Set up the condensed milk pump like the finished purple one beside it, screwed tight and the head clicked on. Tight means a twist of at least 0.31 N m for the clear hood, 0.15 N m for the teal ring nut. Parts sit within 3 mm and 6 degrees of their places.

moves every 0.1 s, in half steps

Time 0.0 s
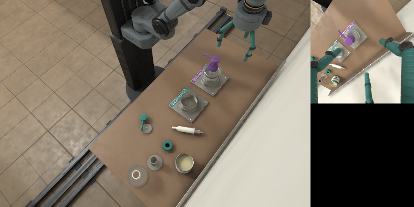C563 R576678401500600499566500575128e534633432

hold
B500497500
B500490500
B500480500
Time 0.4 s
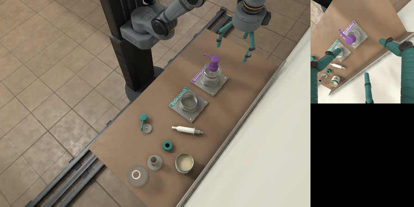C563 R574678400500600499566501575128e533633431

B501470501
B501460501
B500453501
B500446501
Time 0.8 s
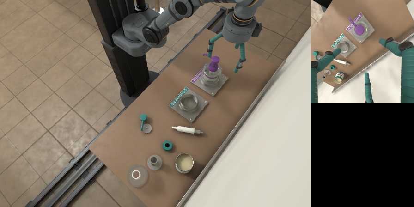C563 R562678386500600499566501575128e523633419

B501440501
B501436501
B500435501
B501433502
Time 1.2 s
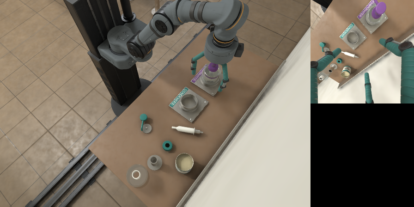C563 R546678367500600499566500575128e505633398

B501433502
B500435501
B500439501
B500444501
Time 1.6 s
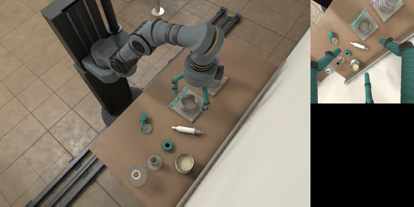C563 R526678343500600499566500575128e486633376

B500451501
B501458501
B501466501
B499475501
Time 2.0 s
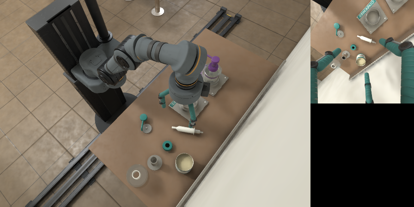C563 R515678330500600500565500576128e474633362

B499485500
hold
hold
hold
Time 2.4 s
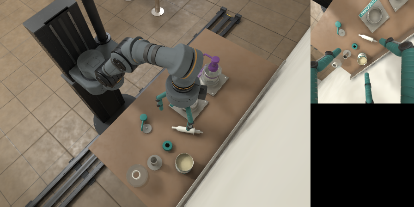C563 R514678329500600499565500576128e472633359

hold
hold
hold
hold
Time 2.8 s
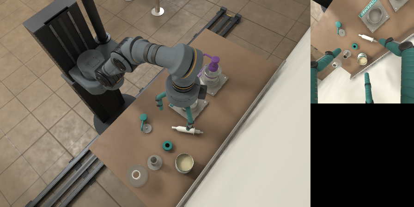C563 R513678329500600499565500576128e472633359

hold
hold
R500496500
R500488500e500488500
R500476500e498472500
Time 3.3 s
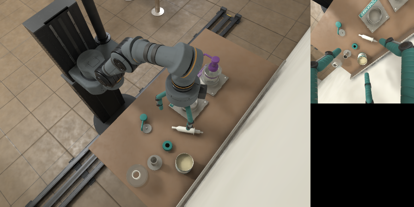C563 R513677329500600499565500576128e472632359

R500464500e500462500
R500454500e506464497
R502448500e511468493
R502452500e510466495
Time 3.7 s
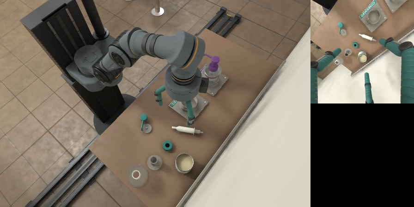C563 R513667329500600499565500576128e473624358

R500458500e504462498
R500460500e502460498
R500460500e500460500
R500462500e498458502
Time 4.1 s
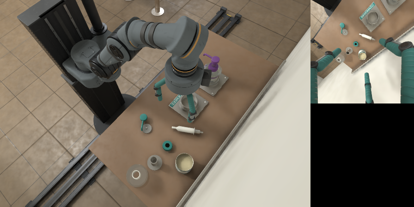C563 R513659329500600499565500576128e473616358

R500460500e500460500
R500458500e500460500
R500460498e500460500
R500462500e498458500
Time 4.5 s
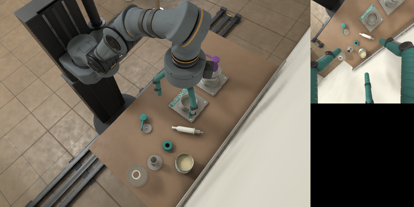C563 R513648329500600499565500576128e473607358

R500460500e500460500
R500460500e500460500
R500460500e500460500
R500460500e500460500
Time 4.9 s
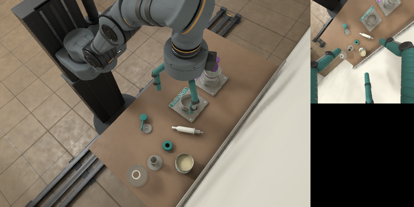C563 R513641329500600499565500576128e473598358

R502466500e494454505
R502478500e489456507
hold
hold
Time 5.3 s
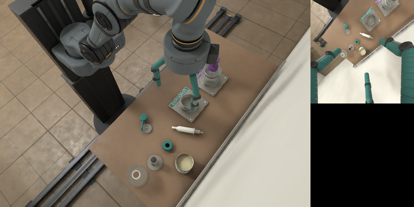C563 R513635329500600499565500576128e472590359

hold
hold
R498498500
R498500498500498500500
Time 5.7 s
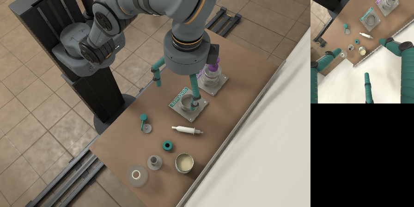C563 R513635329500600499565500576128e472590359

R501518486500488500500
R504540472500474500500
R506562455500458500500
R507578441500448498500
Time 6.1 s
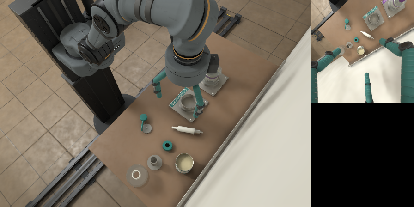C563 R514641325500600499554501584128e471591356

R506586435500444498500
R506584435500442498500
R507586437500440498500
R507588439500442498500
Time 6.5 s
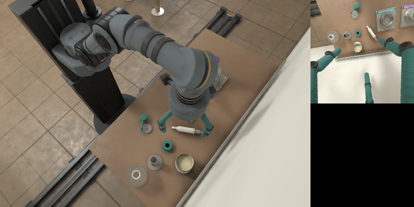C563 R515662309499600500507500600128e472597347

R507590443500444498500
R505592445498444496500
R506596453498446496500
R505600461498450498500
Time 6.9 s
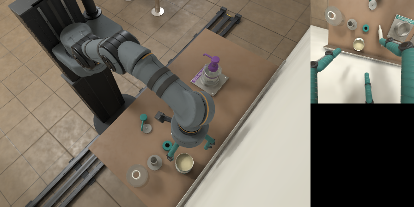C563 R517683298499600500466499594128e474607337

R503602470500452498500
R504604474500454498500
R502602480498458498500
R501596488498464498500
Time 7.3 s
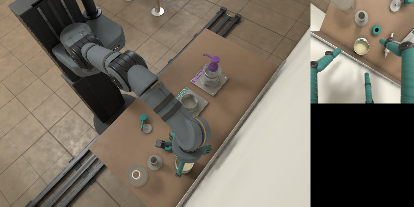C563 R517705292499600501436499576128e477618331

R502578496498472498500
R500554498498480498500
R500528498
R500508500500498498500
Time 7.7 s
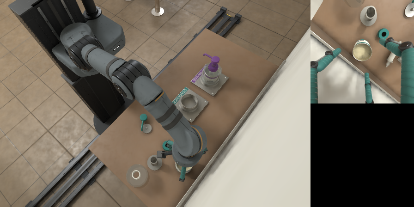C563 R517718292499600500425499566128e478624329

hold
hold
R506520501500500500474
R510542501
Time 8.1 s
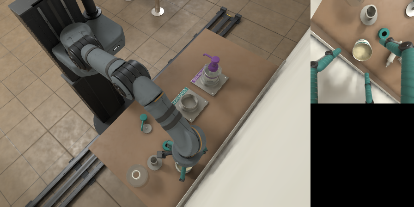C563 R518719292500600500424500565127e478624329

R510554501
R504556500
R500548500
R500536498
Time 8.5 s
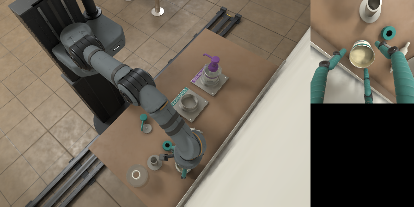C563 R519731292500600501424499565102e480632328

R500520500
hold
hold
hold
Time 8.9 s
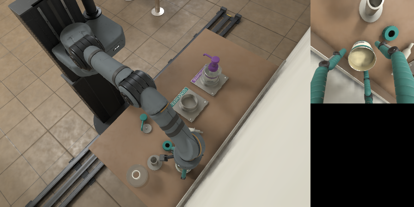C563 R519734292500600500424500565102e481634328

R500500498500500500467
hold
R500500500
hold
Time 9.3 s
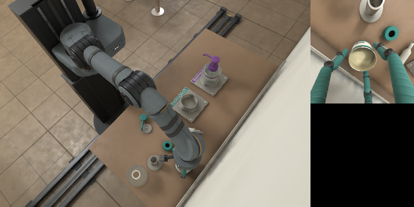C563 R519734292500600500424500565086e481634328

hold
hold
hold
hold
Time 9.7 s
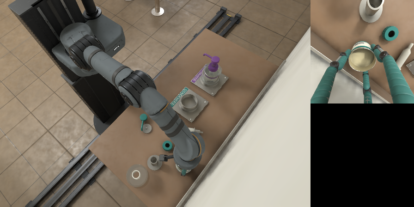C563 R519734292500600500424500565073e481634328

R502498500
R502480500500496500500
R502458504500490500500
R502438522500480500500
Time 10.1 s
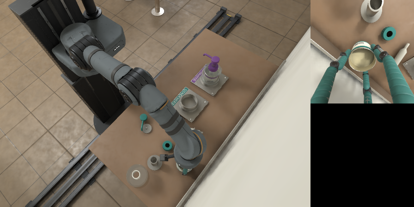C563 R519728293500600500421500561073e480631328

R504430542500472500500
R507446564500468500500
R511470581500466500500
R512488591500466502500
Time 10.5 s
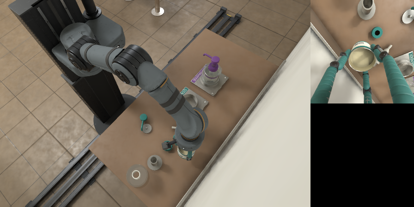C563 R521719308501600499408501539073e479617336

R512494593502466502500
R512498591502468502500e506478544
R512498591502468500500
R510498591502468500500
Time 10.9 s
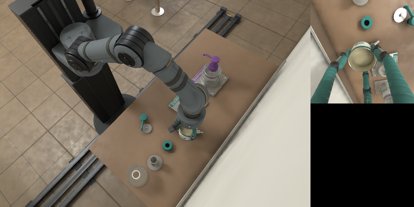C563 R523719328500600500401501515073e481610347

R510496591500468500500
R512496593500468502500
R512496593502468502500
R512498591502468500500
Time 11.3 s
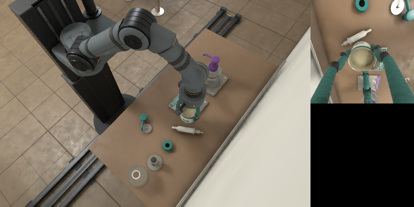C563 R526719346500600500400500493073e484606358

R510498589500468500500
R509496586500470500500
R511496575502472500500
R507498556502480502500
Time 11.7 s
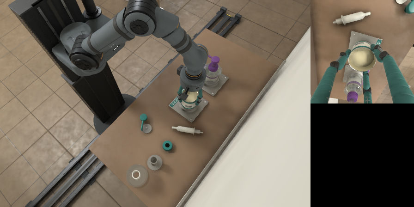C563 R528718365500600500405500470073e486604369

R505498538500486502500
R502498518
R501498506
hold
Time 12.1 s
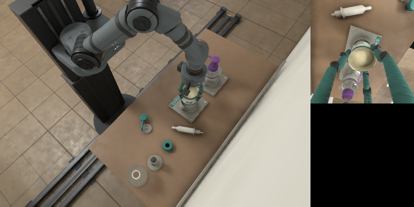C563 R528719370500600500407499464073e487604373

hold
R500512500
R500526500
R500534500
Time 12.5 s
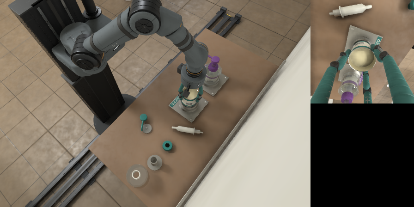C563 R529723370499600500407499464073e488606373

R500534500
R500532500
R498526500
R498520500
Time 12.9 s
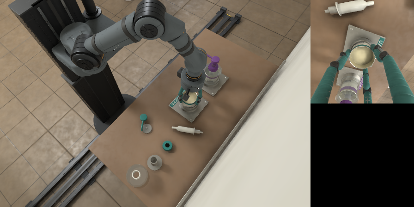C563 R529729370500600500407500464073e491610372

R498520500
hold
hold
R500500500
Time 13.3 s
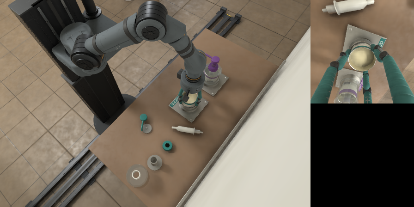C563 R529731370500600500407500464073e492612372

hold
R500502500500500500540
R500502500500500500540
R500500500500500500540
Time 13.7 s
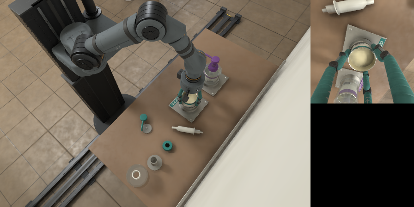C563 R528732370500600500407500464077e492612372

R500498500500500500540
R500492500500500500540
R500472498500504500536
R497450494500512500500
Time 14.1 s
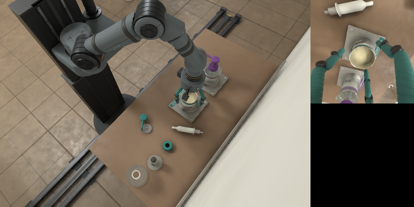C563 R529727369500600500406500466114e491610372

R482436475500522500500
R464436451500530500500
R448458428502532500500
R440484413502532500500
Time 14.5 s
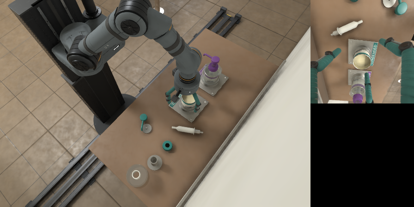C563 R520716357501600500401501488128e481601366

R436498409500532502500
R436498411500532502500
R436496411500532502500
R434498409500532502500
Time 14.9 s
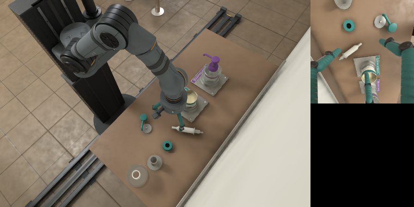C563 R506716337500600501401500513128e471599353

R436498409498534500500
R436498409498534500500
R436496411500532500500
R436498411500532500500
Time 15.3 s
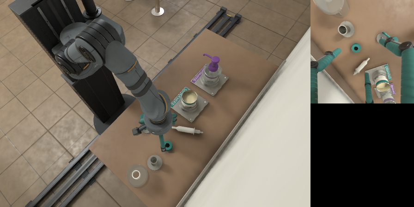C563 R492715317501600501407500537128e461598341

R436498411498532502500
R436498411498532502500
R436498411500532500500
R436498409500532500500
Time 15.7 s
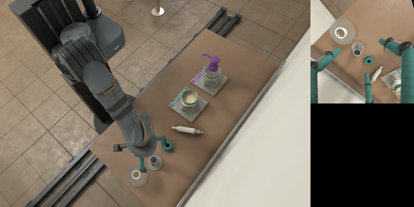C563 R478715297500600501419500559128e451601330

R438498411498530500500
R443498417498528500500
R454498436498524500500
R468498457498516500500
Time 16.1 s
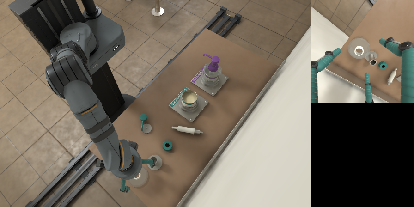C563 R467714281500600501433500574128e443605321

R484500479498508500500
hold
R502500500
hold
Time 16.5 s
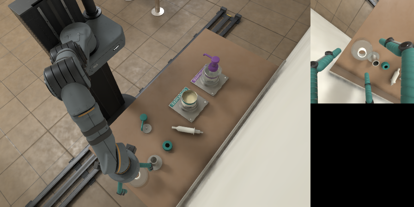C563 R466714279500600500434500576128e442606320

hold
hold
R504518500500500500488
R508536499
R508550499
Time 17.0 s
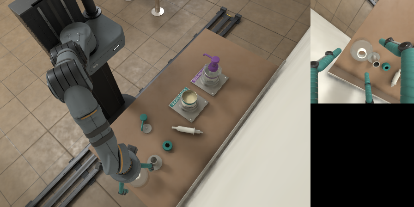C563 R466718279500600500434500575124e443608319

R506556499
R504554500
R502548500
R500540500
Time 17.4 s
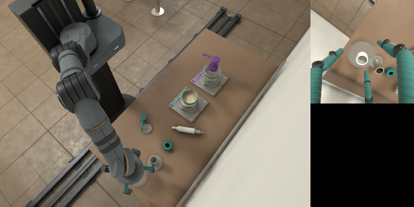C563 R467730279500600500434500575116e446616315

R500532500
R500518500
hold
hold
hold
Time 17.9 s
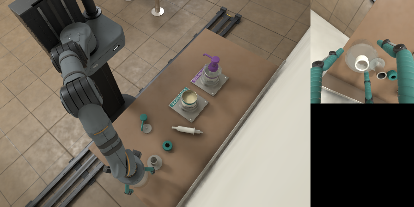C563 R467734279500600500434500575116e446618314

hold
R500500500500500502473
hold
R500500500500500500500
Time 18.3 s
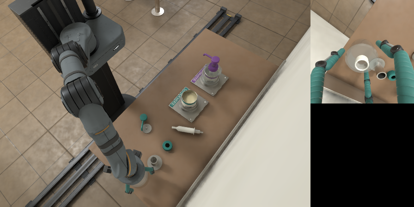C563 R467734279500600500434500575106e447618314

hold
hold
hold
hold
hold
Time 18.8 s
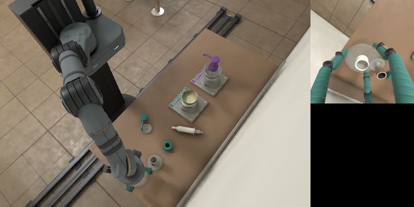C563 R467734279500600500434500576092e447618314

R500486500500496500500
R500460500500490500500
R500430502500484500500
R502404502500478500500
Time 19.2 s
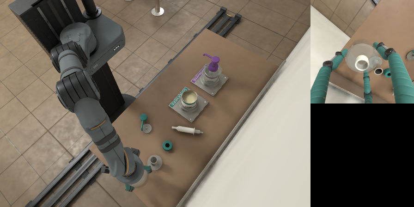C563 R467726279500600500429500571092e445613317

R514404519502470500500
R532424547502462500500
R552452570500456502500
R562476585500456502500e529474552
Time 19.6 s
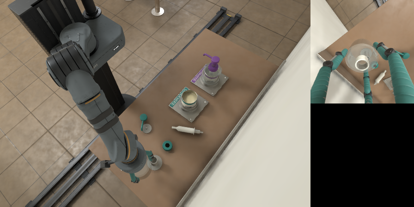C563 R472710286501600499415501552092e445601327

R564490591502456502500
R562494591502458500500
R564494591502458500500
R564494591502458500500
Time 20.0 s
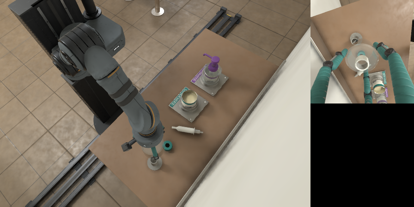C563 R487707308500600499402500517092e453597338

R564494591502458500500
R562494591502458500500
R562494591500458500500
R562494591500458500500
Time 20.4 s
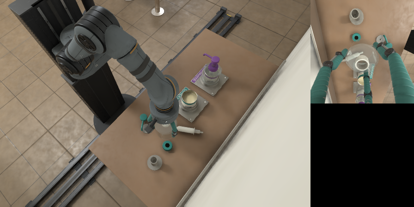C563 R501706329500600499401500485092e462594349

R562494593502456500500
R564494591502456500500
R562496589502458500500
R564496591502458498500
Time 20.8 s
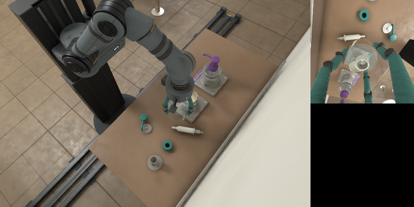C563 R513705346499600500410499457092e471595361

R562496591500458498500
R560496587500458498500
R548506570500464500500
R530526542502474500500
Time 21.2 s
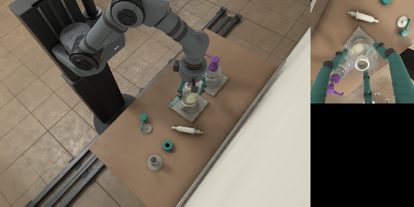C563 R527705368499600499430499428092e480597372

R514528517502486498500
hold
hold
R498500500500500500500
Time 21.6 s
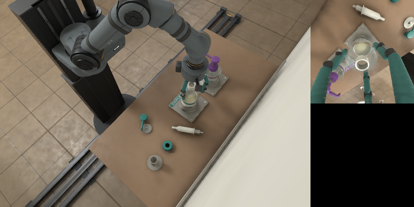C563 R528708370500600500435500424092e482599373

hold
R502512500500494500500
R500528498500484500500
R500546498500482500500
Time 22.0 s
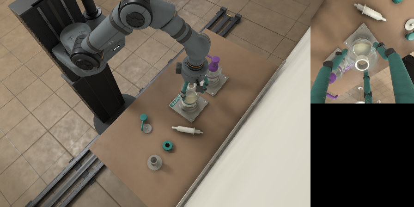C563 R528712370500600500440500420092e484601373

R500556498500490500500
R500552498
R500540500
R500528500
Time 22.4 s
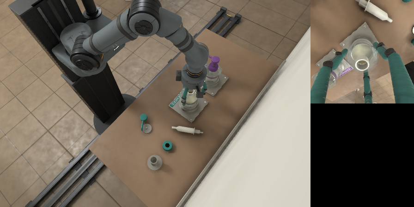C563 R529723370499600500443500418092e488607372

R500522500
R500514500
hold
R498502500500514500500
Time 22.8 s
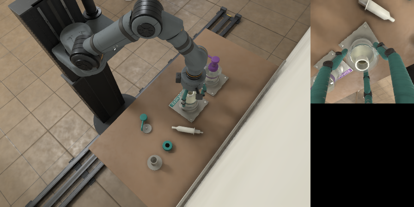C563 R529726370500600500443500418092e490609372

R498502500500540500500
R498502500500568500500
R500502500500592500500
R500502500500604500500e498504498
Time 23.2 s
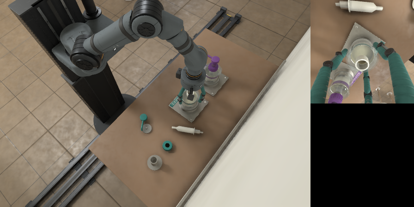C563 R529726370500600500412500453092e490609372

R500502500500606500500
R500502500500606500500
R500502500500606502500
R500502498500606502500
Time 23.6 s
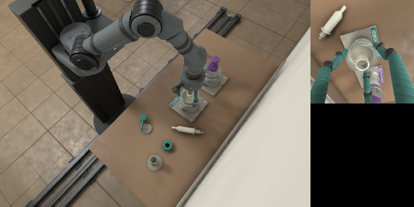C563 R529726370500600500405500532092e490609372

R500502498500606502500
R500502498500606502500
R500502498500606502500
R498502498500606502500
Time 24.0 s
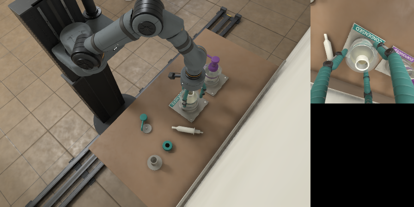C563 R529726370501600500458501591092e490608373

R498502498500606502500
R498502498502606502500
R498502498502606502500e500506496
R498502498502606502500
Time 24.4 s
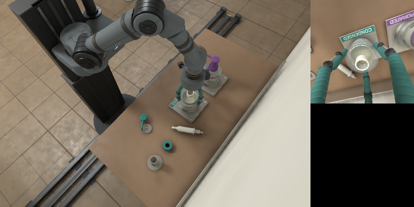C563 R529726370501600499537500593092e491608373

R498502498502606502500
R498502498502606502500
R498502498502606502500
R496502498502606502500
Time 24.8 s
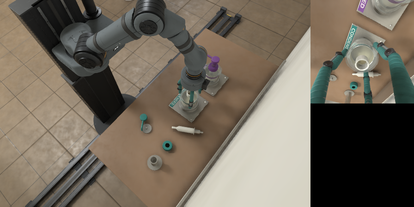C563 R529726370500600499593500537092e491608373

R496502498502606500500
R496502498502606500500
R496502500502606500500
R496502500502606502500
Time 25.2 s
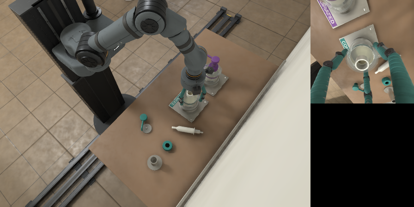C563 R529726370500600499591499458092e492607373

R496502500502606502500e500502496
R496502500502608500500
R496502500502608500500
R498502500502590502500
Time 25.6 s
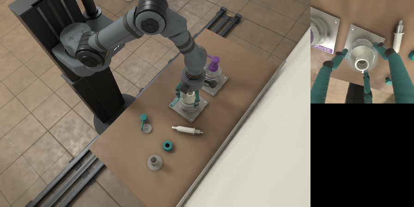C563 R529727370500600499531499405092e493607374

R498502500502562502500
R498502500502534500500
hold
hold
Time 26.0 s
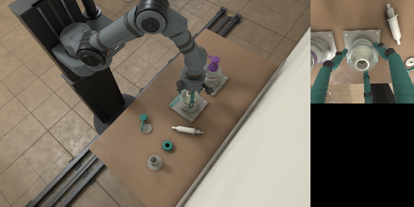C563 R529727370500600499501499400092e493607374

hold
R498502500502500500514
R498502500502500500512
hold
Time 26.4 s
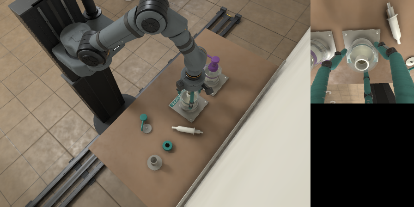C563 R528727370500600500500500400099e493607374

hold
hold
hold
R500500500500486500500
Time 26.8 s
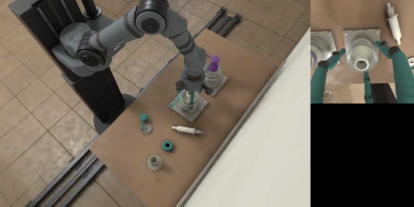C563 R529727370500600500501500400104e493607373

R500500500500460500500
R500500500500430500500
R502500500500408500500
R502500500500396500500
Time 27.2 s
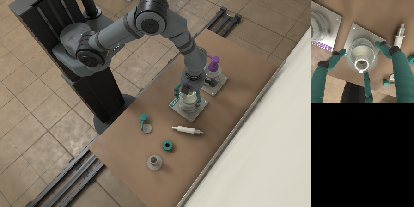C563 R529727370500600500548500412104e493607373

R500498500500392500500
R500498500500392500500
R500500500500394498500
R500500500502394498500
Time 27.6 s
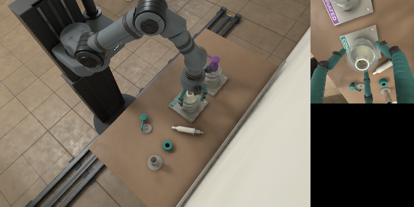C563 R529727370500600500599500485104e492607373

R500500500502392500500
R500500500500392500500
R500500500500394500500
R500500500500394500500
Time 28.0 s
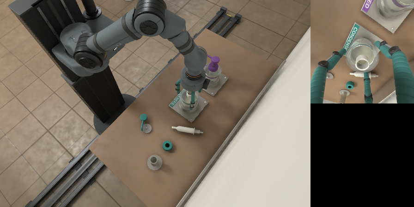C563 R529727370500600500578500563104e492608373

R500500500500394500500
R500500500500392500500
R500500500502392500500
R500500500502394500500
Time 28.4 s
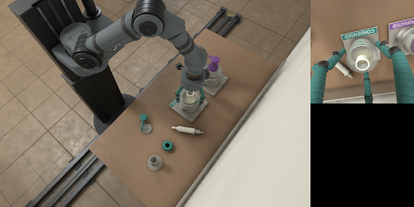C563 R529727370500600500507500600104e491608372

R500500500500394500500
R500500500500392500500
R500500500500392500500
R500500500500404500500
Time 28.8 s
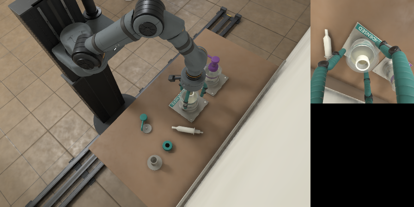C563 R529727370500600500432500573104e491609372

R500498500500426500500
R500498500500454500500
R500500500500482500500
hold
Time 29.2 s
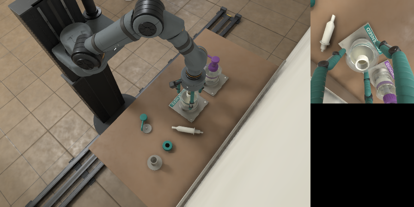C563 R529726370500600500414500550104e491609372

hold
hold
R500500500500500500485
hold
hold
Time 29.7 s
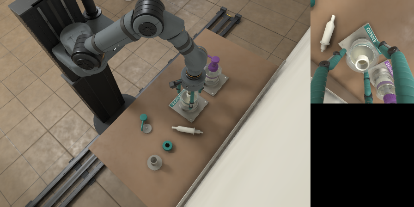C563 R529726370500600500414500551098e491609372

hold
hold
hold
R500500500500514500500
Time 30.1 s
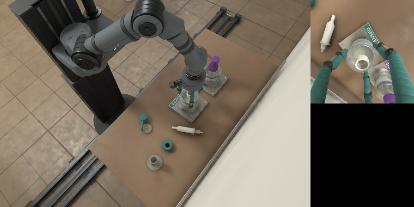C563 R529726370500600500414500551092e491609372

R500500500500540500506
R500500500500568500500e496502498
R500500500500586500500
R500500498500594500500
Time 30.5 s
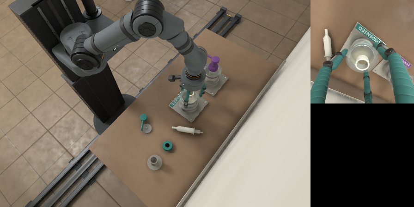C563 R529726370500600500446500584092e490609372

R500500498500598500500
R500500498500600500500
R500500498500600500500
R500500498500598500500
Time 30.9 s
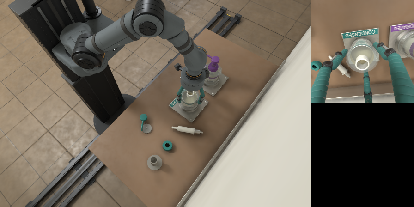C563 R529727370500600500519500598092e491608373

R500500498500598500500
R500500498500598502500
R500500498500600502500
R500500498500600500500e496502498
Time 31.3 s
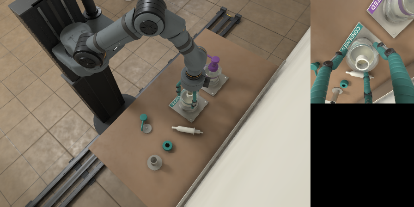C563 R529727370500600500581500558092e492608373

R498500498500598500500
R498500498500598502500
R498500498500600502500
R498500498500598500500
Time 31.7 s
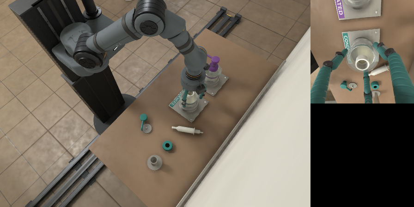C563 R529727370500600500599500486092e492608373

R498500498500598500500
R498500498500600502500
R498500498502600502500
R498500498500590500500
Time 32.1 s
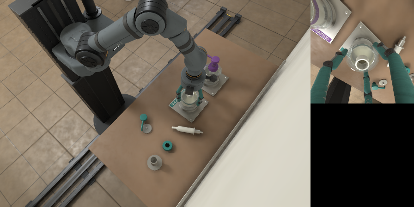C563 R529727370500600500563500422092e493607373

R498500498500572500500
R498500498500554500500
R498500498500538500500
R500500498500528502500
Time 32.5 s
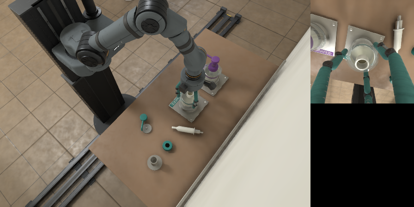C563 R529727370501600500531500405093e493607374

hold
hold
R498498500500508500514
R498498500500506500508
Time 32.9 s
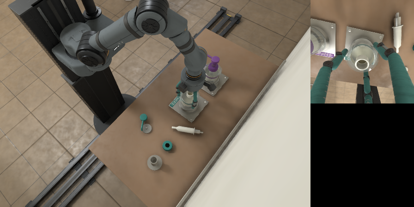C563 R529727370500600500524500403092e493607373

R498496500
R500492498500504500500
R500480500500508500500
R502462502500514500500
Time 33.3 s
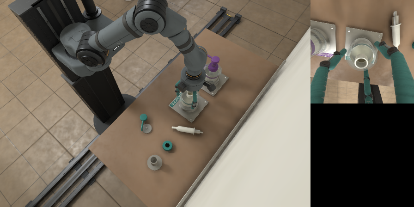C563 R528725369500600500520500402100e492606373

R504436498500522500500
R503422488500530502500
R510442457500542502500
R520474428500550500500
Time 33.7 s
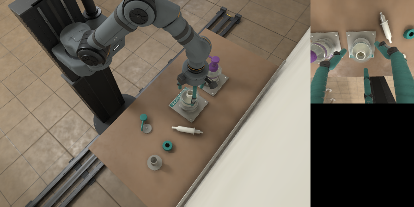C563 R530711366500600500497500400100e487598372

R524502412500550500500
R524518408500546502500
R522524410500546500500
R523524414498544498500
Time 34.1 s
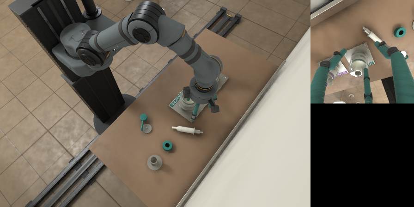C563 R535713346499600501460501408100e490606361

R520522426498538498500e525536468
R517522440498532500500e531530485
R514524455498526500500e528530496
R510528471498520498500e523528506
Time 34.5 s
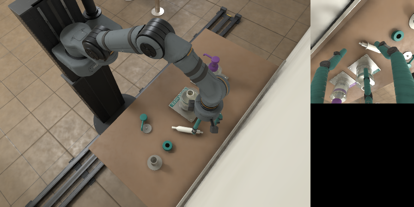C563 R539718332499600501438500422100e496614356

R503530484498514498500e517526513
R502518496
R502506500498502500500
hold
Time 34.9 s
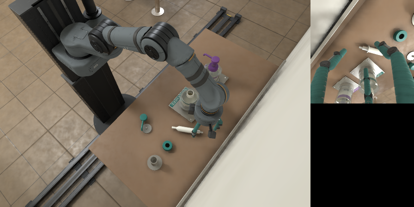C563 R540722330500600501432500426100e498618357

R500500500
R500504502498500500460
R500522502498500500460
R500540502500500500460
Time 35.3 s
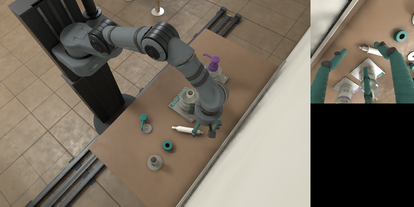C563 R539724330500600500432500426094e499619358

R502552500500498500460e512536501
R502556500500498500460e514542501
R500556502500500498464e510540501
R498550500
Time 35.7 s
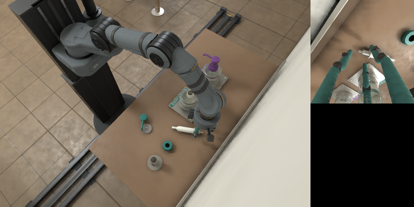C563 R540736330500600501433500426060e502628357

R500540500
R500532500
R500518500
hold
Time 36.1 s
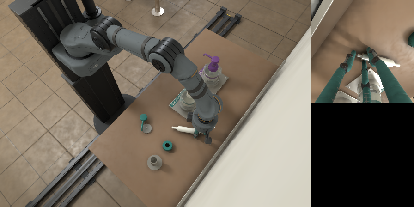C563 R540743330500600500433500426042e503633357

hold
hold
R500500500500500500477
hold
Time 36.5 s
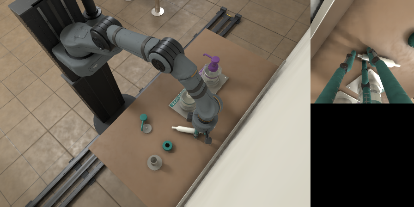C563 R540743330500600500433500426040e503633357

hold
hold
hold
hold
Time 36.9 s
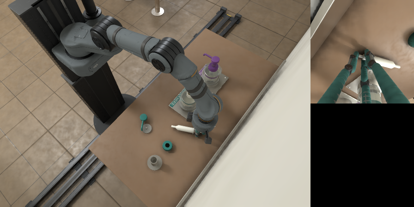C563 R540743330500600500433500426024e503633357

hold
R500500500500500500494
R500494500500498500500
R500474504504494496500
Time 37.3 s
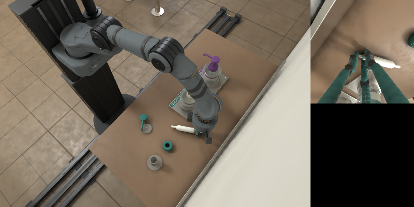C563 R540743330500600500433500426023e502632357

R499448508509490487500
R497422516518484478500
R494404525523478470500
R491398535527472462500
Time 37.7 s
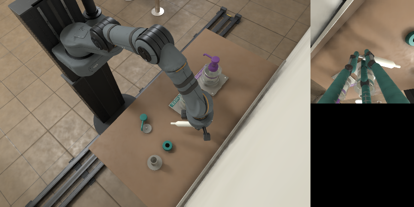C563 R539724335518597514447522418023e494617355

R490398543530470455500
R490398549530468447500
R489398553529466439500
R487398555527466435500
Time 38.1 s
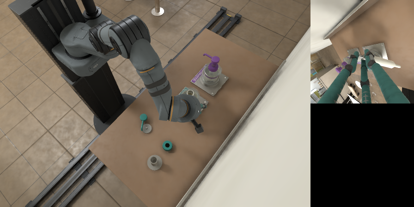C563 R536702346547578541484553417023e479604350

R487398557524470432500
R487404559522474428500
R485412561520476424500
R481428564516482424500e478544454
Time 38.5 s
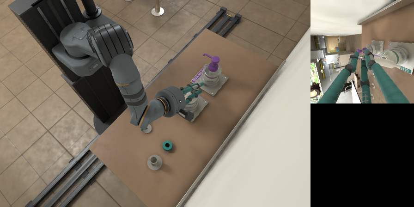C563 R532683360569539561531561427023e468603342

R481448562514486429500
R485472554511492443500
R489492535509496461500
R493498517506498481500
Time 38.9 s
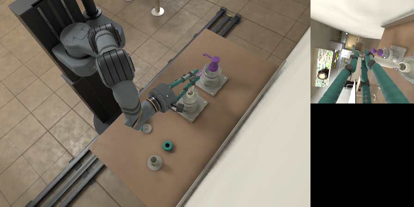C563 R529678369575507566555550433023e468615333

R497500506501498494500
hold
hold
R500518502
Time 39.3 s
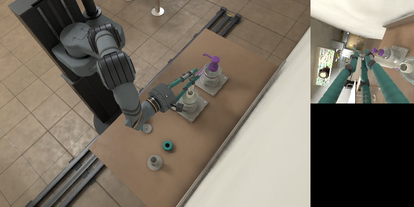C563 R529678370575506566556549433023e468616332

R500538504
R500554504
R500562502500500502500
R498564502
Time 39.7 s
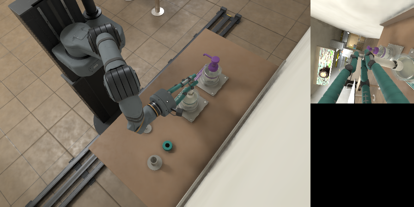C563 R529690370574505567556550434023e470627328

R498564500
R498566500
R500562500
R500550502
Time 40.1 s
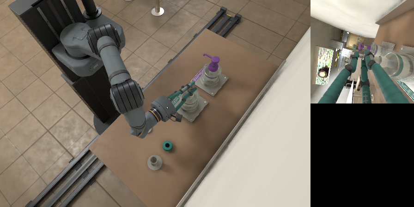C563 R529704370574505567556550434023e471641325

R498536502
R498526502
R498520502
hold
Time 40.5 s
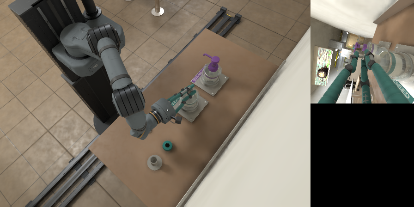C563 R529709370575505566556550433023e471647325

R498506502
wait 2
R498504502498500502540
R498504502498498502540
R498502502500498502540
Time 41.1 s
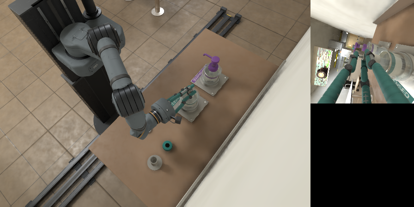C563 R529709370575505566556549433028e471647325

R498498498500500502540
R483492483500500500540
R465490467496500498540
R453492448476498498535
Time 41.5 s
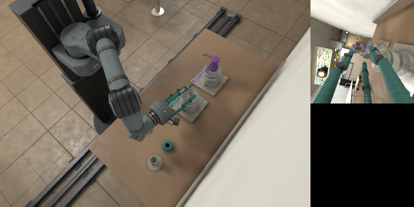C563 R525708367575506566556549433060e467645322

R450498438451494494500
R459510439433488492500
R471520444421480493500
R477524446415474493500
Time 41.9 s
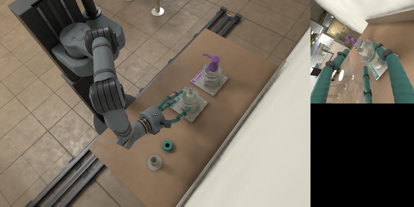C563 R516710354570533563564510424086e459629322

R479524448417468493500
R477524448419460497500
R477524446422456501500
R477524446426450502500
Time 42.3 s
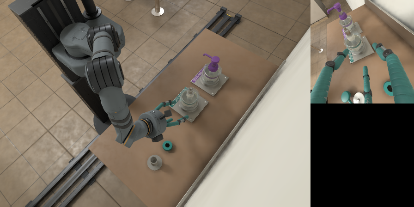C563 R511715342556566550582466453086e461615331

R477522448430446504500
R477522448434440508500
R477522448439436513500
R477522446443434517500
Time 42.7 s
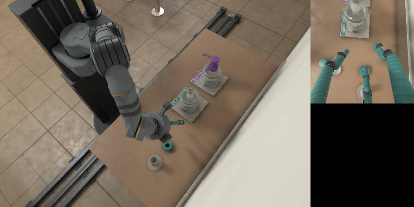C563 R506720330534589531591460513086e467608339

R477522446448432521500
R477520448452430524500
R480518452460432528500
R485514463472448524500
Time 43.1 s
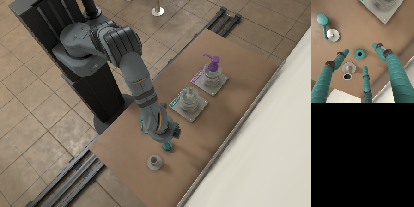C563 R501724318509599508573488567086e475607345

R490512477481466518500
R493506491491482509500
R498502498
hold
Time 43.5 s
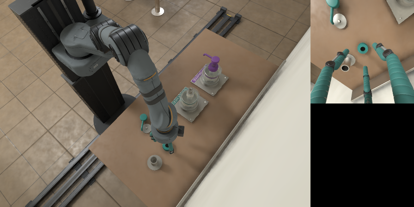C563 R500725314501600500561499579086e477608346

hold
hold
hold
R498502502
R498502502
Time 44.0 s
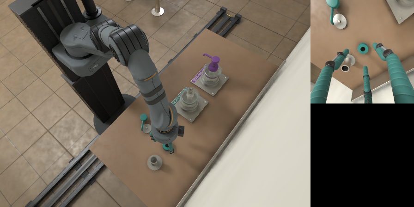C563 R499725314500600500562500579086e478608346

hold
hold
R502524500500500502480
R504548498
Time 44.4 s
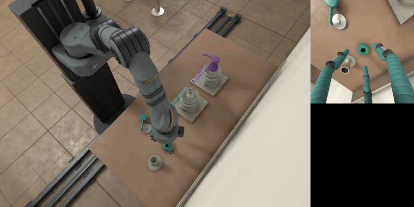C563 R499729315500600500562500579083e478609346

R506560495
R502560496
R500554500
R500540500498500498500
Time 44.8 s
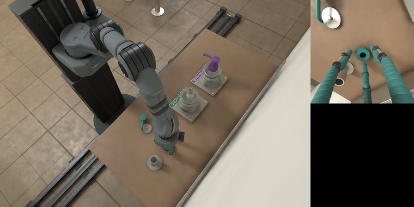C563 R500742314499600501562500579066e481619341

R500522500
hold
hold
hold
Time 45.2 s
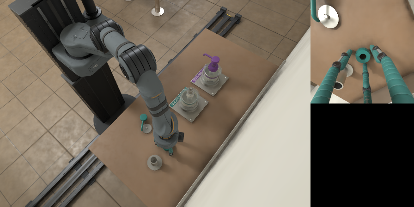C563 R500743314500600500562500579066e482621341

hold
hold
R502500500
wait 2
R500500498
hold
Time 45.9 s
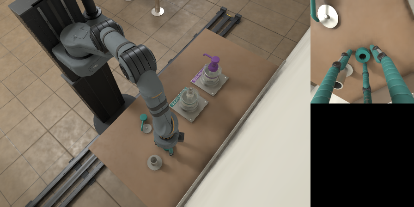C563 R500743314500600500562500579066e482621341

R500500500500500500476
hold
hold
hold
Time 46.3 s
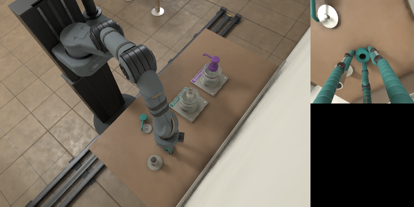C563 R500743314500600500562500579047e482621341

hold
hold
R500496500500498500500
R500474502500486500500e495482514
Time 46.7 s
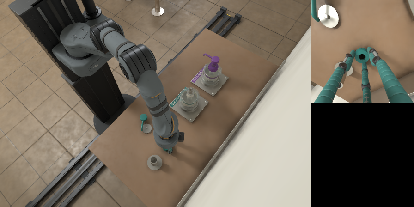C563 R500742314500600500560500580045e482621341

R503452506500470500500
R514434527500446500500
R524428546500426500500
R534432563500418502500
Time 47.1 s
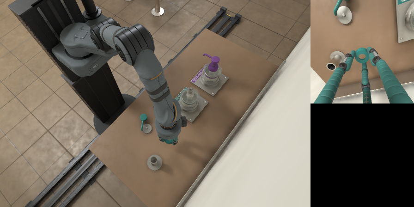C563 R504728321501600499519501598045e481609348

R538440573502414502500
R541446575502412502500
R541446575502412502500
R541446575502412500500
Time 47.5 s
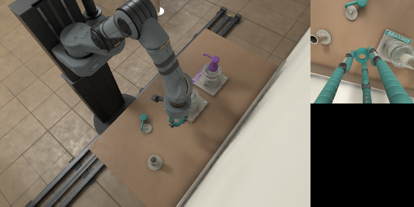C563 R512715337500600499454501589045e484599362

R539446577502412500500
R539444575502412500500
R541444575502412500500
R541446575502414500500
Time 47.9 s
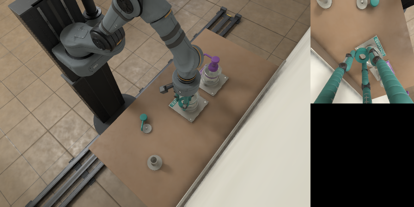C563 R521703354500600500409500541045e483591375

R538448573500414500500
R536462569500412500500
R533482561502416500500
R523516538502430500500
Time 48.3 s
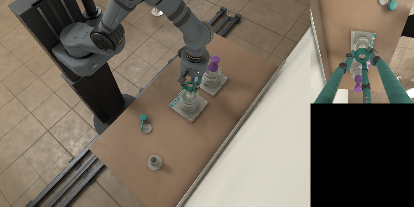C563 R528696368500600499403500478045e483588384

R512544519502444500500
R503550506502462500500
R500540502500476498500
R500522500500488498500
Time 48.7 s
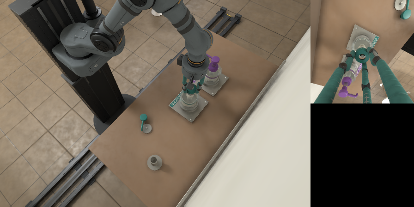C563 R529706370500600500412500453045e488592383

hold
hold
hold
R500502498500480500500
R500506498500464500500
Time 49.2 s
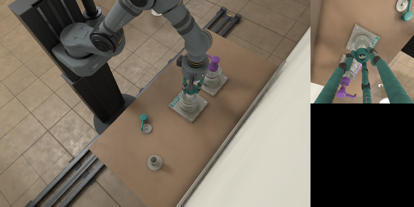C563 R529706370500600500415500447045e489592383

R500512500500466500500
R500516500500476500500
R498520500500488500500
R500522500
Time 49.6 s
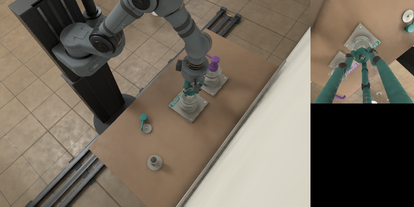C563 R529709370499600500426500432045e490594381

R500522500
R500522500
hold
R498504500500504500500
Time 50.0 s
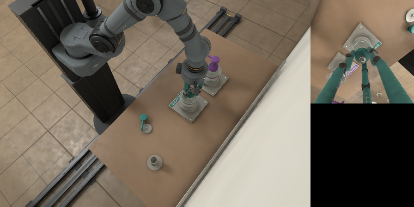C563 R529714370500600500427500432045e492596381

R498502500500526500500
R498502500500554500500e503500512
R498502500500580500500
R498502500500600500500
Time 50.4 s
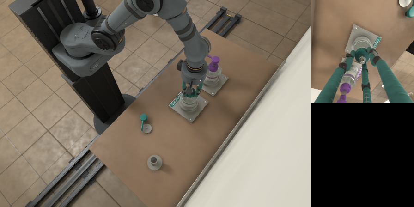C563 R529714370500600500407500464045e493596383

R498502500500606500500
R498502500500606502500
R498502500500606502500
R498502500500606502500
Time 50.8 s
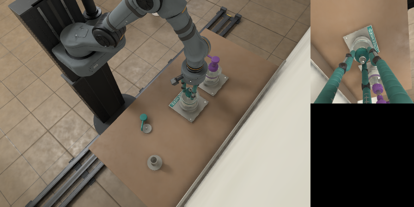C563 R529714370500600500410500543045e493596384

R498502500500606502500
R498502500500606502500
R498502500500608502500
R498502500502606502500
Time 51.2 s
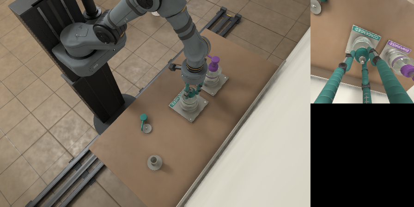C563 R529714370500600500469501595045e493597386

R498502500502606500500
R498502500500606502500
R498502500502606502500
R496502500502606500500e497510512
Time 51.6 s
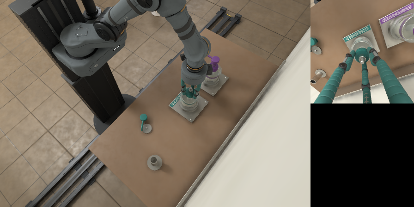C563 R529714370500600500548500588045e493598388

R498502500500606502500
R498502500500606502500
R496502500500606500500
R496502500500606500500
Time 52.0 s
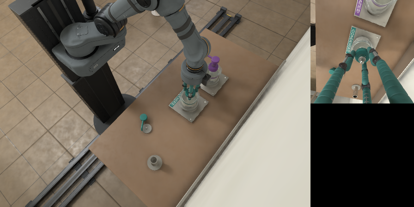C563 R529714370501600500597500525045e492599390

R496502500502606502500
R496502500502606502500
R496502500500606502500
R496502500500606502500
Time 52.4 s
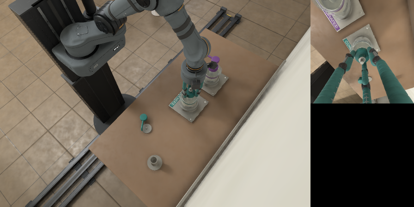C563 R529714370500600500585499447045e492600392

R496502500502606502500
R496502500502606502500
R496502500502606502500
R496502500500602502500
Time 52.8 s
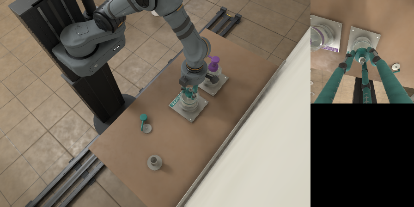C563 R529714370500600500520500402045e491602393

R496502500500576502500
R496502500502548502500
R496502500502524502500
hold
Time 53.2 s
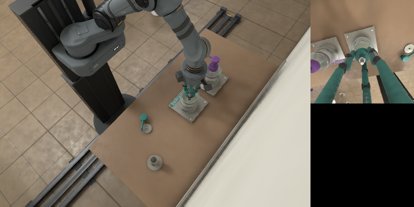C563 R529714370500600500479500402045e491603394

hold
R496502500500498502515
R496502500500498502511
hold
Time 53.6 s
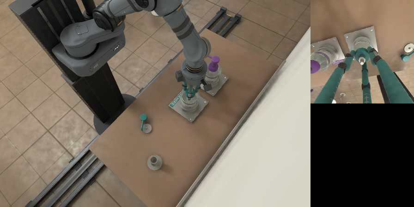C563 R529715370500600500479500402050e491603394

hold
R502500500500494500500
R502500500500472500500
R502500500500446500500
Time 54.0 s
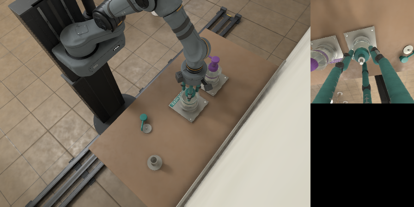C563 R529715370500600500488500401057e492603393

R502498500500420498500
R502498500500402498500
R500500500500396500500
R500500500500396500500
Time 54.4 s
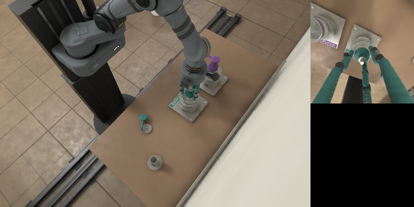C563 R529715370500600500554500416057e492601392

R502500500500394500500e502498498
R502498500500394500500
R500498502502396500500
R500500498502394500500
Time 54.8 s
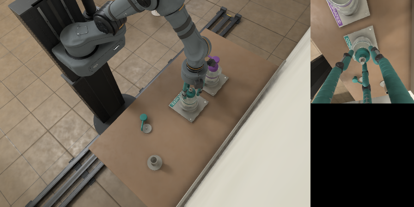C563 R529714370500600500598500481057e493600391

R500500498500394498500
R500500500500396498500
R500500502500396500500
R500500500502394500500
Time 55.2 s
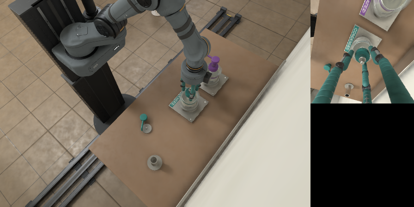C563 R529714370500600499582500558057e493599389

R500500498502394500500
R500498498500394500500
R500498502500394500500
R500500502500398500500
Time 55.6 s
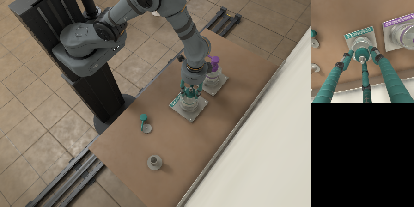C563 R529714370500600500514500599057e493597387

R500500500500416500500
R500500498502440500500
R500500500502468500500
R500500500
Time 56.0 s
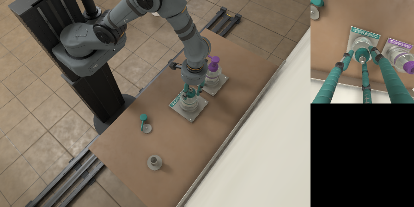C563 R529714370500600500467500594057e493597386

hold
hold
R500500500500500500486
hold
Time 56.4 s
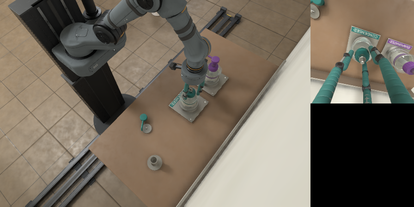C563 R529714370500600500466500594055e493597386

hold
hold
hold
hold
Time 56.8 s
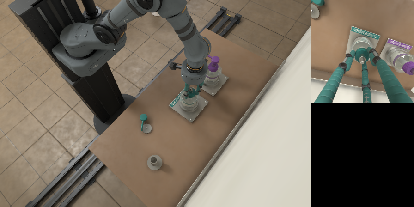C563 R529714370500600500466500594046e493597386

R500500500500516500500
R500500500500542500500
R500500500500568500500
R500500500500590500500
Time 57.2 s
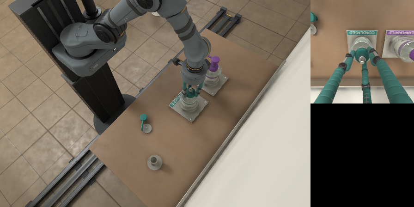C563 R529714370500600500505500600046e493597386

R500500500500604500500e499508516
R500500500500608502500
R498500500500608502500
R498500500500608502500
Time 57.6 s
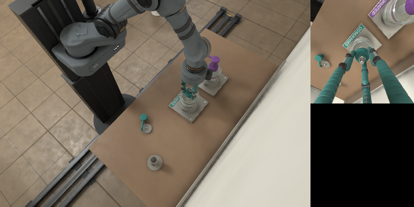C563 R529714370500600500576500565045e493599389

R498500500500608502500
R498500500500608502500
R498500500500608502500
R498500500500608502500
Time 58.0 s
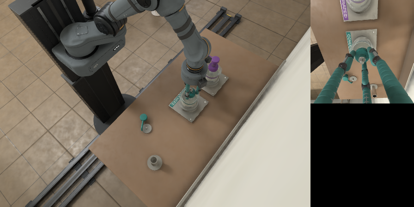C563 R529714370500600500599500487045e493600391

R498500500500606500500
R498500500500608500500
R498502500500608502500
R498502500500608502500
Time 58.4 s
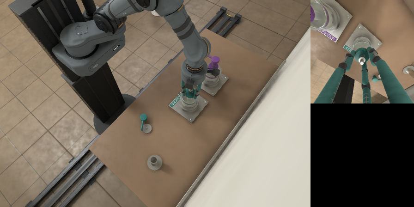C563 R529715370500600500558500419045e492601392

R498502500500608502500
R498502500500608502500
R498502500500590502500
R498502500500562500500e499512506
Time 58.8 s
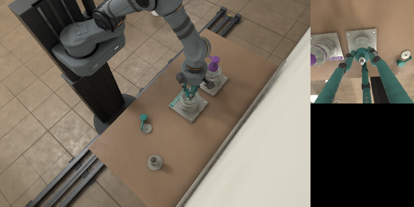C563 R529715370500600500489500401045e492602393

R498500500502534500500
R498500500500514502500
hold
hold
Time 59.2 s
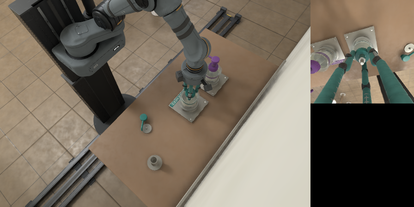C563 R529715370500600500479500402045e491603394

R498500500500498500514
R498500500500498500511
hold
hold
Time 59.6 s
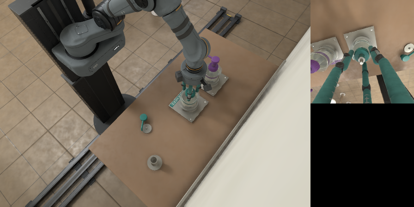C563 R529715370500600500479500402057e491603394

R502500502500496500500
R502500500500472500500
R502500500500446500500
R500500500500422500500
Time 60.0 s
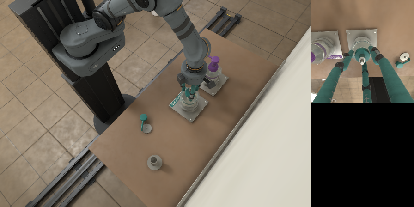C563 R529715370500600500500500400057e491603394

R500500500500408500500
R500500500500402500500
R500500500500400500500
R500498498500400500500
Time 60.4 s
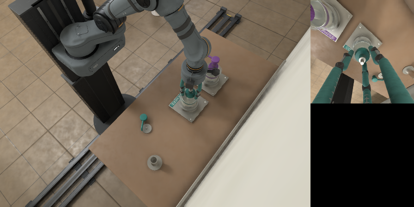C563 R529715370500600499574500432057e492601392

R500498500502400500500
R500500500502400498500
R500500500500400498500
R500500500500402500500
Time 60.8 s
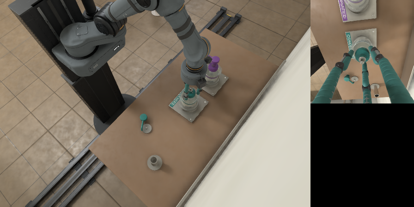C563 R529714370500600500600500503057e493600391

R500500500500402500500
R502500500502400500500
R500500500502400500500
R500500500500400500500
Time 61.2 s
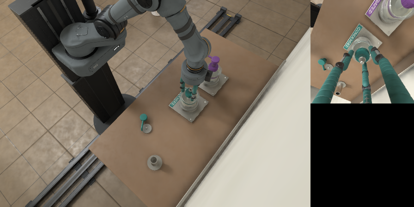C563 R529715370500600500570500571057e493598389

R500500500500400500500
R500500500500402500500
R500498500500402500500
R500498500502400500500e500498496
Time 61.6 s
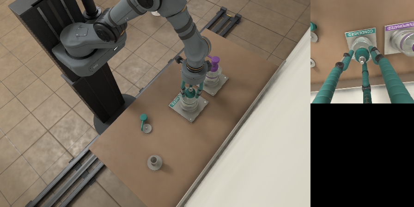C563 R529714370500600499501501600057e494597387

R500500500502402500500
R500500500500420500500
R500500500500442500500
R500500500500468500500
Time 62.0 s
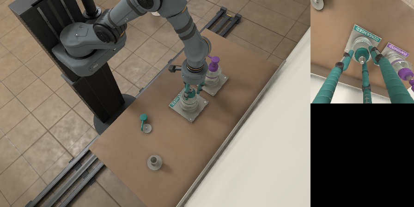C563 R529714370500600500449500586057e494597386

hold
hold
R500500500500500500486
hold
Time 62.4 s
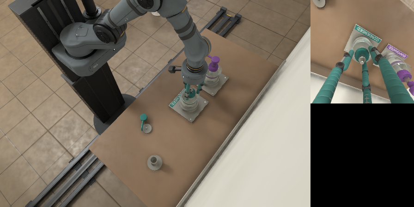C563 R529714370500600500448500585052e494597386

hold
hold
R500500500
hold
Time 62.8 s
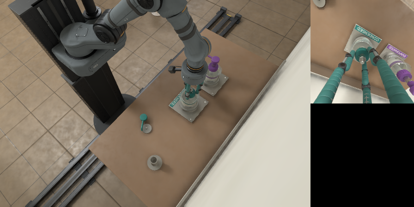C563 R529714370500600500448500585047e494597386

R500500500500504500500
R500500500500528500500
R500500500500554500500
R500500500500578500500
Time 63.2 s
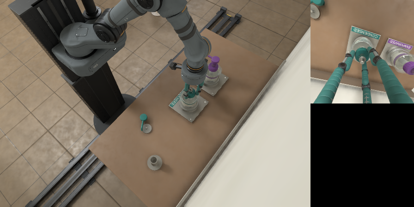C563 R529714370500600500474500597047e494597386

R500500500500596500500
R500500500500602500500
R500500500500602500500
R500500500500602500500
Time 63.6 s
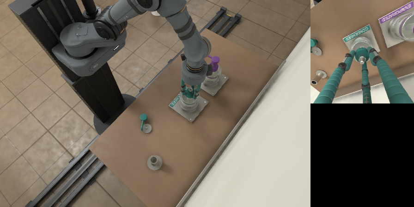C563 R529714370500600500549500587047e493598388

R500500500500602500500
R500500500500602500500
R500502500500602500500
R500502500500604500500
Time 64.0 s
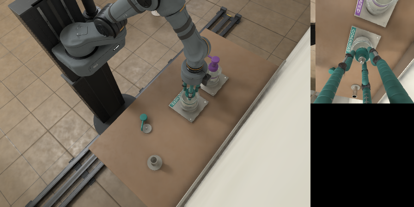C563 R529714370500600500596500527047e493599390

R500502500500602502500
R500502500502602502500e497514510
R500502500502604500500
R498502500500602500500
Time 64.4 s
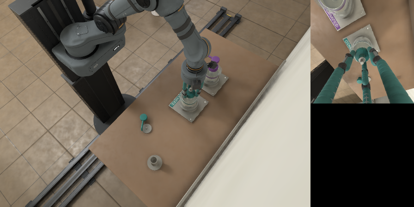C563 R529715370500600500587500450047e492601392

R500502500500602500500
R500502500500604502500
R498502500500600502500
R498502500500582500500
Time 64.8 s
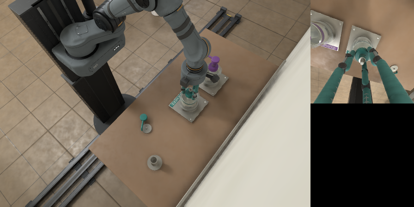C563 R529715370500600500530500405047e492602393

R498502500500562502500
R498502500500544502500
R500500500500528500500
R498500500500516500500
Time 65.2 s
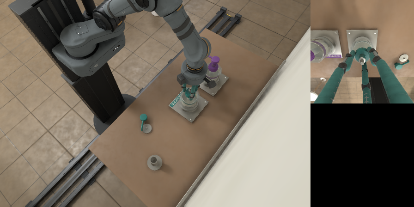C563 R529715370500600500503500400046e492603394

hold
hold
R500500500500514500500
R500500500500524500500
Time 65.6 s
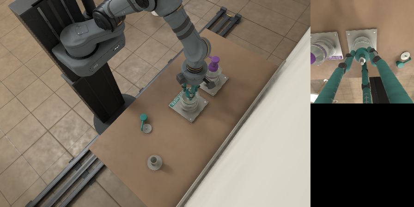C563 R529715370500600500495500400046e491603394

R498500500500518500500
hold
hold
R500500500500504500534
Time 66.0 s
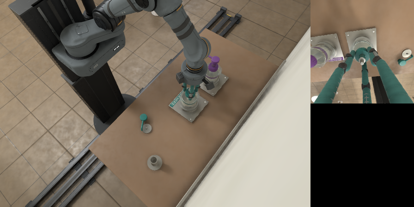C563 R529715370500600500491500400046e491603394

R500498500
hold
R500492500
R500472500500504500500
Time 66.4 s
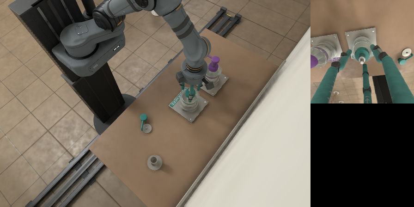C563 R529713370500600500489500401074e491602394

R496448498500510500500
R477426494500520500500
R455422488502528502500
R428452476502532502500
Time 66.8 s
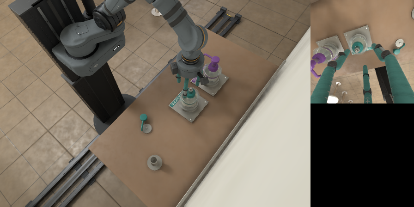C563 R522698368500600500473500404080e483594397

R409492470500534502500
R403522468500530502500
R403538470500528502500
R405546472500528502500
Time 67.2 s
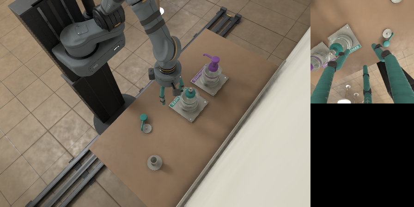C563 R501704360500600500451500413080e473590393

R405548472500526502500
R405546470500526502500
R405546470498526502500
R407546472498526502500e465518461
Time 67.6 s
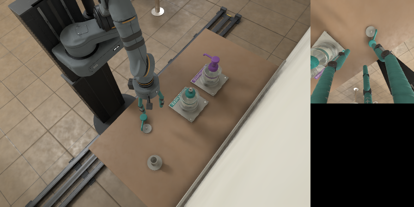C563 R480714354500600500435500424080e466592385

R416548477500524502500
R444546485500518502500
R475542490498512502500
R492526497
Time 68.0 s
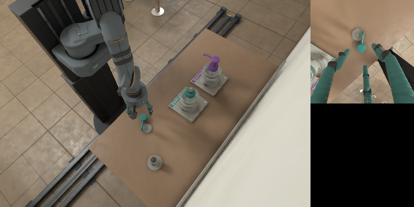C563 R470724350500600500426500433080e461597375

hold
R500498502500500500500
hold
hold
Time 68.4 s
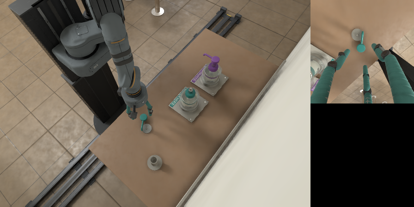C563 R470724351500600500426500433080e461598375

R504524498500500500478
R506548497
R504560498
R502562498
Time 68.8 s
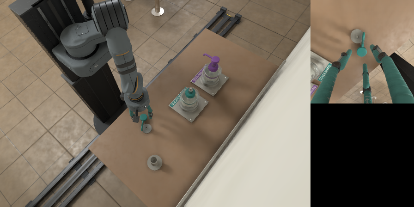C563 R471735350500600501426500433064e463605370

R500554502
R500540502498500500500
R500520500
R500506500
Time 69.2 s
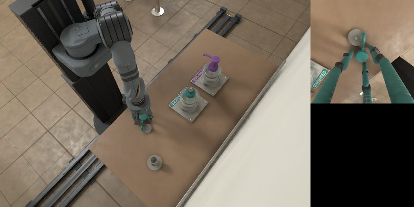C563 R471742350500600500426500433058e465612365

hold
hold
R500500500500500500473
hold
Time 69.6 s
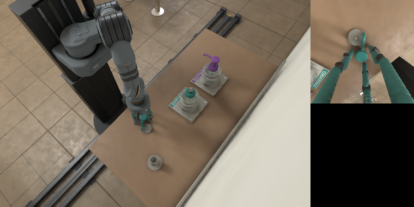C563 R471742350500600500426500433056e465612366

hold
hold
hold
hold
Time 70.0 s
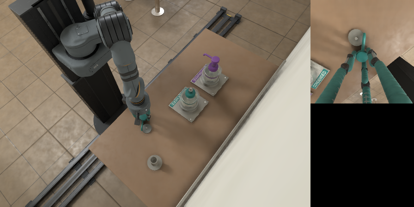C563 R471742350500600500426500433038e465612365

hold
R500500500500500500493
R502486500500488500500
R504464500500466500500e496472520
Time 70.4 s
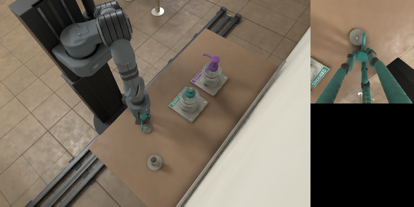C563 R471740350500600500431500428037e465611366

R510448503500444500500e499462532
R521444508500424500500
R535450511500414500500
R545458512502410500500
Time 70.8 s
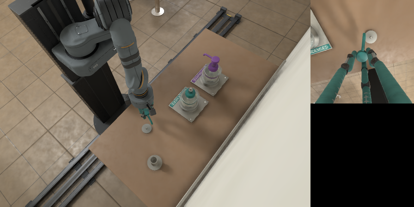C563 R476729352500600499474499403037e466602374

R547464514502410500500
R550466516500410498500
R550466516500410498500
R550466516502410500500
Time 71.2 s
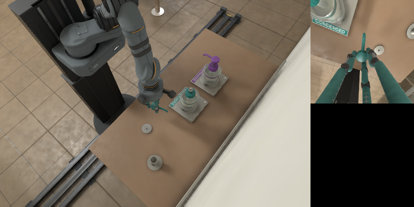C563 R488720356500600499550500413037e471597381

R549468514502412500500
R551468514502412498500
R550466516500410498500
R550466516500410498500
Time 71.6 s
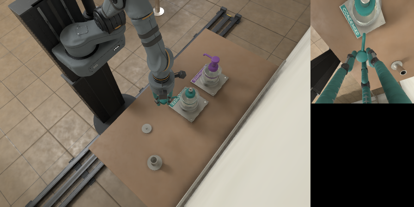C563 R498713359500600499594500465037e475593386

R550466516502410500500
R550468516502410500500
R550468516502412498500
R550466516500410498500
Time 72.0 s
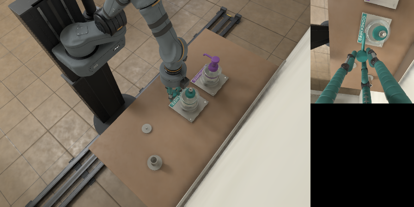C563 R509705363500600500595500532037e478590390

R550466516500410498500
R552468516502410500500
R549468514502412500500e515502511
R549468514502412498500
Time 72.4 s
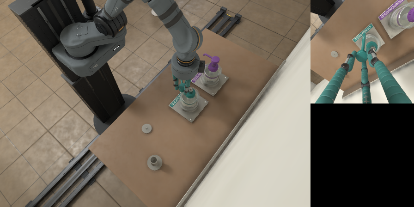C563 R520698366500600500553500585037e481589393

R546472516500410498500
R543480514500412500500
R533494511500426500500
R519512506500444498500
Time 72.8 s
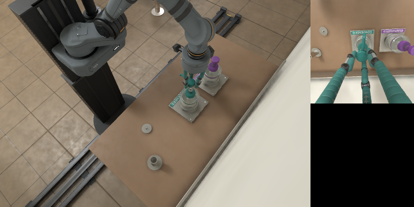C563 R529695370500600500495500600037e485590394

R508518501500466498500
R502510500502486500500
hold
R500500500
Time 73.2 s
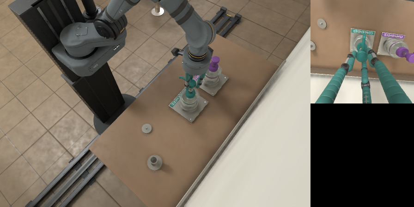C563 R529697370500600500484499599037e486591392

hold
R500504500
R500514500
R500522500
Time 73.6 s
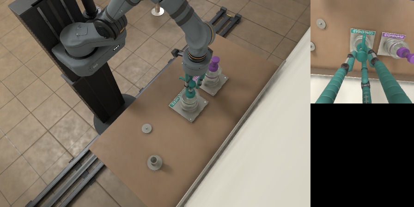C563 R529699370500600501485499599037e487591392

R498522500
R498518500
R500516502
R500518502
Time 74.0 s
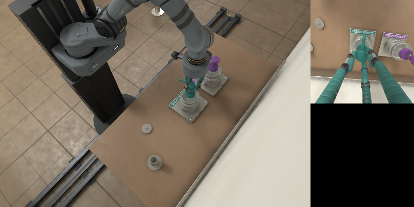C563 R529702370500600500485500599037e488593391

R500520500500500500500
R500520500
hold
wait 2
R500508500
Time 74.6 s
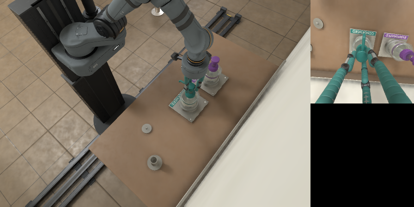C563 R529703370500600500485500599037e489594391

R498502500
R498498502
R498494502
hold
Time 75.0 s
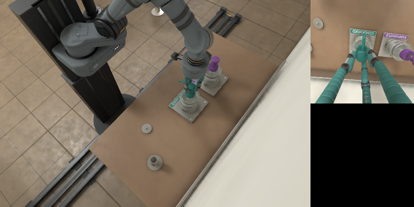C563 R529703370500600500485500599036e488593391

hold
R498496502500500500540
R498498502500500500540
R498498500500500500540
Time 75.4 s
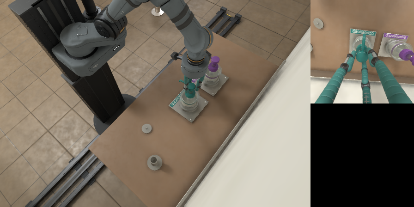C563 R529703370500600500485500599043e488593392

R500498500500500500540
R500482498500500500535
R500460500
R496440502
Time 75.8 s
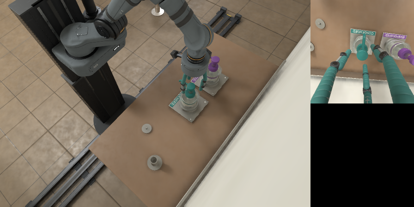C563 R529699370500600500485500599077e486591392

R492430505
R481432508
R471440511
R471456511
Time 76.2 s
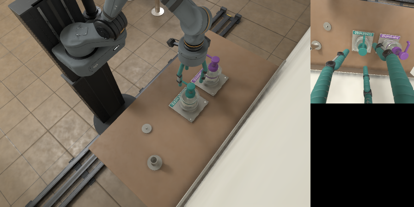C563 R524684371501600500485501599085e477584396

R479472508
R488488505
hold
hold
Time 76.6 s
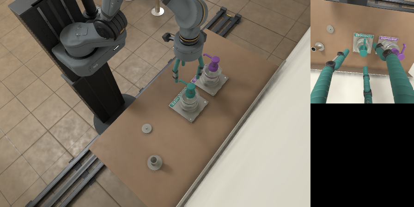C563 R521680373501600500485500599085e474583398

hold
hold
hold
hold
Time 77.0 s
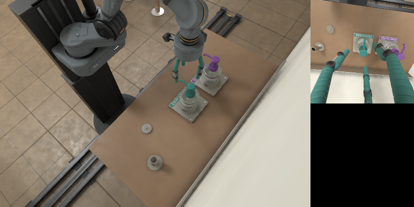C563 R521680373500600500485500599085e474583398

hold
hold
hold
hold
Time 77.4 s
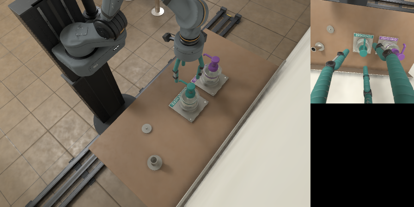C563 R521680373500600500485500599085e474583398

done
